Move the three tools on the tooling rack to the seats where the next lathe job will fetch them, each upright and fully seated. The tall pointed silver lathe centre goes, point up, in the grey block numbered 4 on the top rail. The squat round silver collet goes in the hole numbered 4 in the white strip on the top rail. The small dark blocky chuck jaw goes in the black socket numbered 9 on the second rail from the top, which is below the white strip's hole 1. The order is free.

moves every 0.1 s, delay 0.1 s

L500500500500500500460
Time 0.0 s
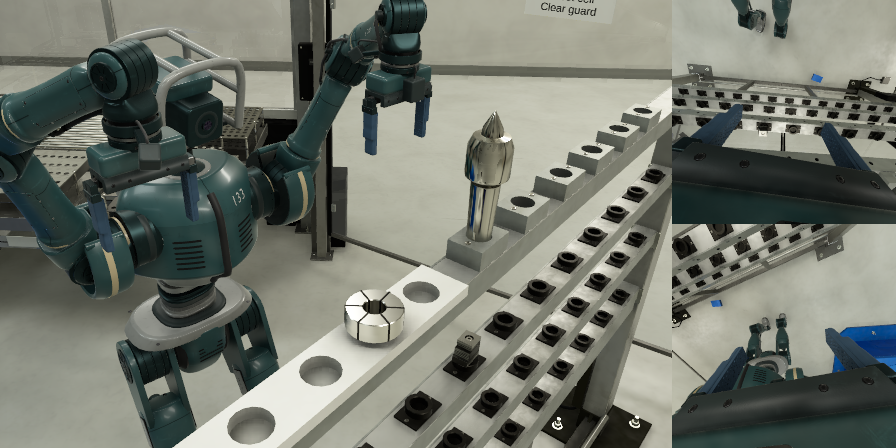C530 R438608428499600500424499435110e378588457 L525608502500600500576500565110e505588566

L498504494497502502460
L496510484492504506460e516509502
L495515473486506510464e528517503
L495518465482507513500e536523503
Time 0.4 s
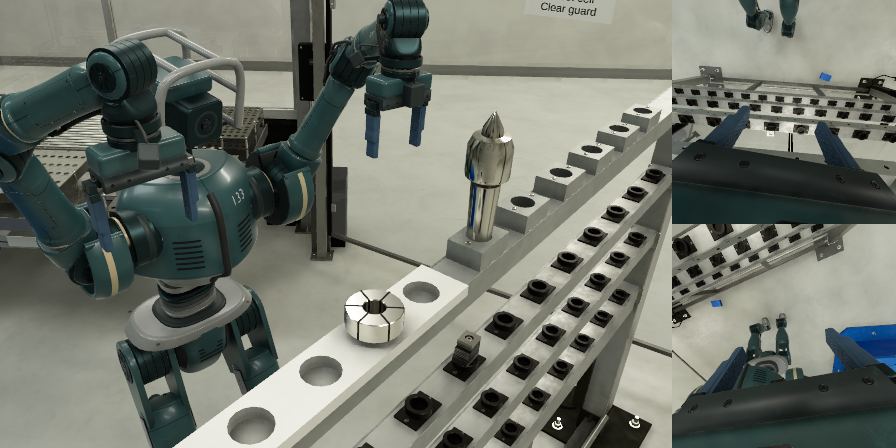C530 R438608428500600500424499435110e378589457 L524610498495600493578509562087e508590566

L493521462479506515500e539529505
L492523462478503517500e540534507
L492522464477500518500e536535510
L493521465478497518500
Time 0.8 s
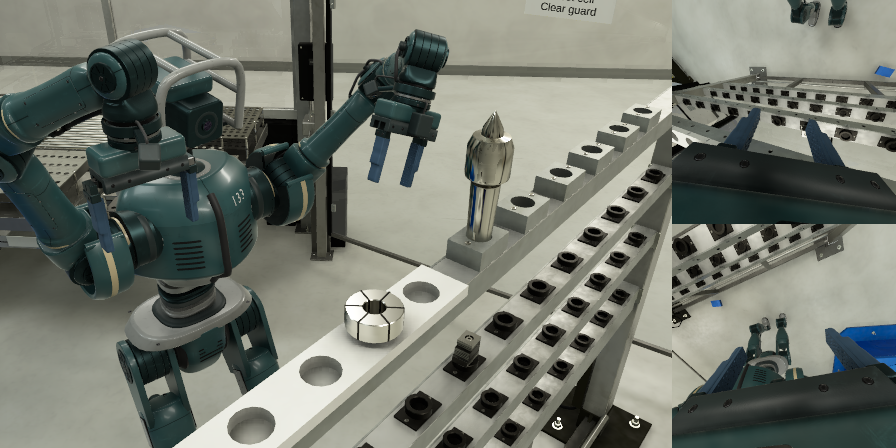C530 R438608428500600500424499435110e378589457 L521619482473590466576542549064e523601568

L493521467479494519500
L494521468480492519500
L497520471481489519500
L499518474483487519500e515526515
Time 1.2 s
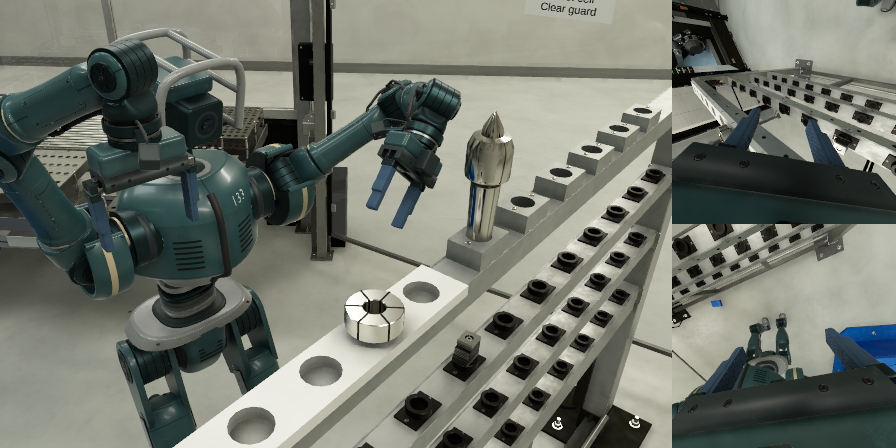C530 R438608428499600500424499435110e378589457 L518628469456566439557573538064e534614573

L500516476484486520500e511523514
L500514477485485520500
L501514479487484520500
L503513482488483520500
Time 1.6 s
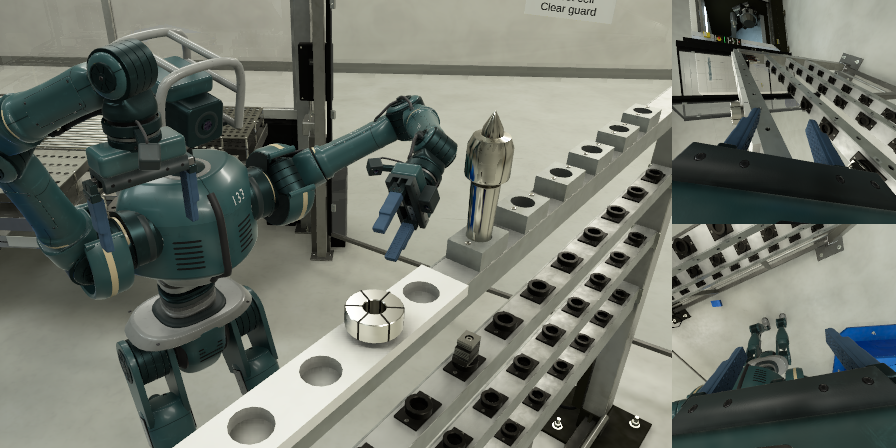C530 R438608428500600500424499435110e378589457 L518634459456538418527592529064e539624578

L505513485489482520500
L505513487490482519500
L505513488490482519500
L506513490491482520500
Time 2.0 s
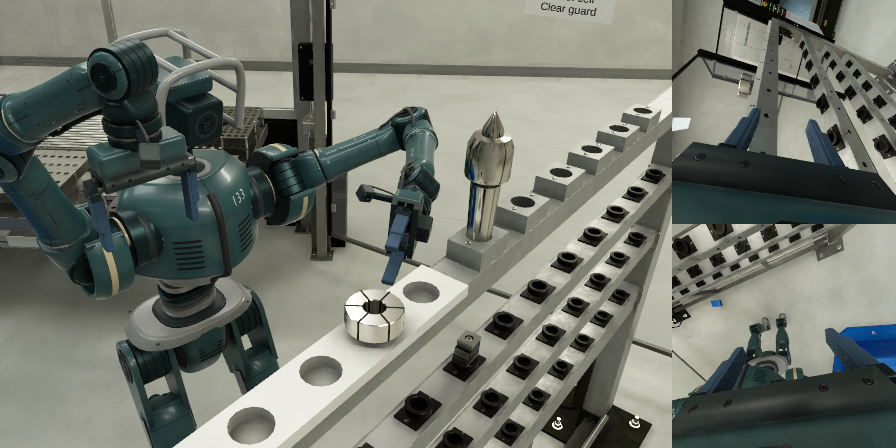C530 R438608428499600500424499435110e378589457 L520640453472514405494598517064e541631580

L508513492491482520500
L508513493492482520500e507518490
L508514495492482520500e507519487
L508515497492482520500
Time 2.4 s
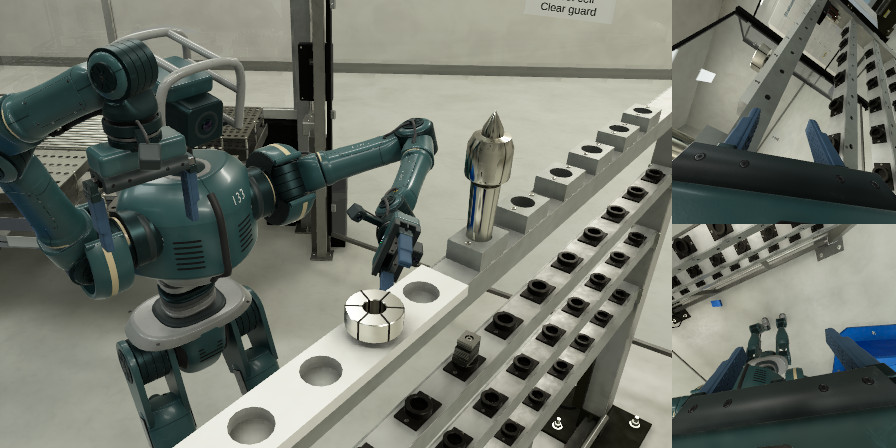C530 R438608428499600500424499435110e378589457 L522645449495497400463593499064e544637577

L508514499492482520500
L509514500492482521500
L510515501492482521500
L510515502492483520500
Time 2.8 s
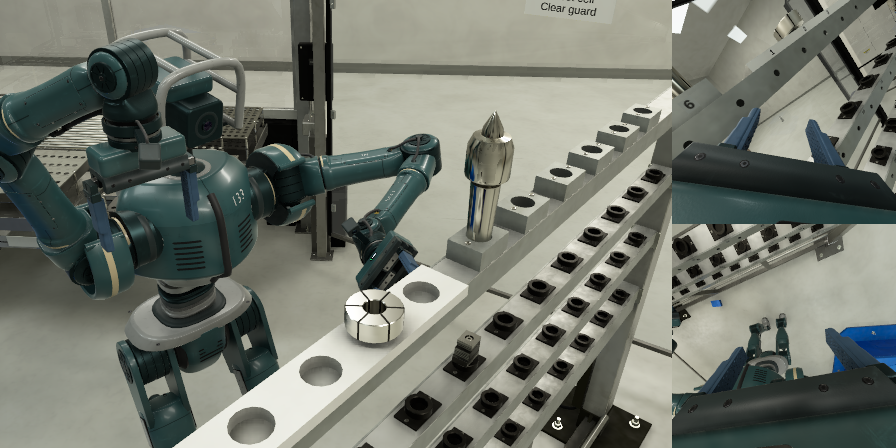C530 R438608428499600500424499435110e378589457 L526651449523489403441577477064e546644570

L511516504492483520500
L511516505492482521500
L510517506492482521500
L510518507492483521500
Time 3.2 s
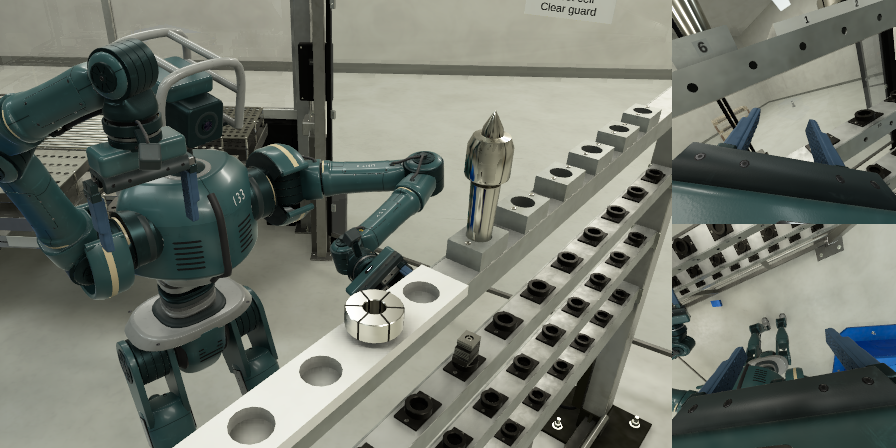C530 R438608428499600499424499435110e378589457 L530658451549489414430554453064e547650560

L511520508491484521500
L513521510491484522500
L513523511491484521500e497515484
L513525513491486520500
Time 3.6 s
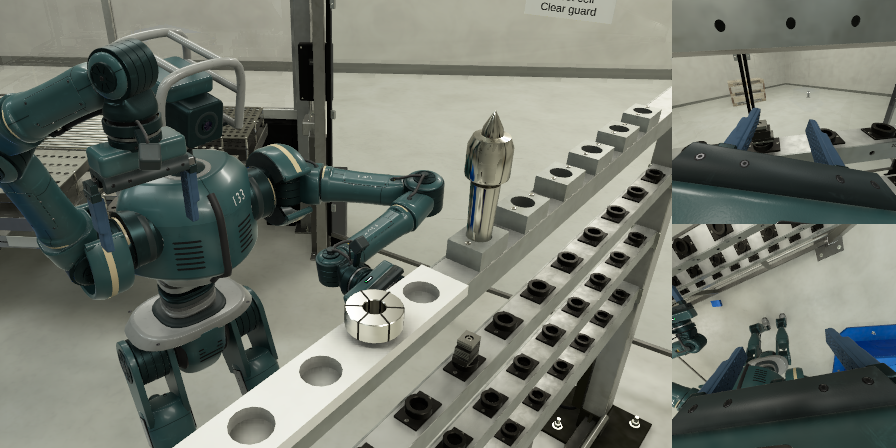C530 R438608428499600500424499435110e378589457 L535666454570498428431524432064e546657551

L512525512492489517500
L512523510493492514500
L508516507496495508500
hold
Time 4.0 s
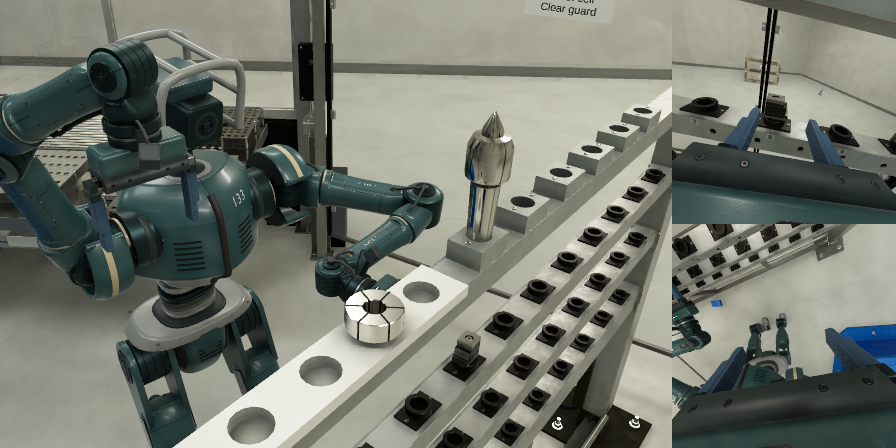C530 R438608428499600500424499435110e378589457 L540676459579508439439501421064e545664549

L500501501500500501500
hold
L500500500500500500500
L507503495
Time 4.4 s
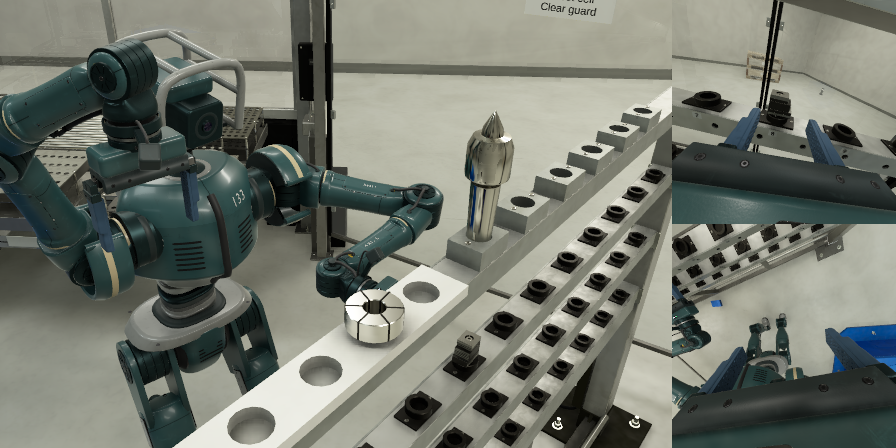C530 R438608428499600500424499435110e378589457 L540677459579509439439500421064e545665550

L517508489
L527512484500501500500
L532513482
L531510481
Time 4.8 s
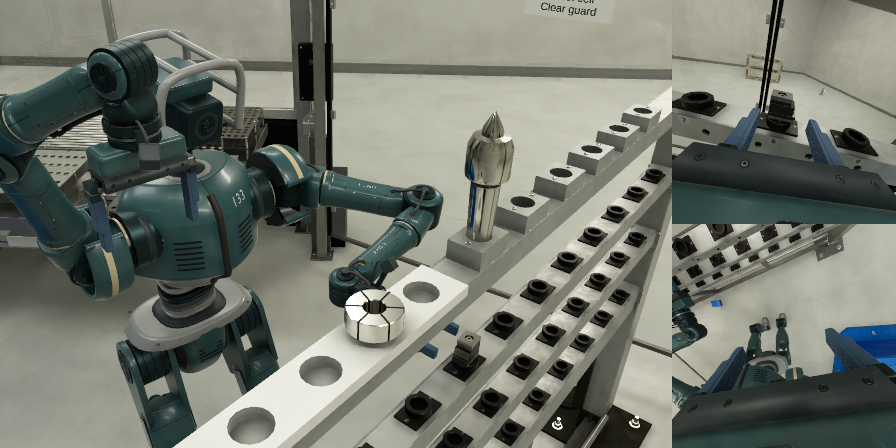C530 R438608428499600500424499435110e378589457 L548681455579509439439500421064e545666550

L527506481
L520501484
L514499488
L508499493
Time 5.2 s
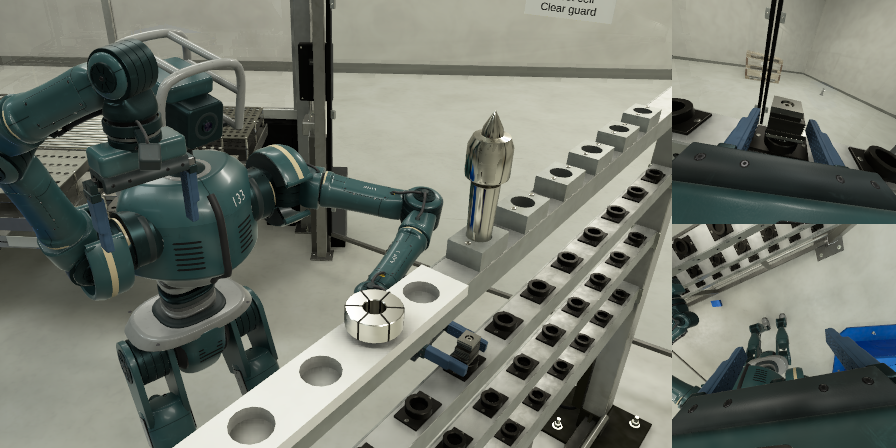C530 R438608428499600500424499435110e378589457 L558683448579509439439500421064e545667550

hold
L500500499
Le500496499
hold
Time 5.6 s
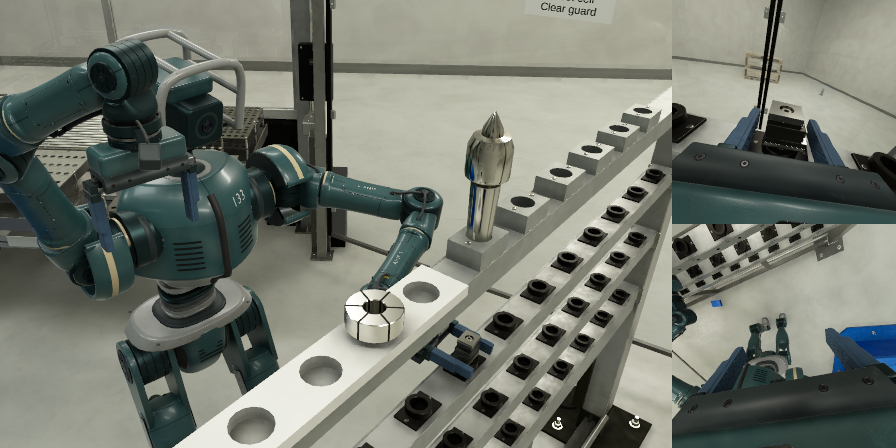C530 R438608428499600500424499435110e378589457 L560683446579509439439500421064e545666549

hold
L500500500500500500460
L500500500500500500460
L500500500500500500460
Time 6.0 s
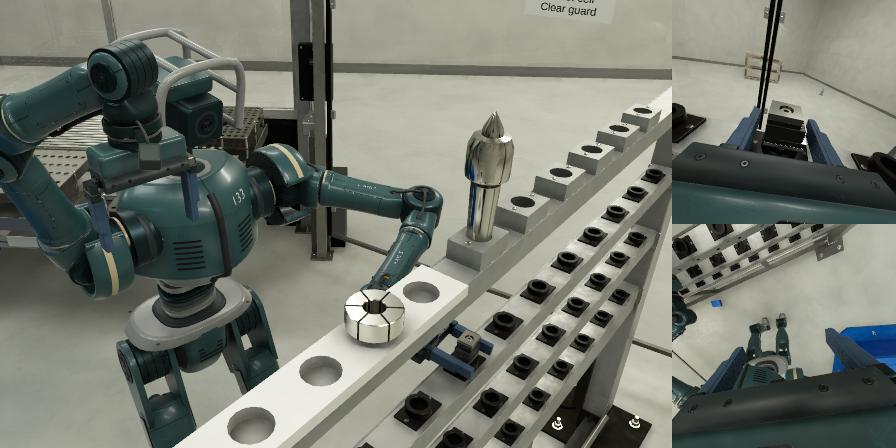C530 R438608428499600500424499435110e378589457 L560682446579509439439500421057e545665549

L500500500500500500460
L500500500500500500460
L500500500500500500460
L499500500500500500460
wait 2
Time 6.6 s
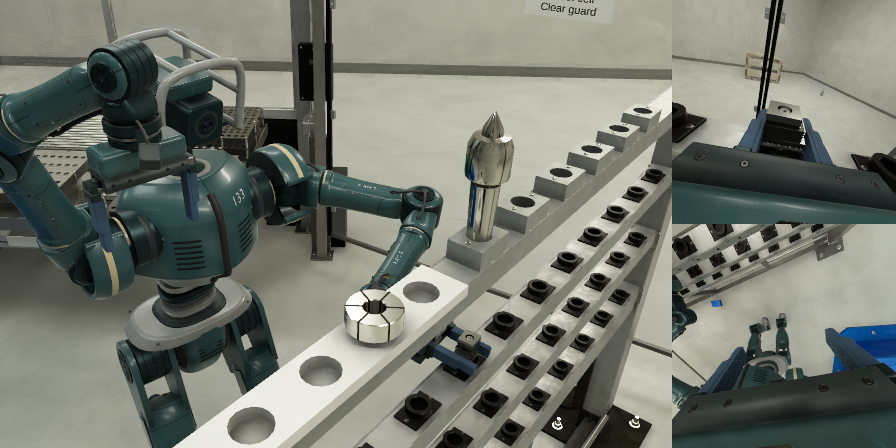C530 R438608428499600500424499435110e378589457 L560682446579508439439499421044e545666549

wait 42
L499497500
L499493499
L499487499
L499480498
L496475495500501499500
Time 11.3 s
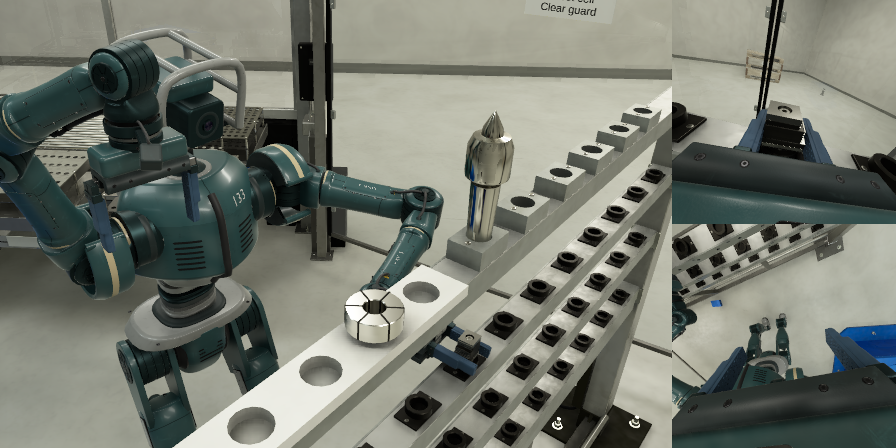C530 R439608427499600500424499435110e378589457 L560682446579509439439499421044e545665548

L490483491
L483491483
L478493474
L473494469
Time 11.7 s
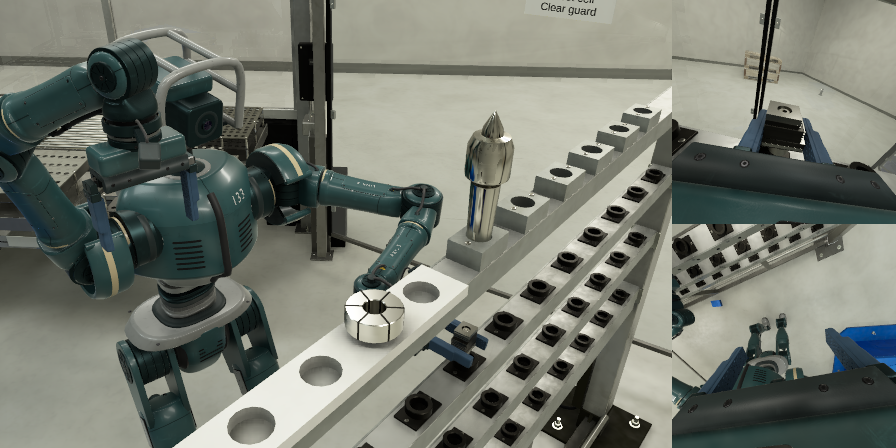C530 R438608428499600499424499435110e378589457 L556675442578509439438500421044e544663544

L471496468
L472498470
L475500473
L479502477e484499474
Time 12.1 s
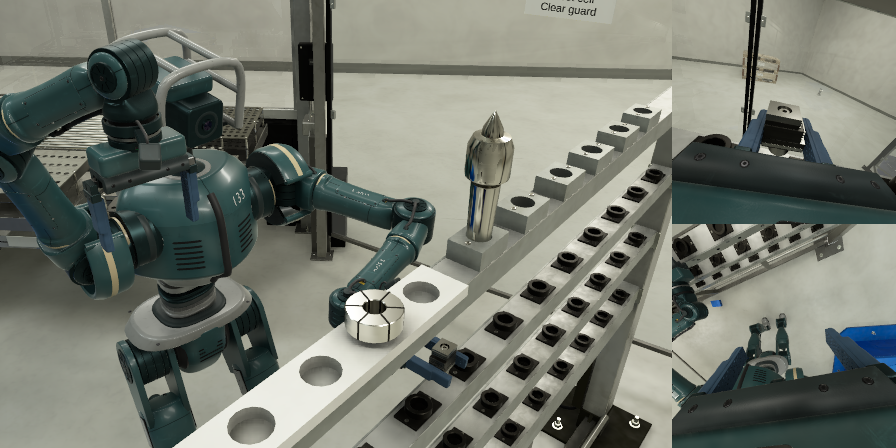C530 R438608428499600500424499435110e378589457 L545674429579509439439500421044e538663529

L482504480
L487505486
L492507492
L496506497
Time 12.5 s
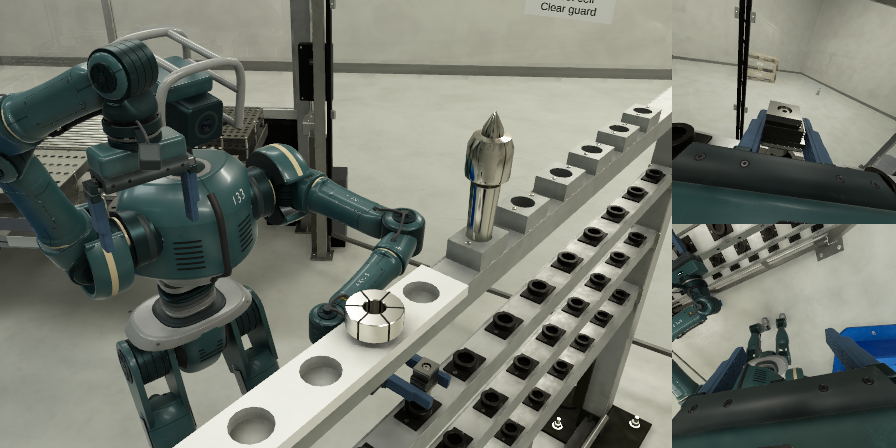C530 R438608427499600500424499435110e378589457 L537675421579509439439500421044e531664520

hold
hold
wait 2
L500501501
L499504501
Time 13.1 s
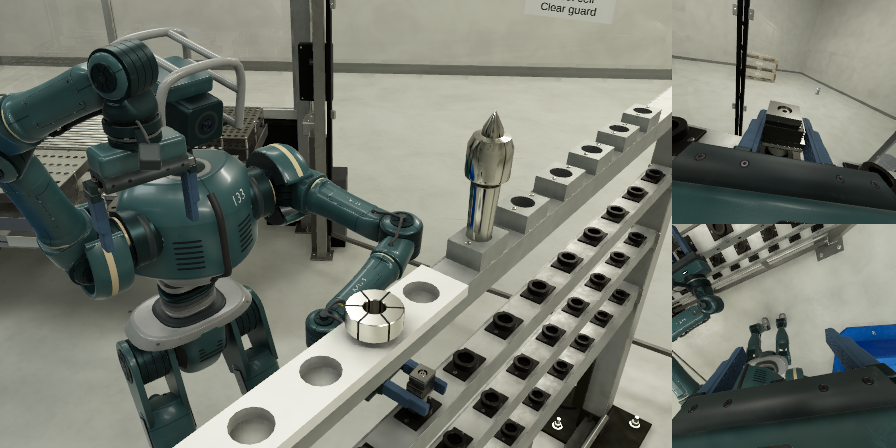C530 R438608428499600500424499435110e378589457 L536677420579509439438500421044e531665519

L499506501
L499505501
L500504501
L499506500
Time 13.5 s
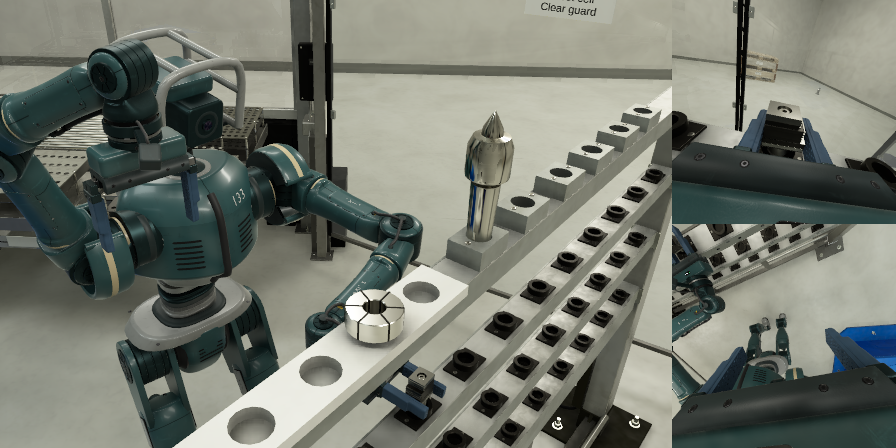C530 R438608428499600500424499435110e378589457 L536679420579509439439499421044e531666519

L500499500
hold
hold
hold
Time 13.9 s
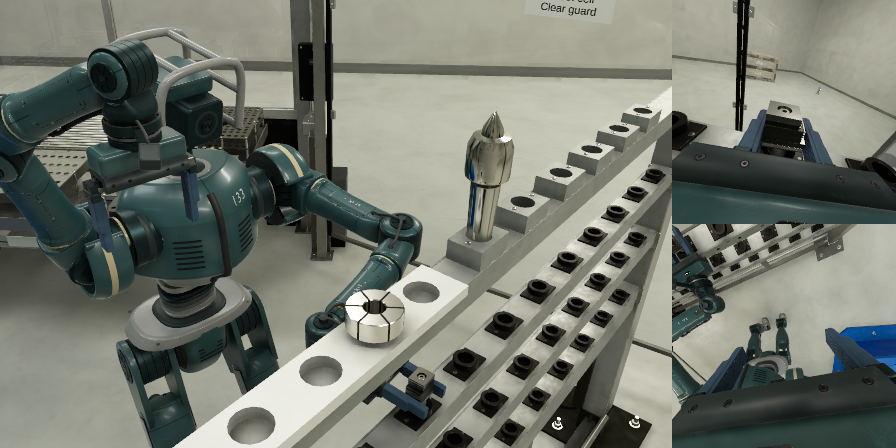C530 R438608428499600500424499435110e378589457 L536679420579509439439500421044e531666519

hold
hold
L499499500
L499501500
L499502500
L500504500
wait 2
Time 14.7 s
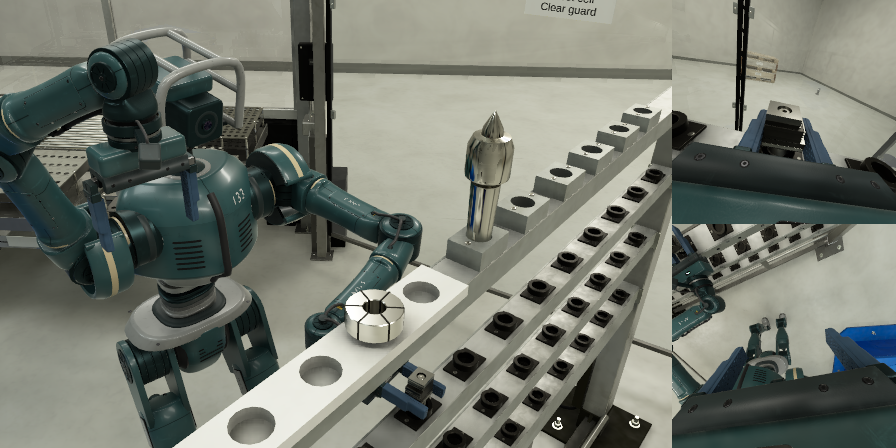C530 R438608428499600499424499435110e378588457 L536679420579508439439499421044e530666519

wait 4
L500503499
L499503500
L499503501
hold
L500503501
L500503502
hold
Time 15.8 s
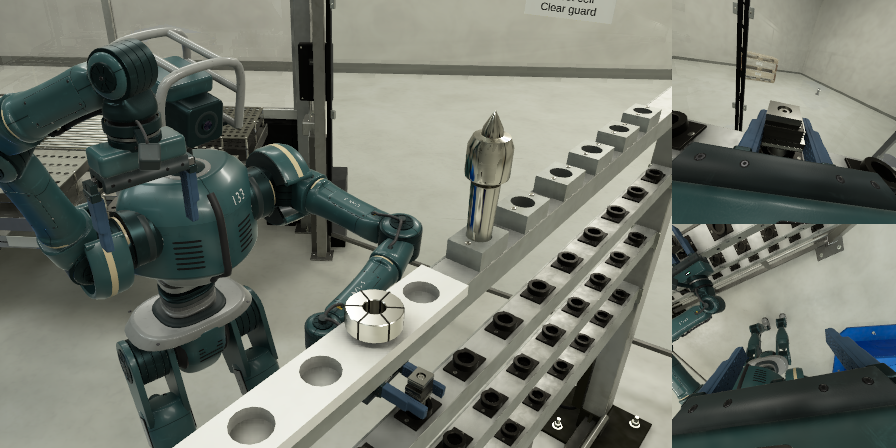C530 R438608428499600500424499435110e378589457 L536679420578508439438499421044e531666519

L502503501
L502503499
L503504499
hold
L502503498
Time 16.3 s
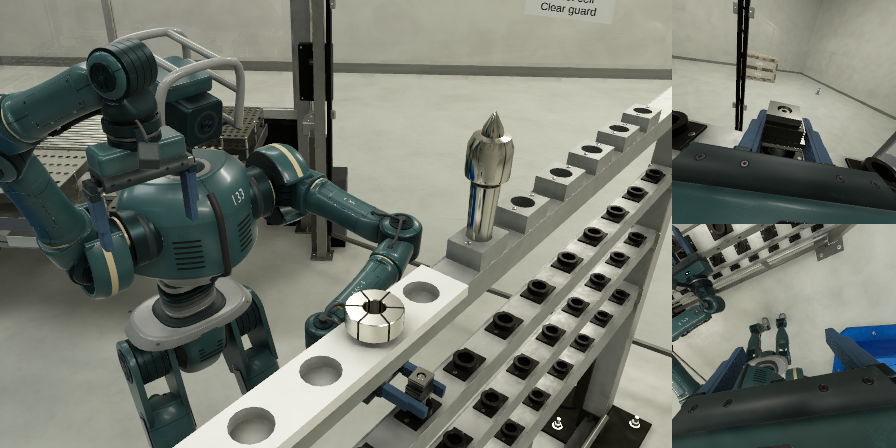C530 R438608428500600499424499435110e378589457 L536679420578509439438500421044e531666519

L501503497
hold
L500499501
L500500502
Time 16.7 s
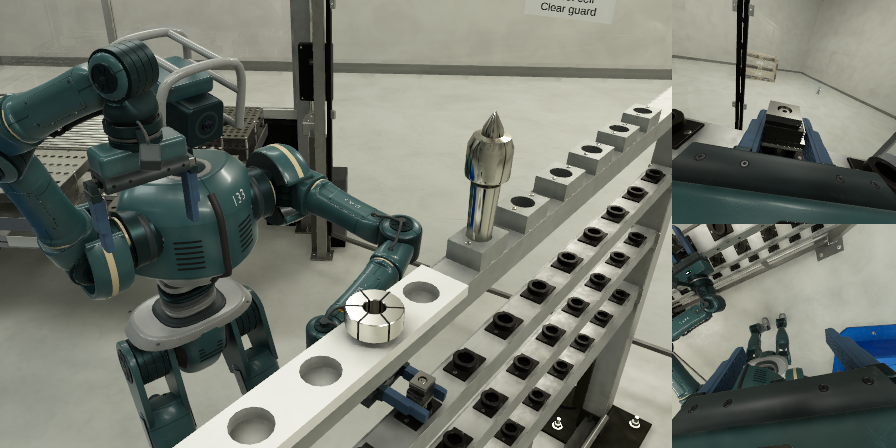C530 R438608427499600500424499435110e378589457 L537680419579509439439500421044e530667518

L500502501
L500504500
L499504500
L499504500
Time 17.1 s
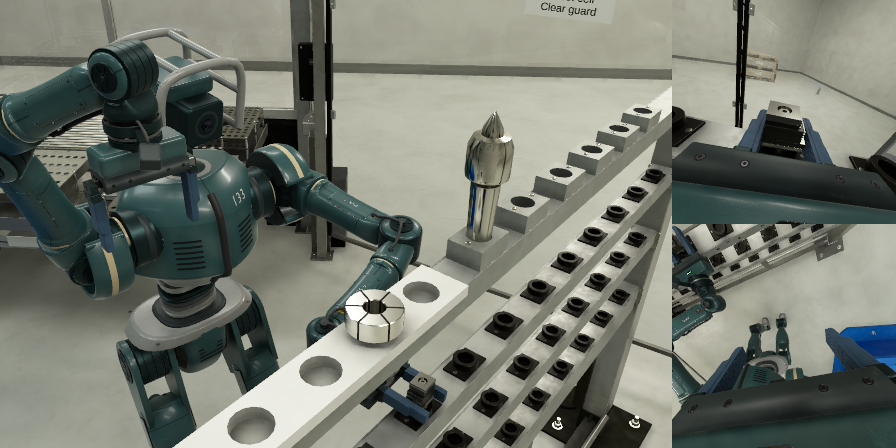C530 R438608428499600500424499435110e378589457 L537682420579509439439500421044e530667519

L500504500
L500505500
L500506500
L500507500
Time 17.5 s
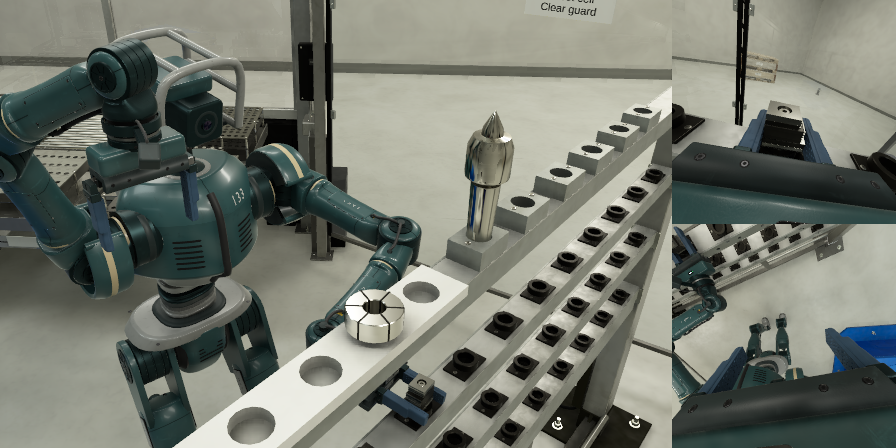C530 R438608428499600500424499435110e378588457 L537682420579508439439500421044e530668519

L500507500501500501500
L500507500501500500500
L500506500
L500506500502500500500
L500505500
L500500500500500500500
hold
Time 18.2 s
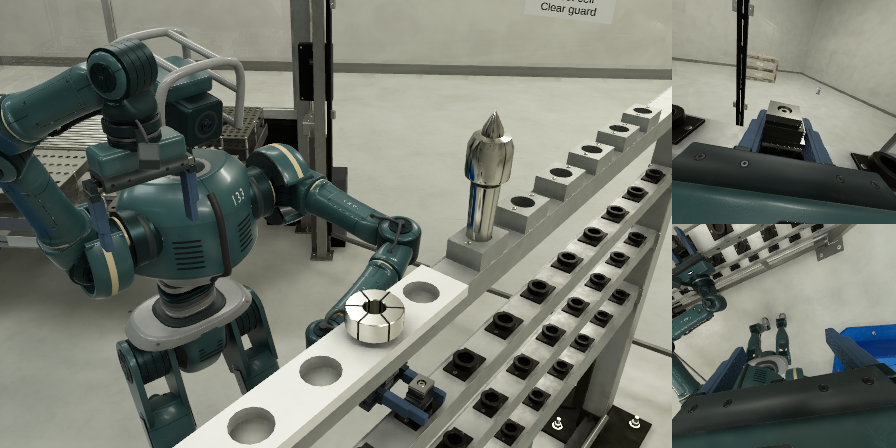C530 R438608428500600500424499435110e378589457 L537682420579508439439501421044e530668518

hold
hold
hold
L500500500500500500520
hold
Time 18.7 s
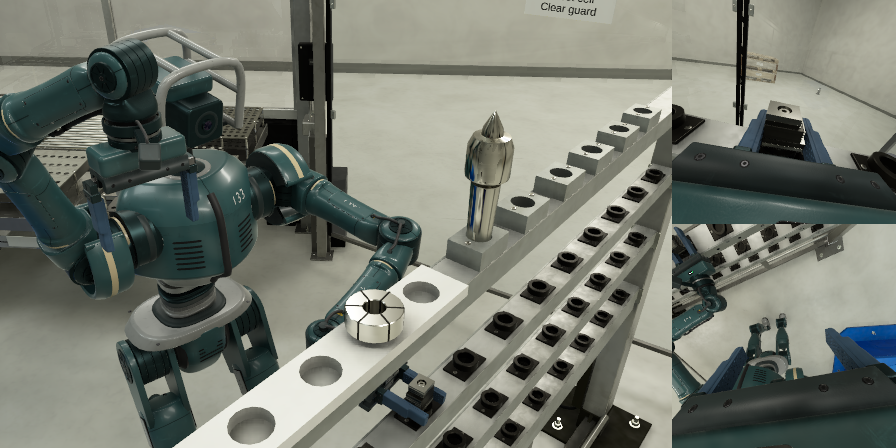C530 R438608428499600500424499435110e378589457 L537682420579508439439501421044e530668518

hold
hold
hold
hold
L498501501
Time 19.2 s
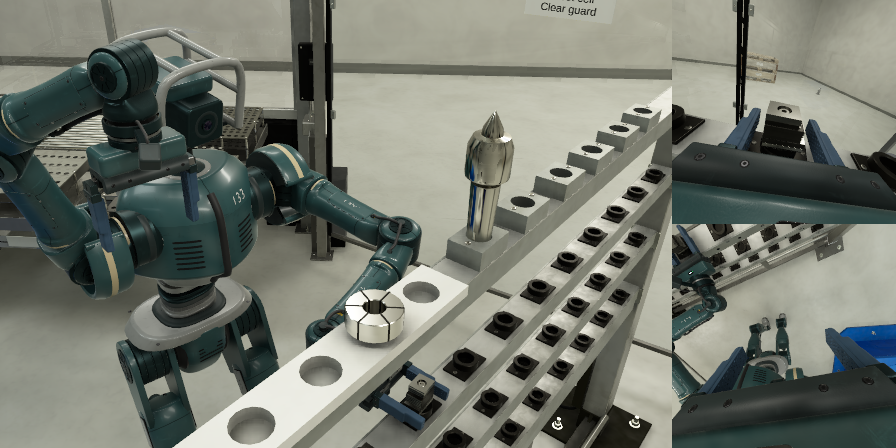C530 R438608428499600500424499435110e378589457 L537682420579508439439501421064e530668518

L491501507
L480501515
L468500526
L462496533
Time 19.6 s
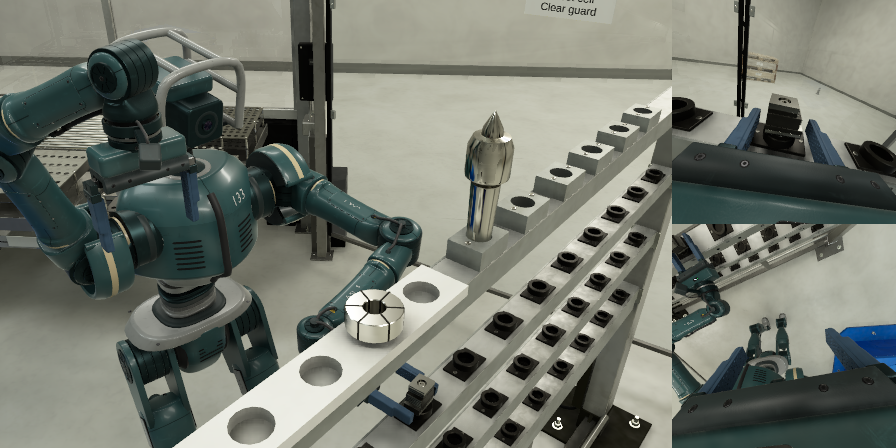C530 R438608428499600500424499435110e378589457 L531683424579508439438501421064e530668519

L468483537499500499500
L479469536
L495456529499501499500
L506448522499501499500
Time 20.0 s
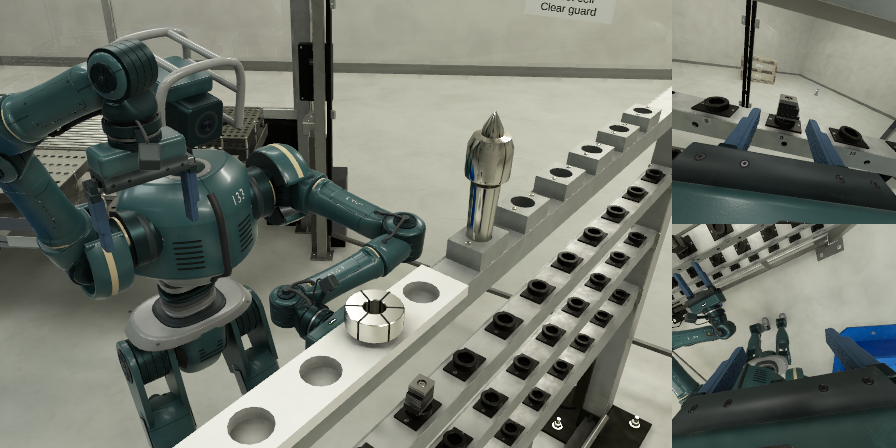C530 R438608428499600500424499435110e378589457 L519674438578507438438500422064e532667521

L513444518499501499500
L514444518499501499500e512469521
L515444518498501499500
L515445517498501498500
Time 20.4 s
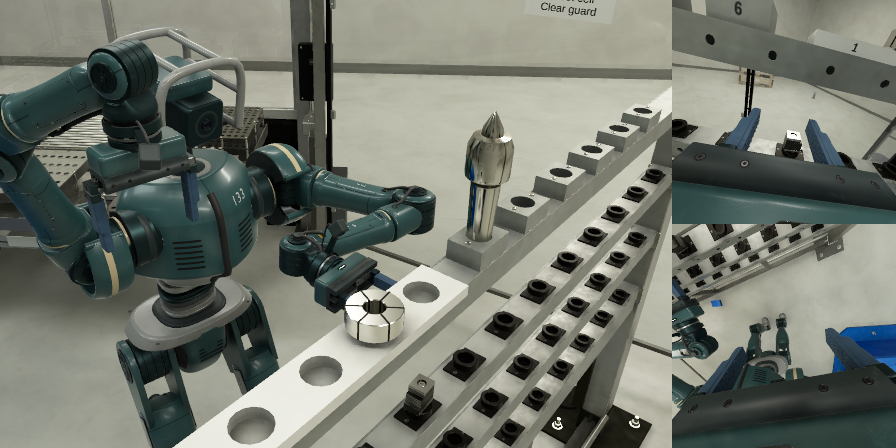C530 R438608428499600500424499435110e378588457 L524651446577505436436500423064e538656529

L516446517
L516445518499501499500
L515446518498502499500
L513447517
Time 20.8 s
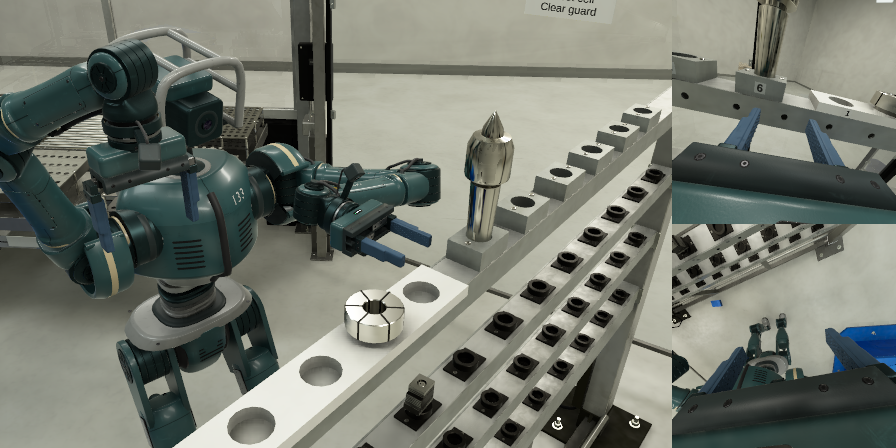C530 R438608428499600500424499435110e378588457 L531629454576502435435500424064e541645539

L512448516499501499500
L511450516499501499500
L510459513
L509469508
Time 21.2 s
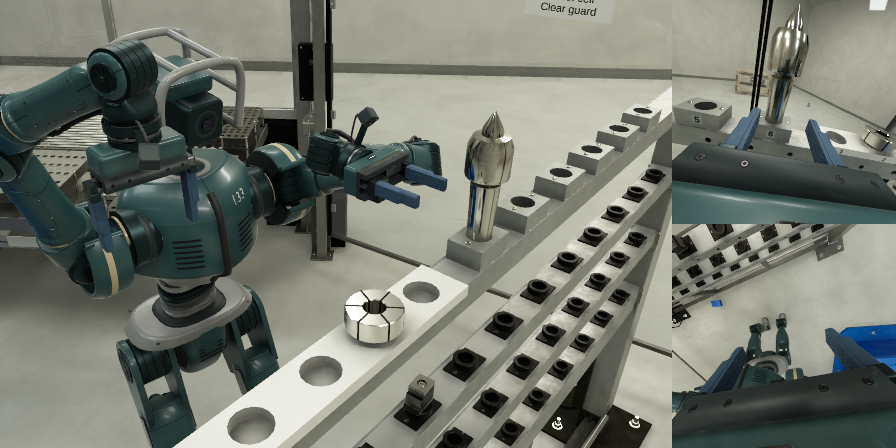C530 R438608428499600500424499435110e378588457 L535608460575500434434499425064e542637547

L505484503
hold
L500500500
L500500500
L503500498500500499496
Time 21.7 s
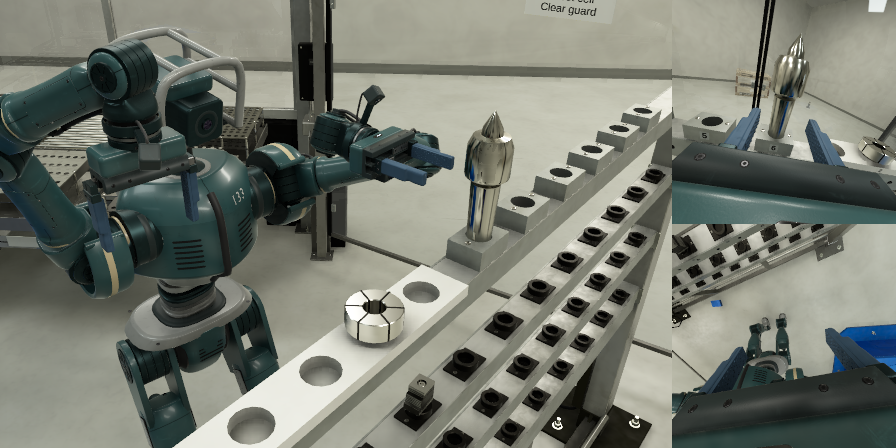C530 R438608428499600500424499435110e378588457 L537602462575500434434499425064e542634549

L513498488
L524497477
L533498469
L537498466
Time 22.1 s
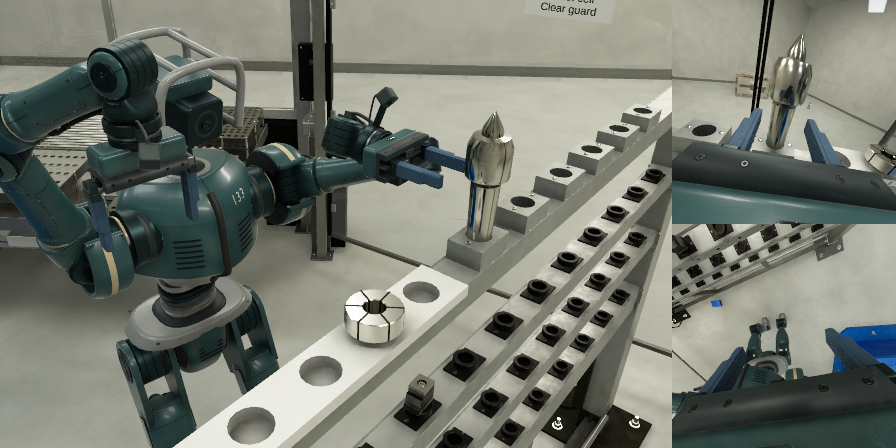C530 R438608428499600499424499435110e378588457 L544601456575500434434500425060e542635547

L534498471
L527498478
L519499483
L514500487
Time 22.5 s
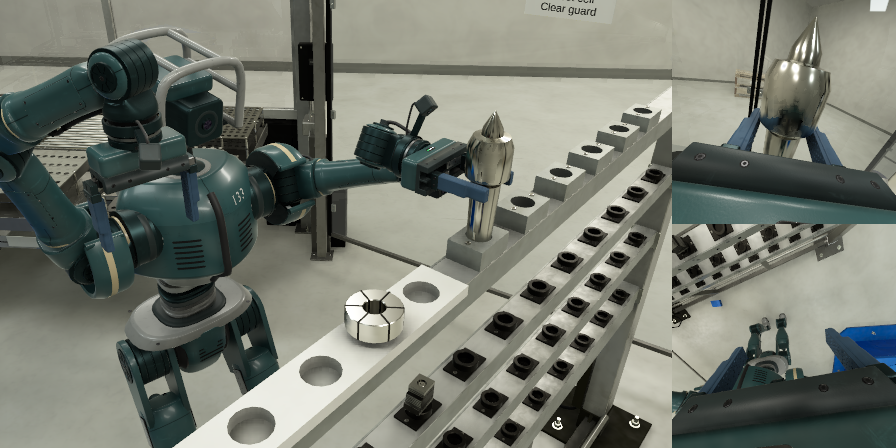C530 R438608428499600499424499435110e378588457 L557600444575500434434500425060e541636542

L507500493
hold
hold
hold
L500498500500500500460
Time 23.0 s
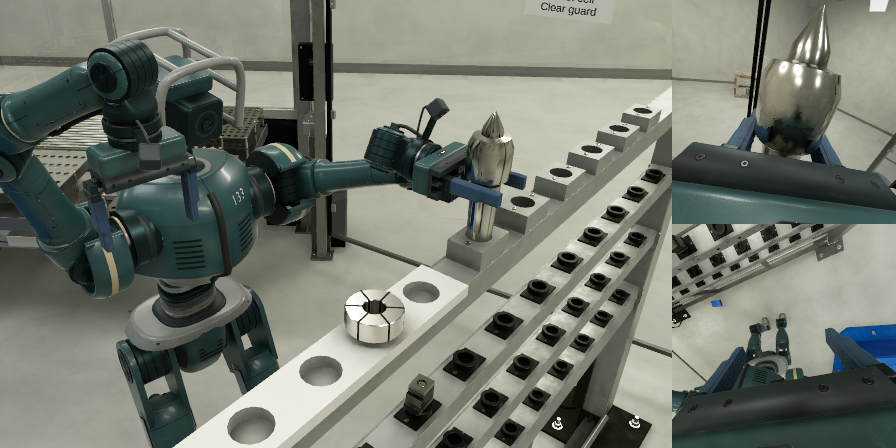C530 R438608428499600500424499435110e378588457 L560600442575500434434500425060e540637541

L501496500500500500460
L501496500500500500460
L500494500499500500460
L500493501499500500460
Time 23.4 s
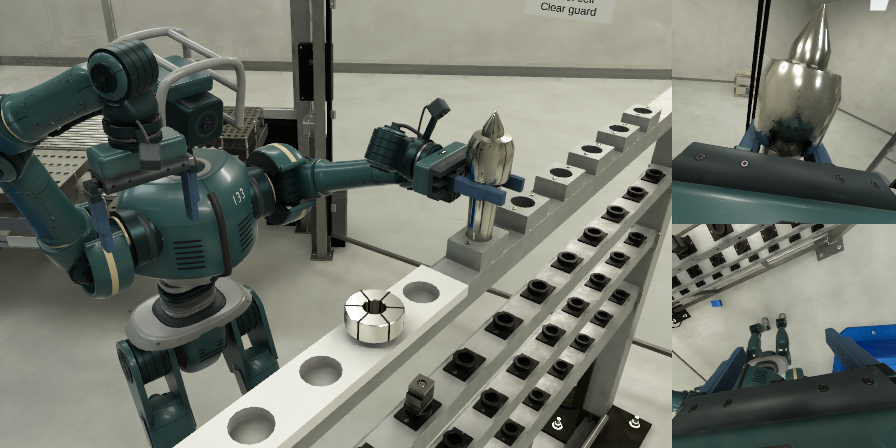C530 R438608427499600500424499435110e378588457 L560600441575500433433500425042e540636540

L499491501499500499490
L498486502499500499490
L497479502499500499490
L496469504
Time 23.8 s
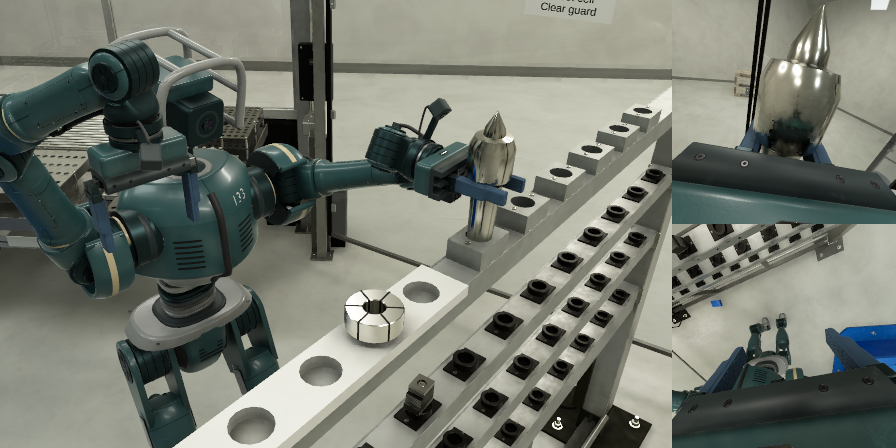C530 R439608427499600500424499435110e378588457 L560600441575501434434500425042e540636540

L495462505
L494460505
L496464504
L503468510
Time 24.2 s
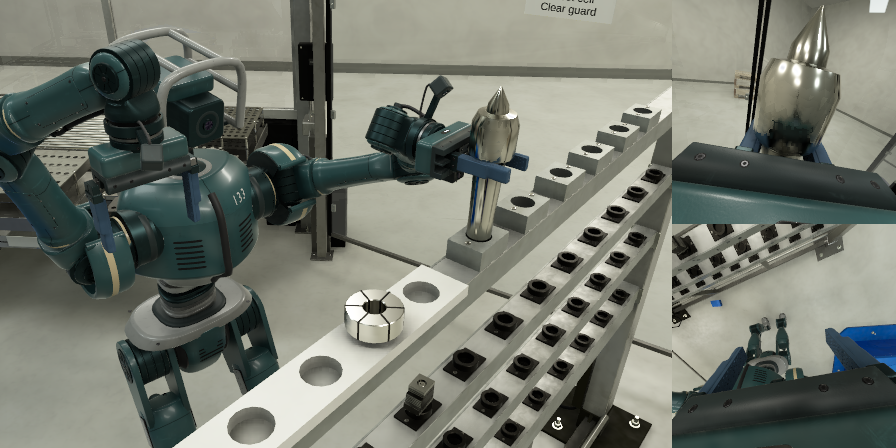C530 R439608427499600500424499435110e378588457 L560590441575500434434500425042e537631538

L511476518500499500500
L523482530500498500500e506496521
L531487537499497500500e510501528
L536492542499496501500e511505531
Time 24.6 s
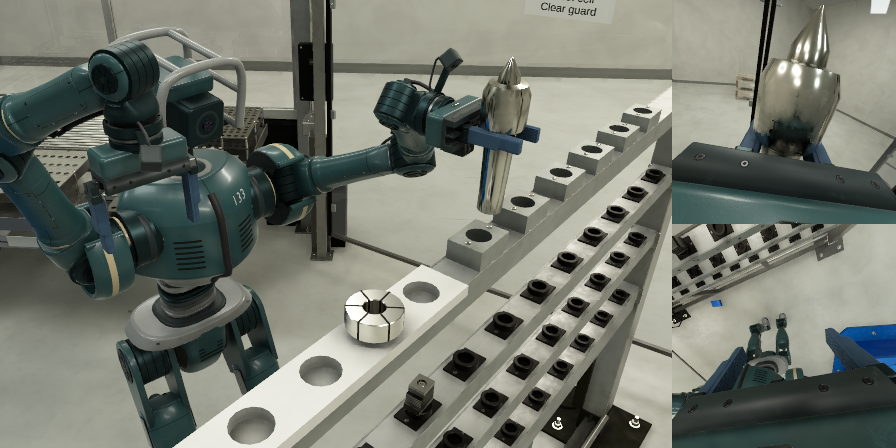C530 R439608427499600500424499435110e378588457 L565582447576500434434500424042e537628541

L536495543500496501500e510507531
L535493545501495500500e508507531
L534491547500495500500e506506530
L534489548499495501500e504505529
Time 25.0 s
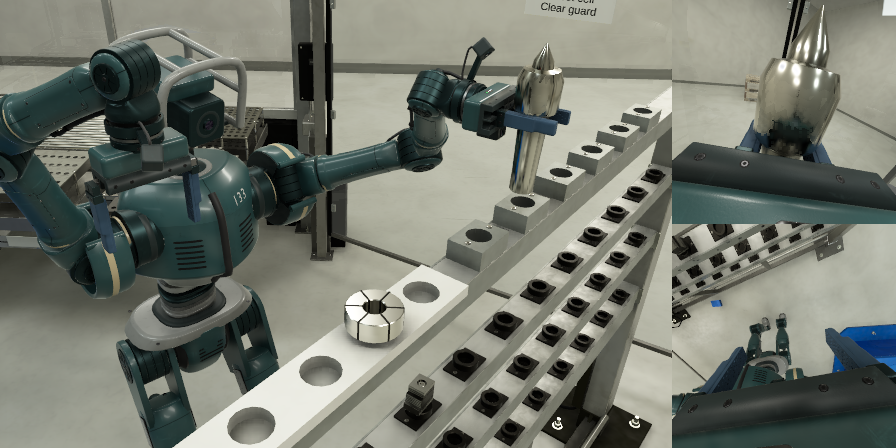C530 R439608427499600500424499435110e378588457 L582583464579499439439500421042e542632554

L534489547500495501500e503504527
L533491544500496501500e502504525
L529494540500497501500e501506523
L525496534500497501500e500506519
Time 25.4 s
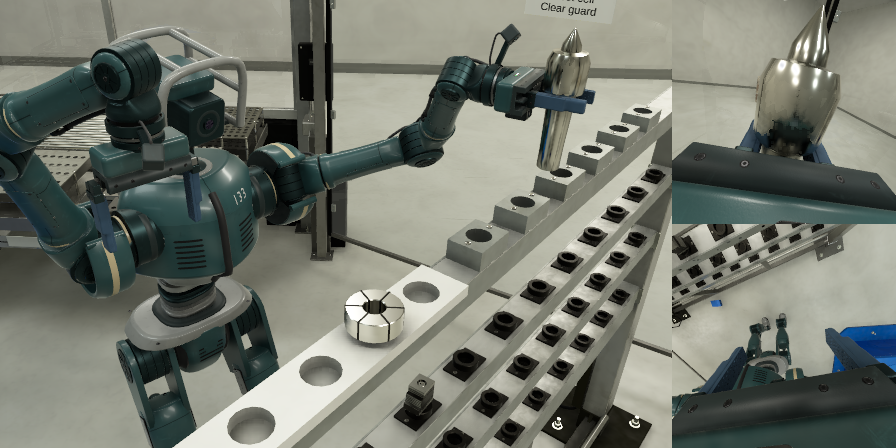C530 R439608427499600500424499435110e377588457 L598582483583500445445500417042e544634566

L519496527500498500500e499505515
L512499518
L506501512
L501501506
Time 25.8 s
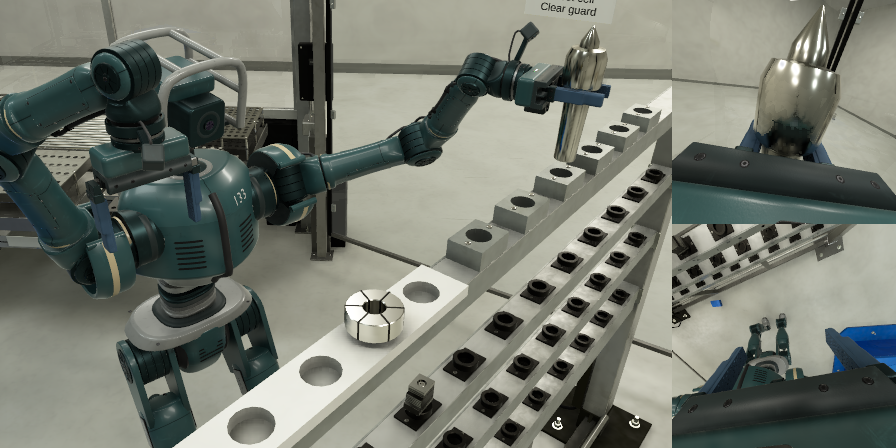C530 R439608428499600500424499435110e378589457 L609584494585500447447500415042e544637573

L497500504
L495499501
L494497501
L495496500
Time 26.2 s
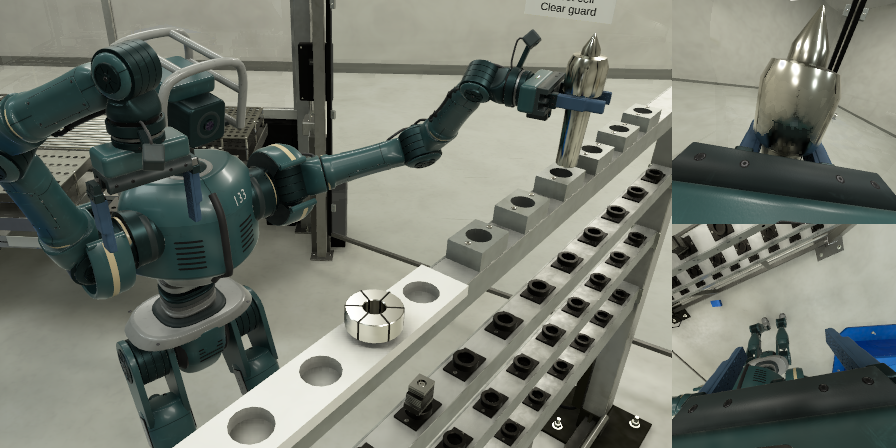C530 R439608427499600500424499435110e378588457 L610587496585500447447500415042e545640576

hold
hold
L495492501
hold
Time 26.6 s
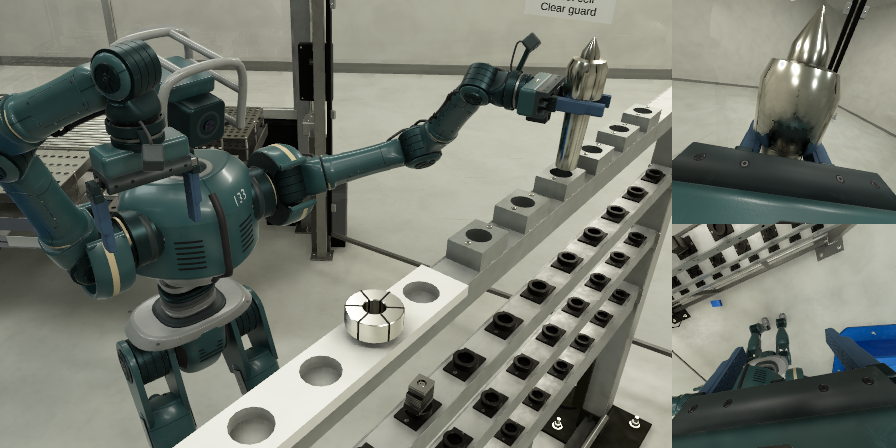C530 R439608427499600500424499435110e378589457 L610588496585500447447500415042e545640576

L494494502
L495496503
L495497503
L495497502
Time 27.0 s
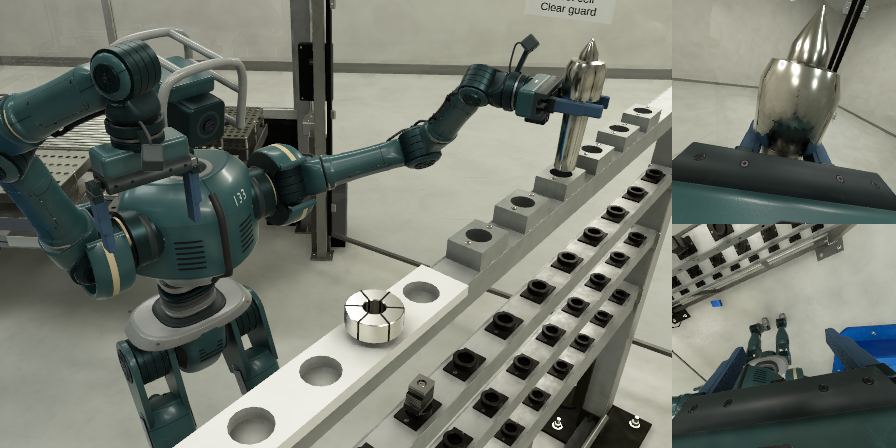C530 R439608427499600500424499435110e378589457 L609589496585500447447500415042e545641577

L494497501
L495497501
L496498501
L496499502
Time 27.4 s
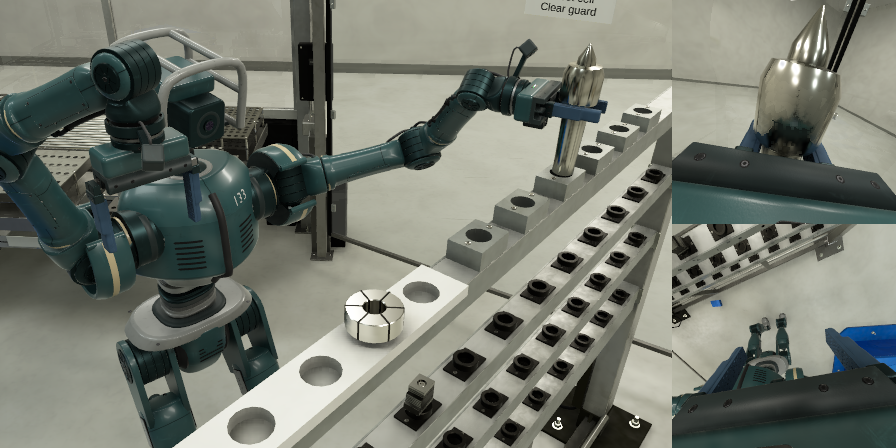C530 R439608427499600500424499435110e378589457 L609591496585500447447500415042e545642578

L496498502
L497498501
L496497501
L496497501
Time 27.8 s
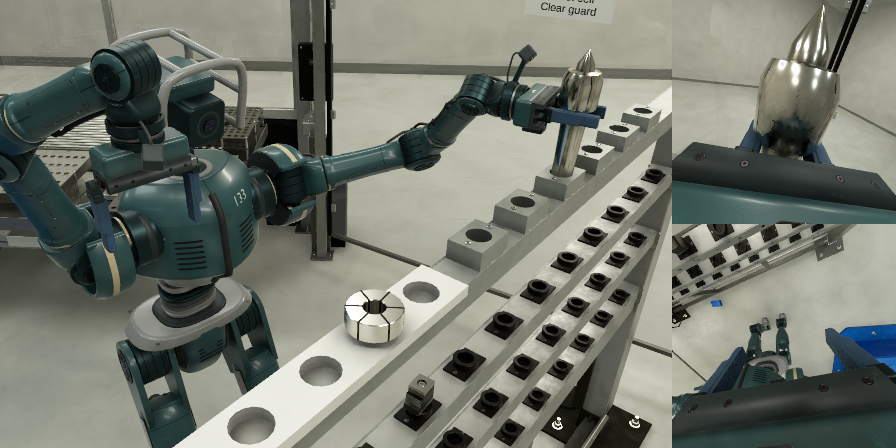C530 R439608427499600500424499435110e378589457 L609594496585500447447500415042e545643579

L496497501
L496498501
L496498501
L496498502
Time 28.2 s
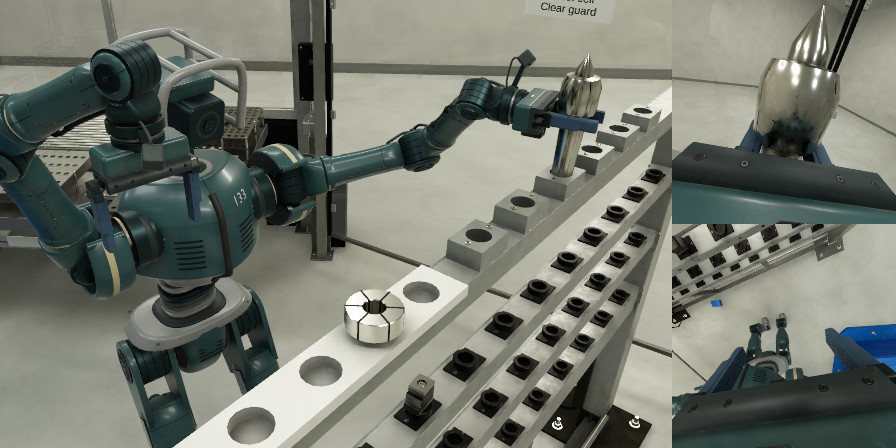C530 R439608427499600500424499435110e378589457 L609596496585500447447500415042e545644580

L496498502
L496498502
L496497501
L496497501
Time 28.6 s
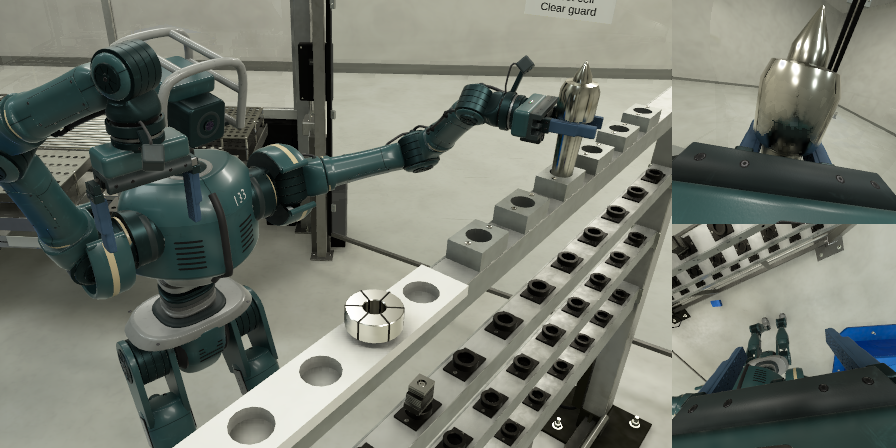C530 R439608427499600500424499435110e378589457 L609599496585500447447500415042e545645582

L496497501
L497497501
L497498500
L497500500
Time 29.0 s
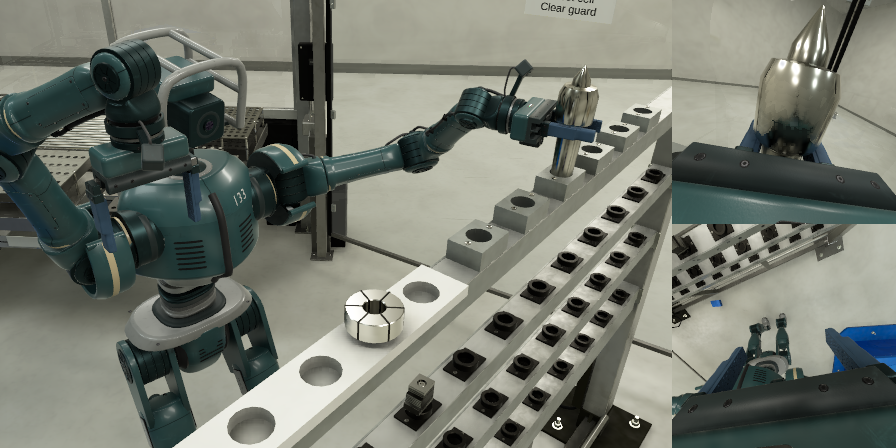C530 R439608428499600500424499435110e378588457 L609600497585499447447500415042e545646582

L497503500
L498506499501500502500
L499495500501500501500
L499496500
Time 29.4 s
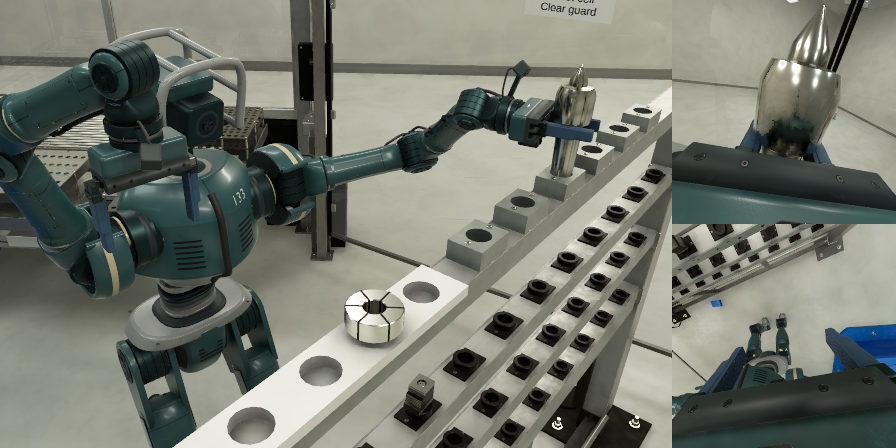C530 R438608428499600500424499435110e378588457 L608600497585498447447500415042e545647583

L498495500
L497495500500500500500
L498495500
hold
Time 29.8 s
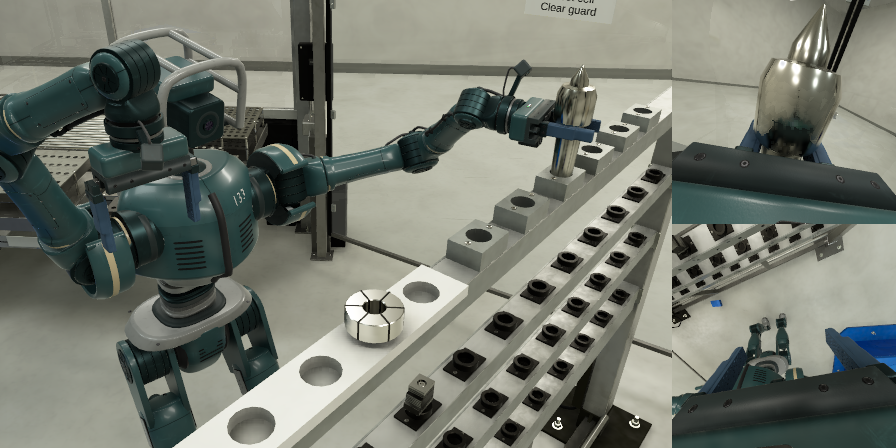C530 R439608428499600500424499435110e378589457 L608600497585499447447500415042e545646582

hold
L498497500500500501500
L499499499
L500501499
L501503498
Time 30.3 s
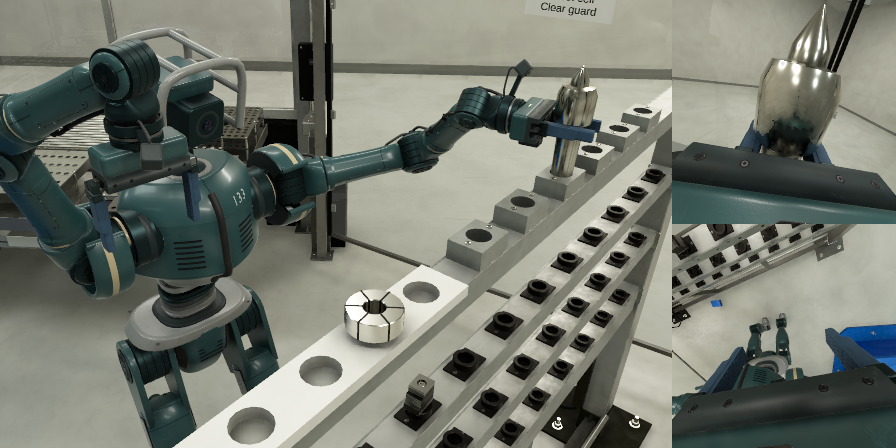C530 R438608428499600500424499435110e378588457 L609600497585500447447500415042e545646582

hold
L502504498
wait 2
R508502500503499494482 L502509498500500500518
R517503500507497488500e495511480 L503510498
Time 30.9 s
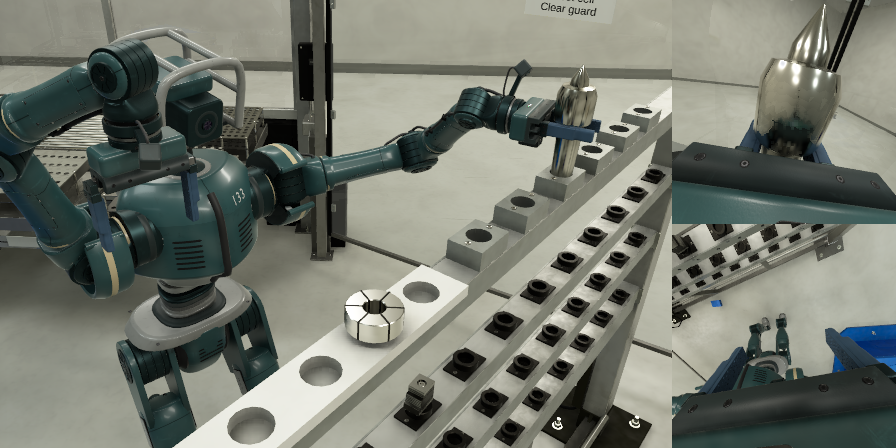C530 R438608428499600500424499435110e378588457 L609600497585500447447500415042e545647582

R526505499511497482500e494519469 L503511498
R530505498514498478500e492524466 L501508499
R532504499516499476500e492527466 L500508500
R532503500517501476500e492529467 L498506501
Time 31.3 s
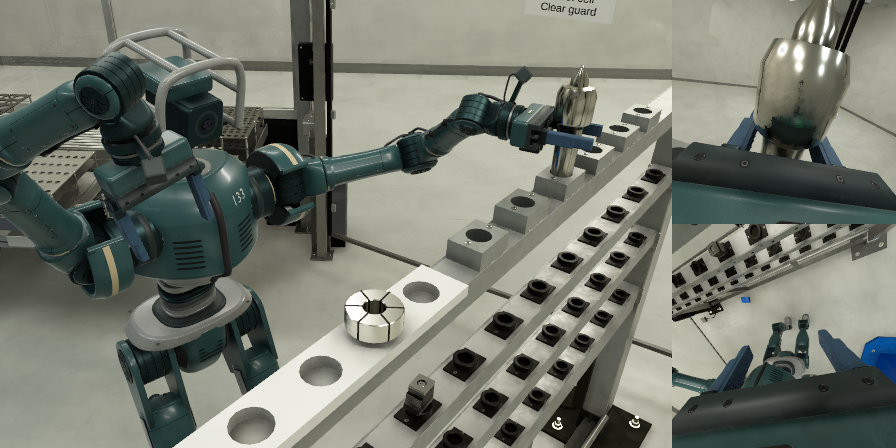C530 R448610428522597514429525434092e375595446 L609603496585499447447500415060e545648583

R532502499518504478500 L491504504
R532501498519506479500 L482502510
R531500498519508479500 L471500519
R528500498519510481500 L462499525
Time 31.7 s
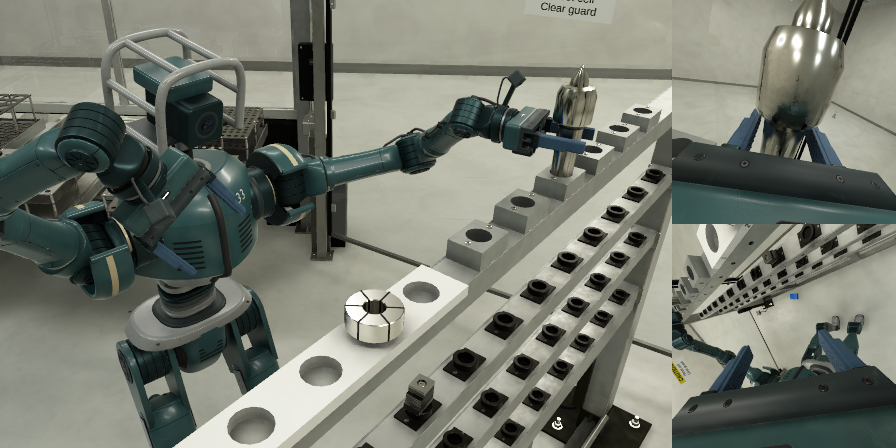C530 R461610427552578535440562449092e372606435 L605605498585500447447500415060e544649587

R527500498520512483500 L456499527
R526501497521514485500e487517490 L456499526
R524501496521515487500e486515493 L464501522
R522502495522516488500e487515494 L473502517
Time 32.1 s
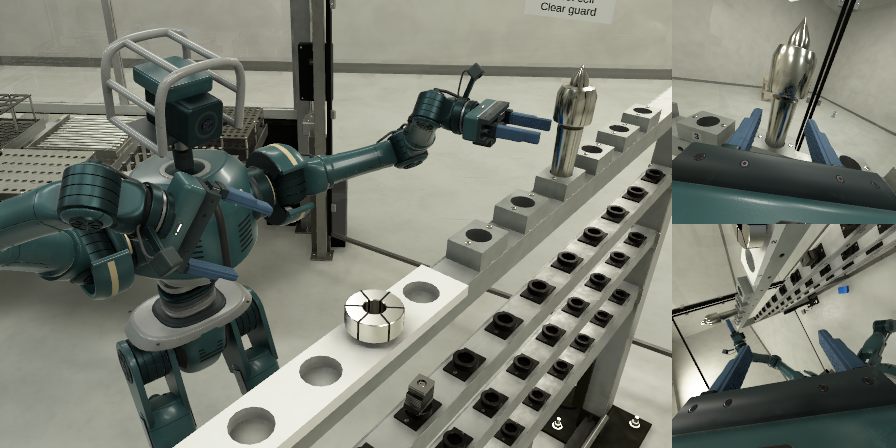C530 R472610426575551542453586479092e368614429 L588604508585499447447500415060e540650597

R520501494522516490500e488513495 L486502509
R518501493522517491500
R517501494521517492500 L500500500
R516502494521518493500
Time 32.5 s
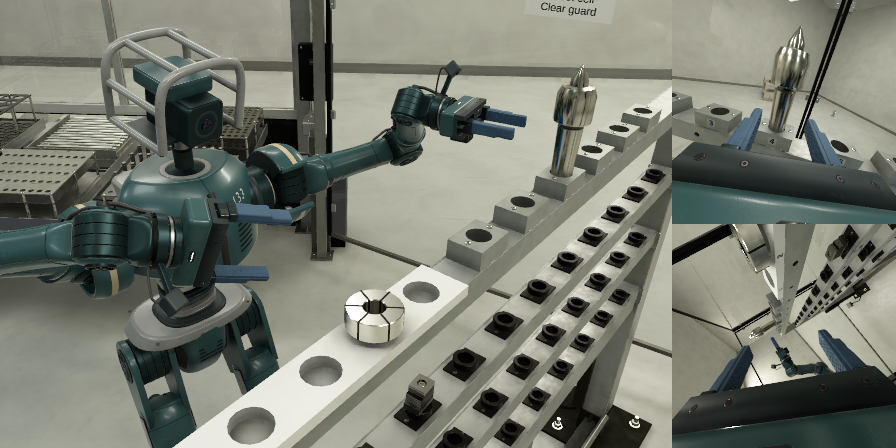C530 R481611423590526535466592517092e363620427 L581605513585499447447500415060e538651602

R515500493522518494500
R513500493522518495500
R512501492522518495500
R512502493522518495500
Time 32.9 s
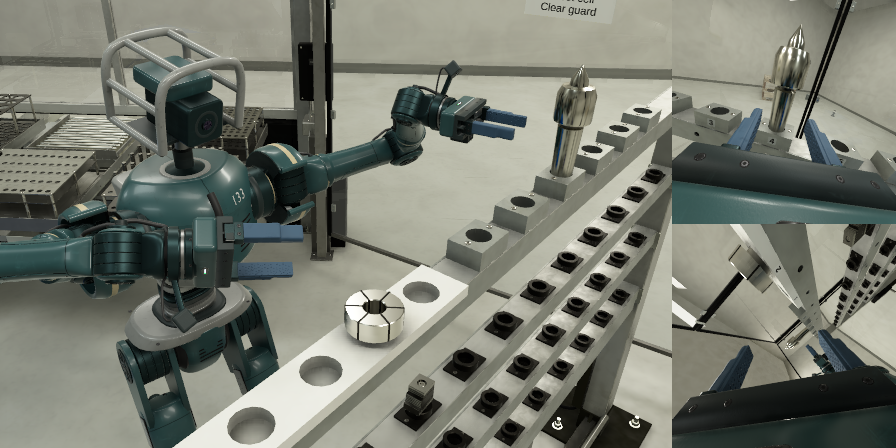C530 R487612420598510517483584552092e360620427 L581605513585500447447500415060e538651602

R511502493522518495500
R509503493522518496500
R508503493521518496500e509476515
R508504493521519495500e513477514
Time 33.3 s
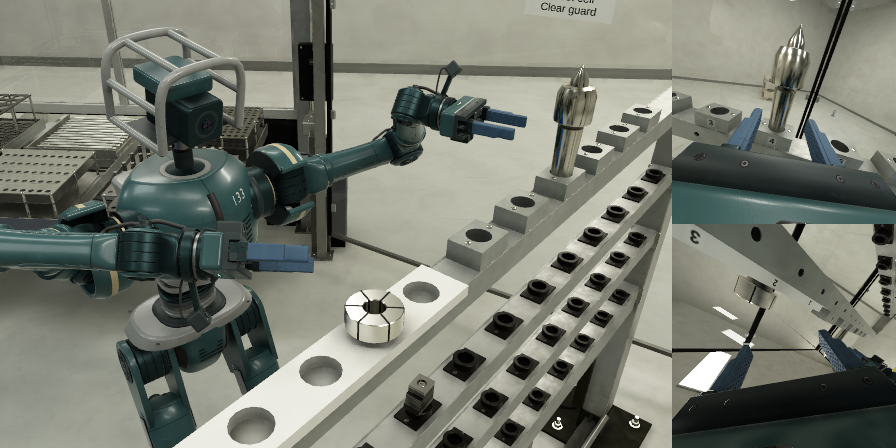C530 R491613418600502493504563578092e361613432 L581605513585500447447500415060e538651602

R507504492521519495500e516481511
R507503491521519495500e517487507
R506504492521520495500e520493502
R506506493520520495500e522498497
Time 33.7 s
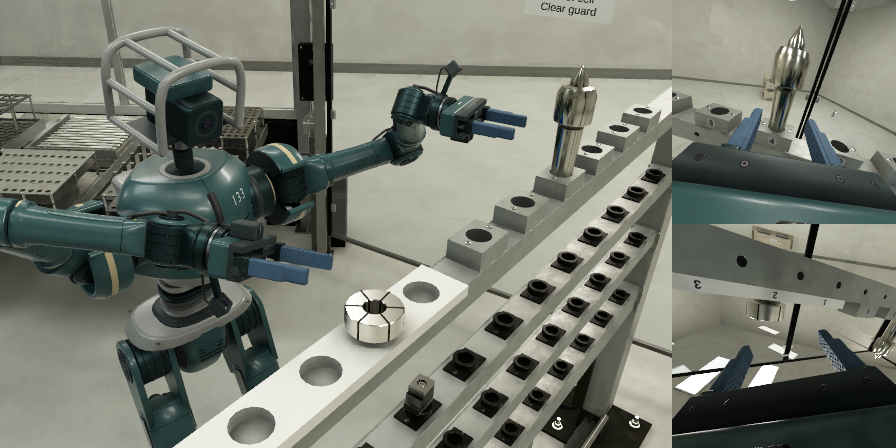C530 R494614414594501467531535588092e367606436 L581605513585500447447500415060e538651602

R506507494519520495500e525500496
R505507493517519494500e526497499
R505506494512515495500
R504505495508512496500
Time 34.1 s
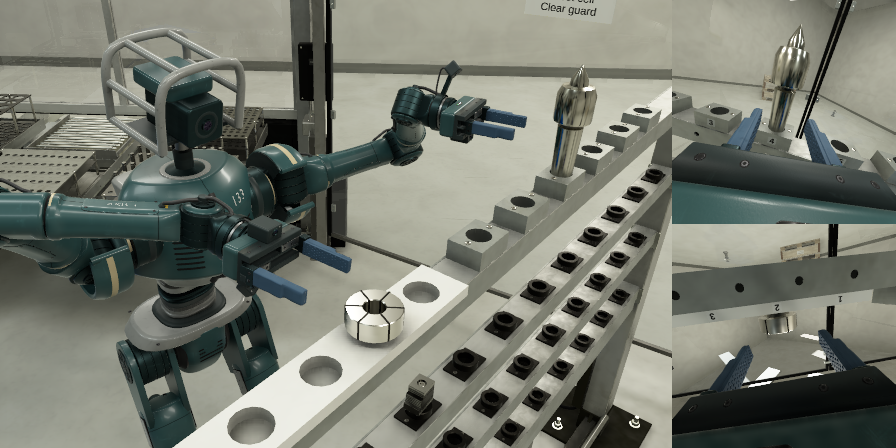C530 R496618412582507443557508582092e377605435 L581605513585500447447500415060e538651602

R502503497504507498500
hold
hold
hold
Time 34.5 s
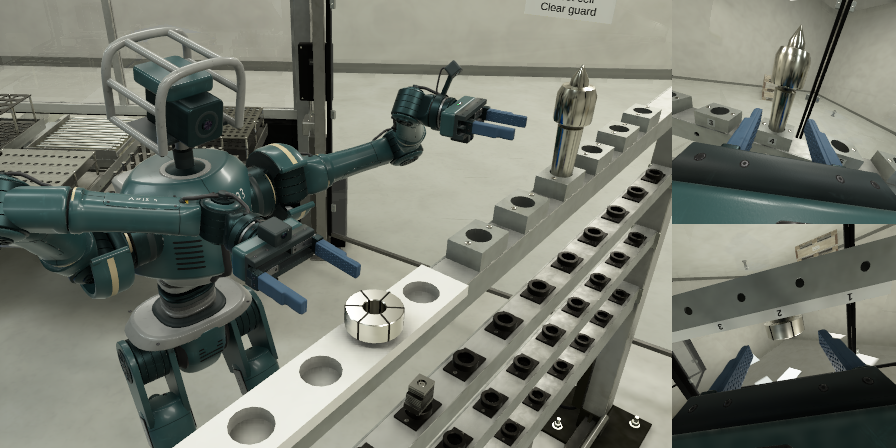C530 R497619411575509434566500575092e383603436 L581605513585500447447500415060e538651602

R510503493
R520506484
R528507476
R530504473
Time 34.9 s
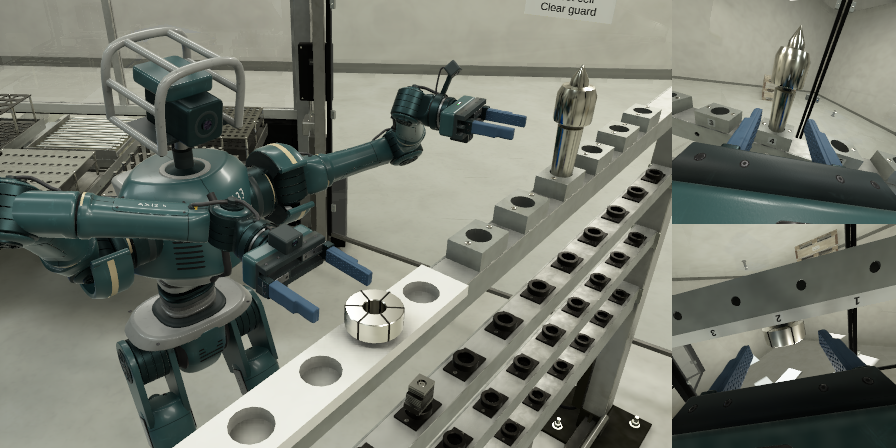C530 R502620406575509434566500575092e386604435 L581605513585500447447500415060e538651602

R527503476
R522502480
R517501485
R512501490
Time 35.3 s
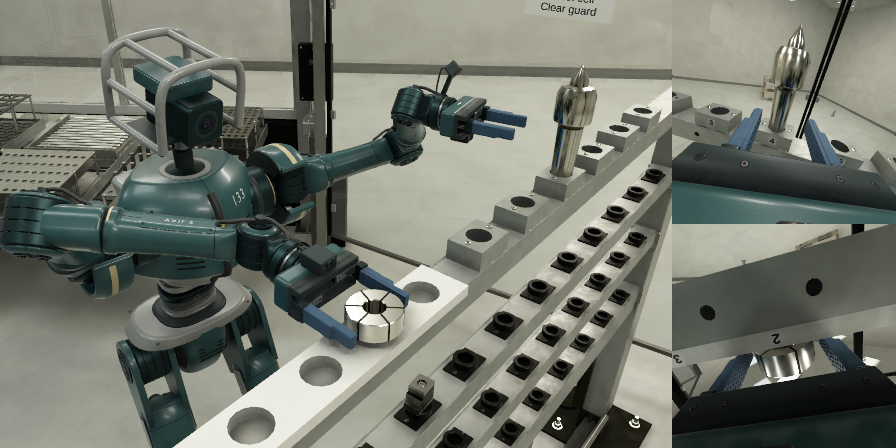C530 R513621397575509434566500575092e397608434 L581605513585500447447500415060e538651602

R506500495
hold
hold
hold
R500500500500500500460 L500500500
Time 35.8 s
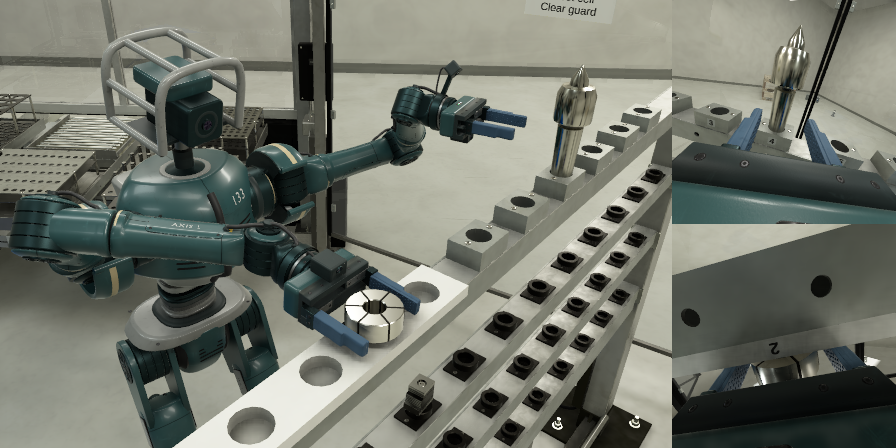C530 R515622395575509435566500575092e400609433 L581605513585500447447500415060e538651602

R500500500500500500460
R500500500500500500460
R500500500500500500460
R500500500500500500460
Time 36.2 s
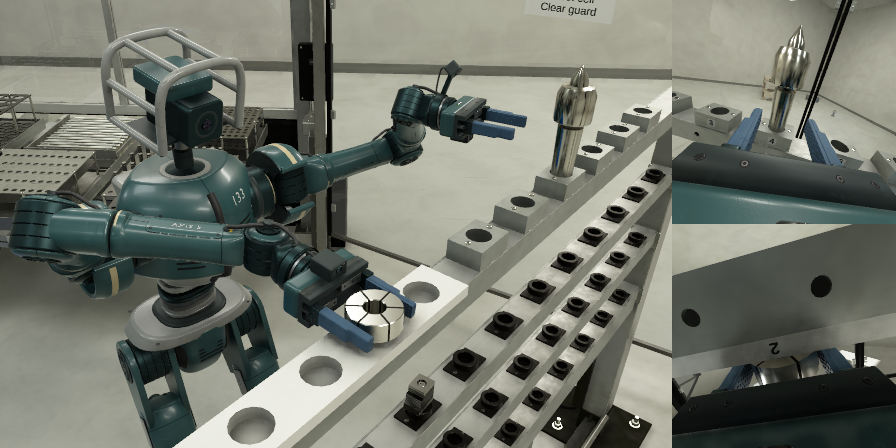C530 R515622395575509435566500575071e400609433 L581605513585500447447500415060e538651602

R500500500500500500490
R500499500500500500490
R500494500501500500490e500495504
R500487500e499492507
R500479501e499491508
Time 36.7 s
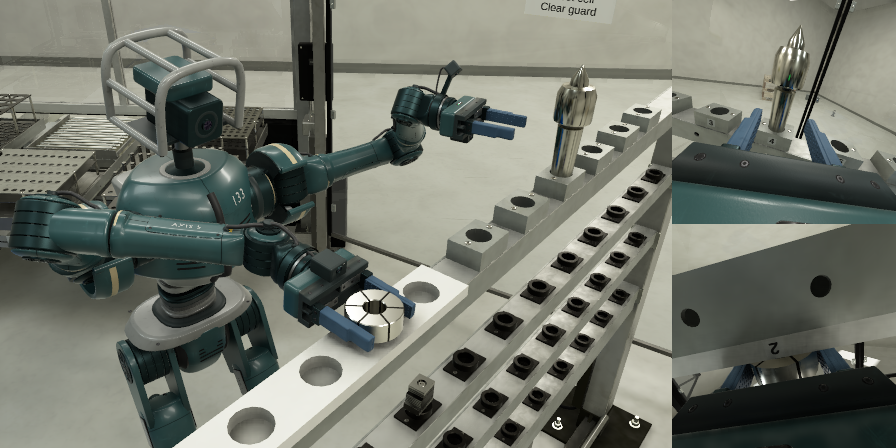C530 R515622395575509435565500576071e400609434 L581605513585500447447500415060e538651602

R498474501499500499500e499491507
R492475494
R485481484
R477488474
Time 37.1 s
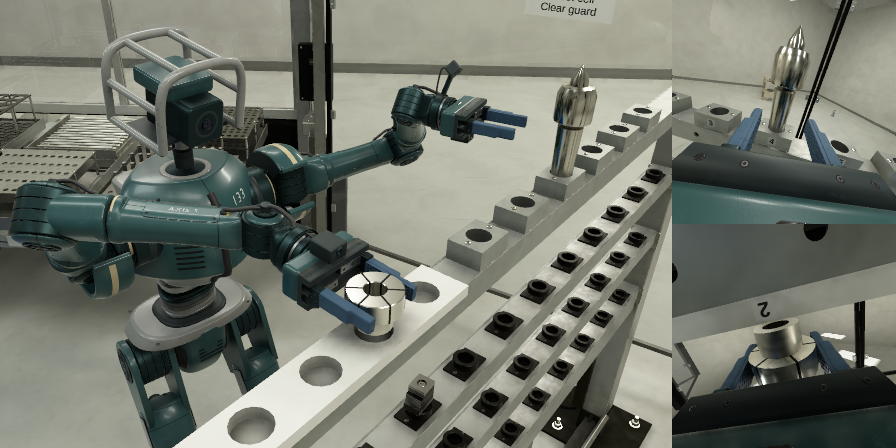C530 R515614394575509435565500576071e399606436 L581605513585500447447500415060e538651602

R471494469500501500500
R466498465
R465500463500502500500e472516485
R465500460e475516486
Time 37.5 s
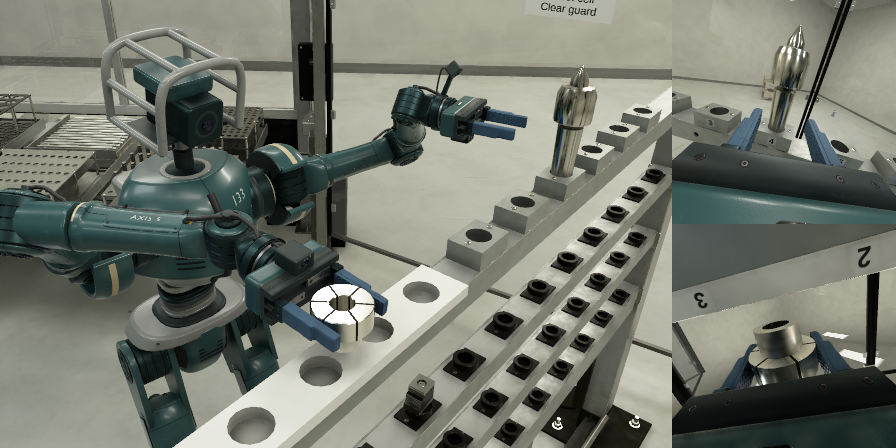C530 R504611381575509434566500575071e389607433 L581605513585500447447500415060e538651602

R467500459500502499500
R469499464e480513491
R473500472e483514492
R477501478e486510494
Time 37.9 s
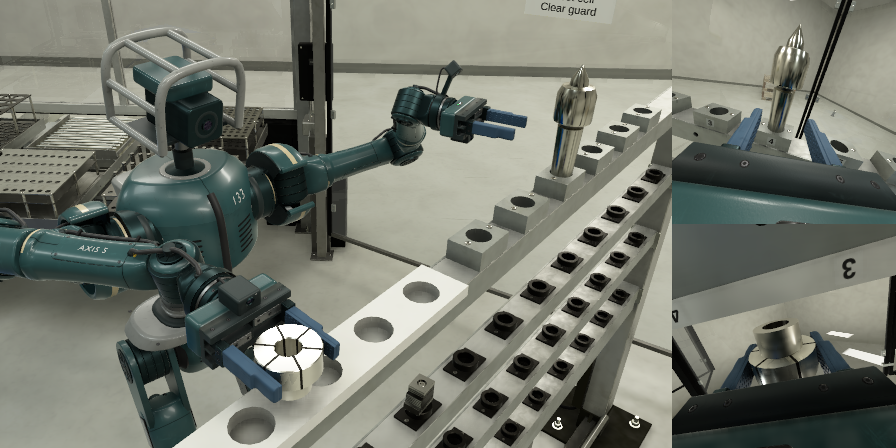C530 R490612365573509432568499573071e380614428 L581605513585500447447500415060e538651602

R483504484
R489506491
R494506496
R498503500
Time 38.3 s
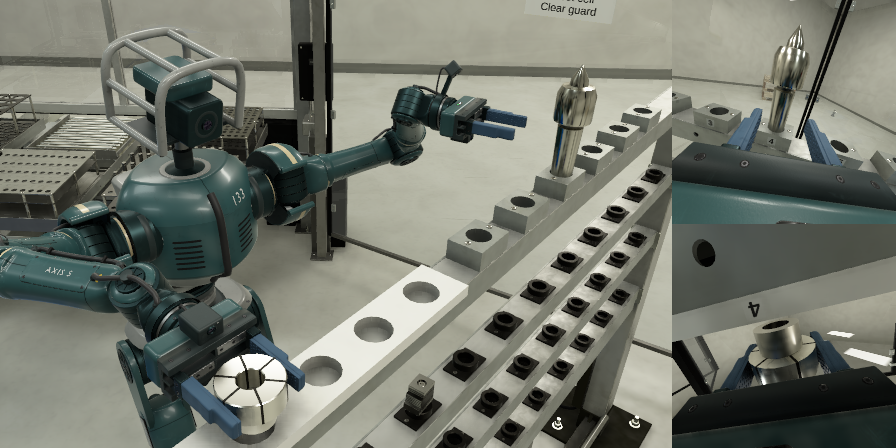C530 R482615357573508432568499573071e375618425 L581605513585500447447500415060e538651602

R500500501
hold
hold
hold
hold
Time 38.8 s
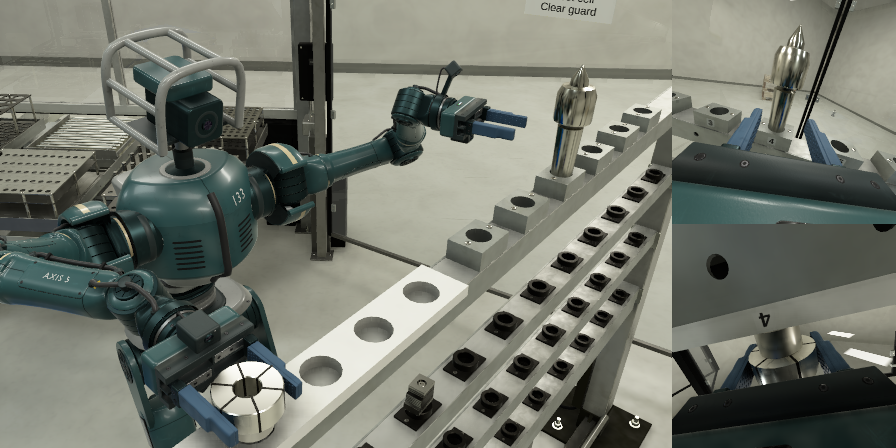C530 R482616356573508432568499573071e374619425 L581605513585500447447500415060e538651602

R499497502
R499497503
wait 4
R500499501
R500501501
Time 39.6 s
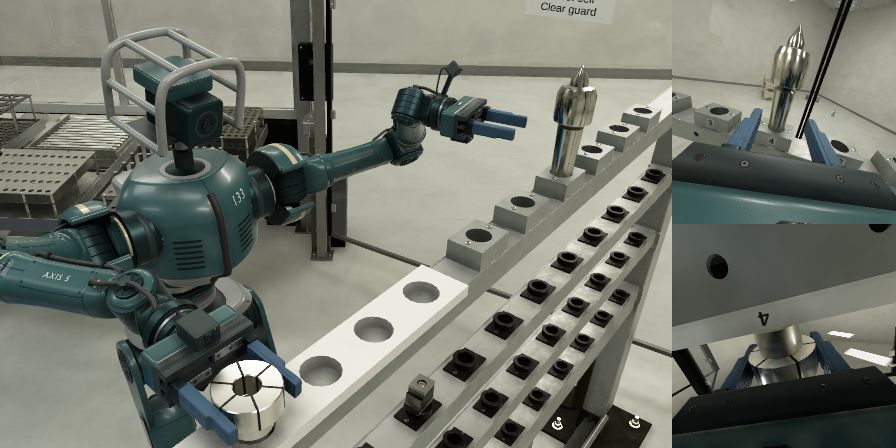C530 R482616357573508432568499573071e374619425 L581605513585500447447500415060e538651602

R500503502
R500504502
R500503502
R500503502
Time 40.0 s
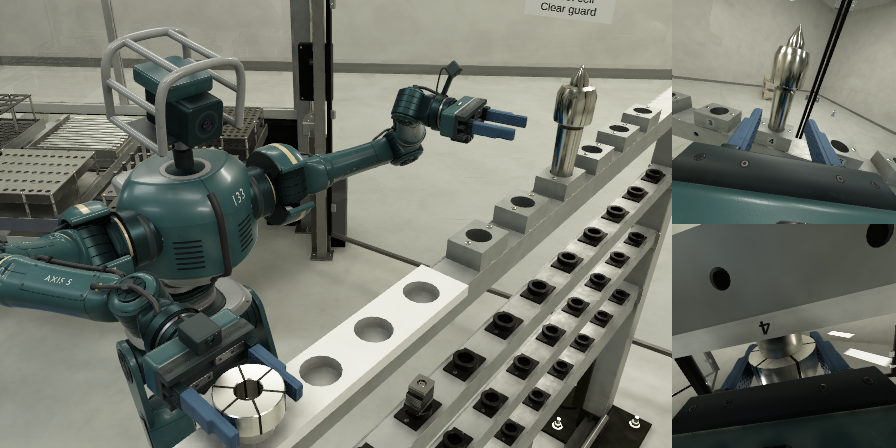C530 R482618357573508432568499573071e374620424 L581605513585500447447500415060e538651602

R499504502
R499505502
R499504501
R500503501
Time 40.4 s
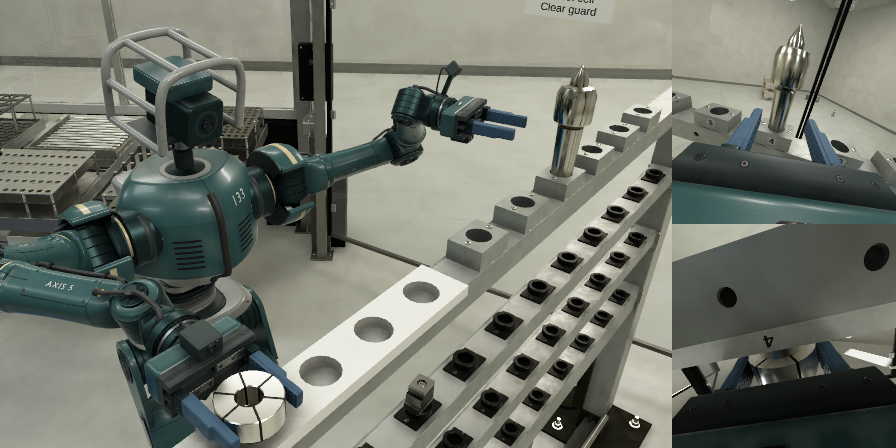C530 R482620357573509432568499573071e373621424 L581605513585500447447500415060e538651602

R500503501
R500504502
R500505501
R500498501500500500500
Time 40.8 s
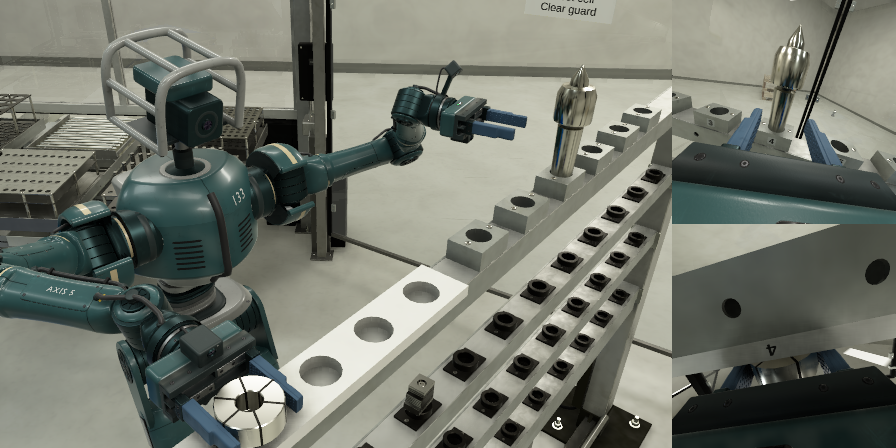C530 R482621357573508432568500573071e373623423 L581605513585500447447500415060e538651602

hold
hold
hold
hold
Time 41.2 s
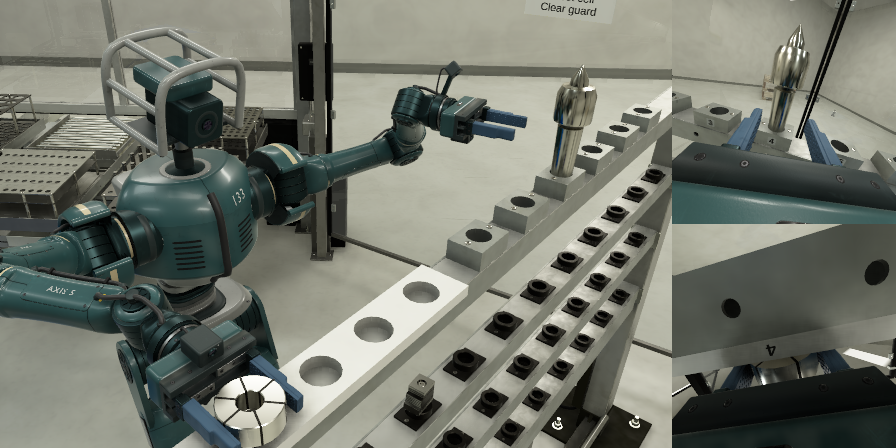C530 R482621357573508432568500573071e373622423 L581605513585500447447500415060e538651602

hold
R500500501500500500521
hold
hold
R500502499501501501500
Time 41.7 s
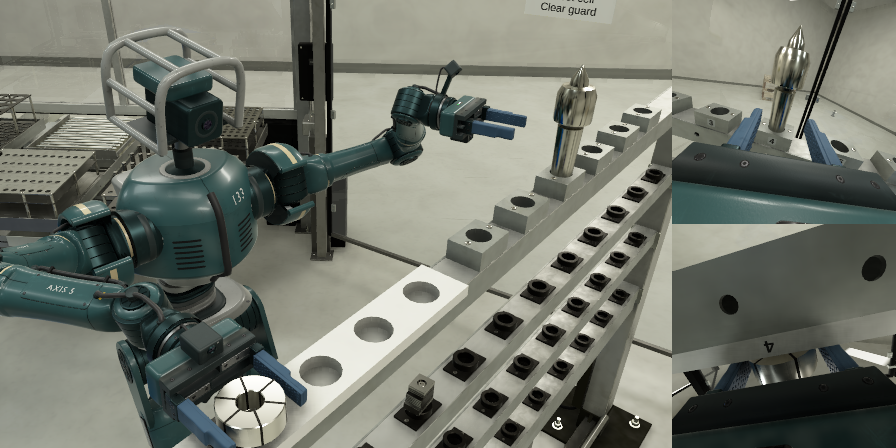C530 R482621357573507432568500573087e373622423 L581605513585500447447500415060e538651602

R500502499
R496501505
R491501511
R481500519
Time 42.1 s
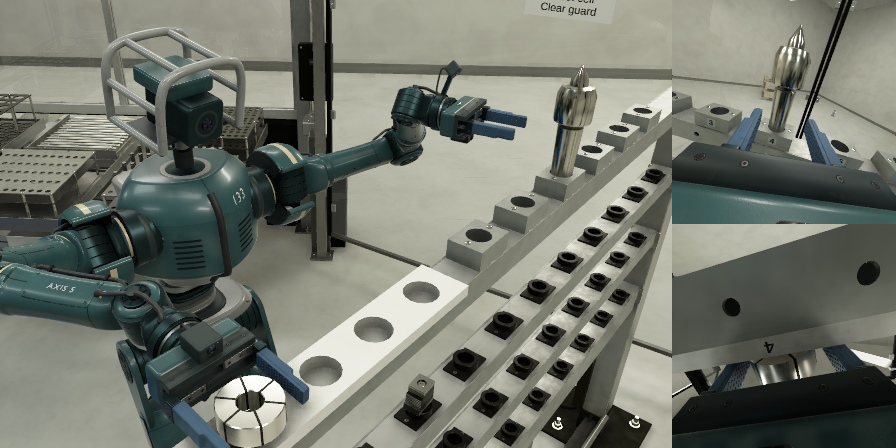C530 R481622359573509432568500573092e372622423 L581605513585500447447500415060e538651602

R473501525
R469501530
R469501530
R474501526
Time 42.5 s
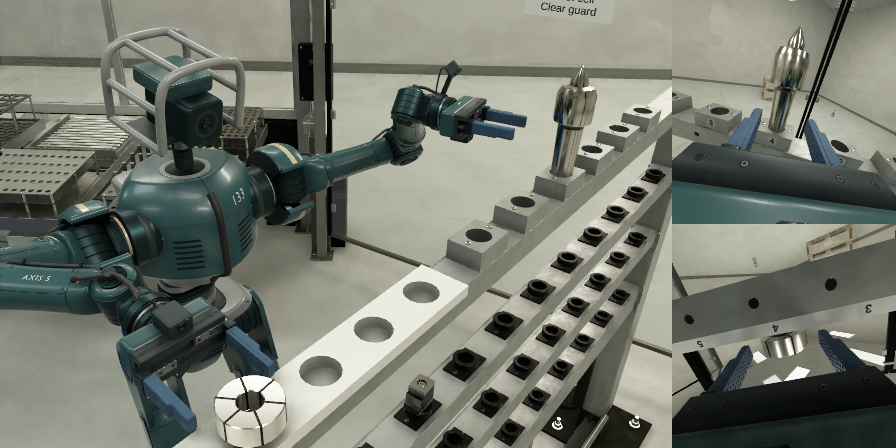C530 R470622369573508432569500573092e360624425 L581605513585500447447500415060e538651602

R480501520
R488500512
R495500505
hold
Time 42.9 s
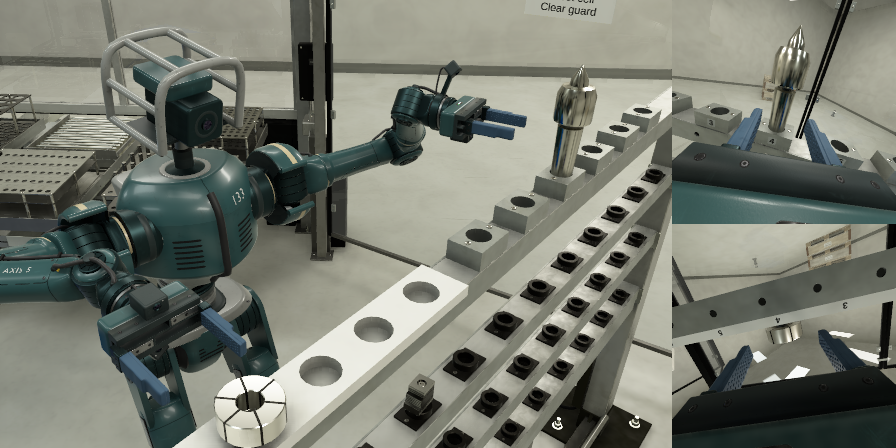C530 R463622376573508432568500573092e351628427 L581605513585500447447500415060e538651602

hold
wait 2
R500501499
R500501498
hold
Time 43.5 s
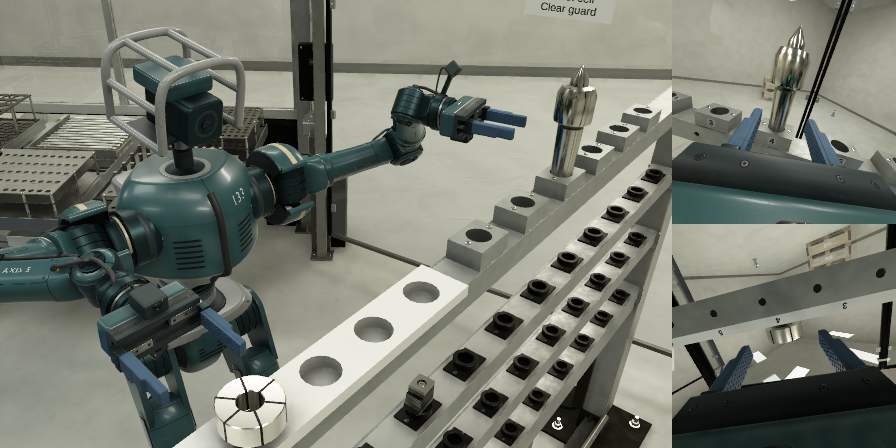C530 R463622376573509432568500573092e350628428 L581605513585500447447500415060e538651602

hold
hold
hold
hold
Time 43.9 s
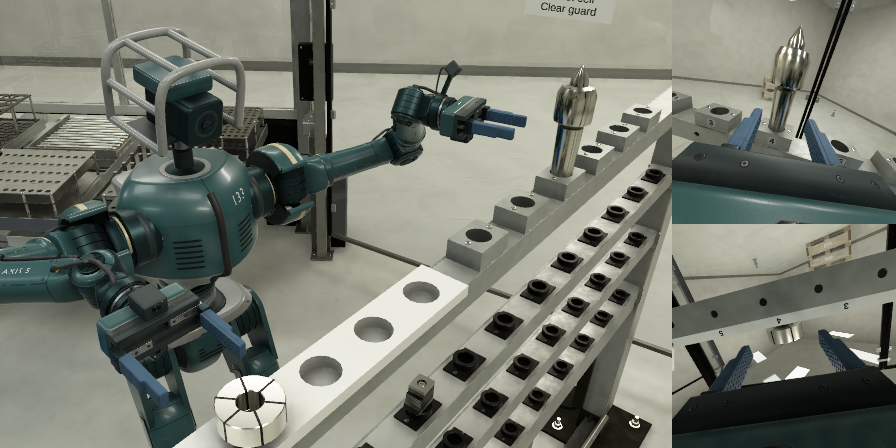C530 R463622376573509432568500573092e350628427 L581605513585500447447500415060e538651602

hold
hold
hold
hold
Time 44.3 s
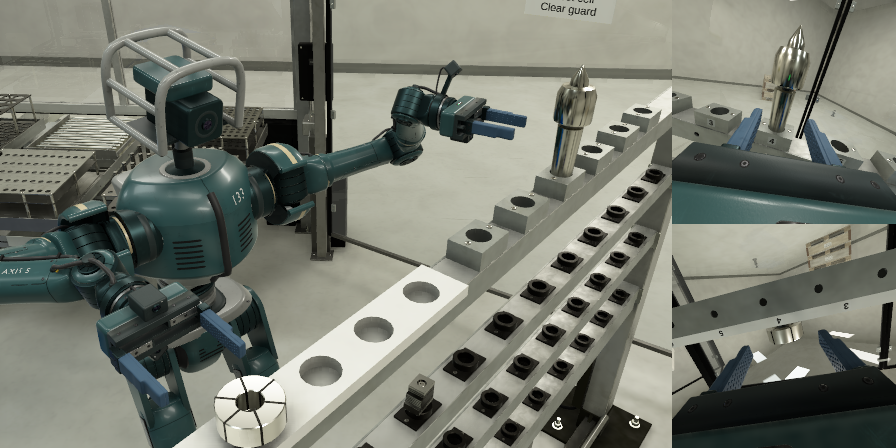C530 R463622376573509432568500573092e350628427 L581605513585500447447500415060e538651602

done
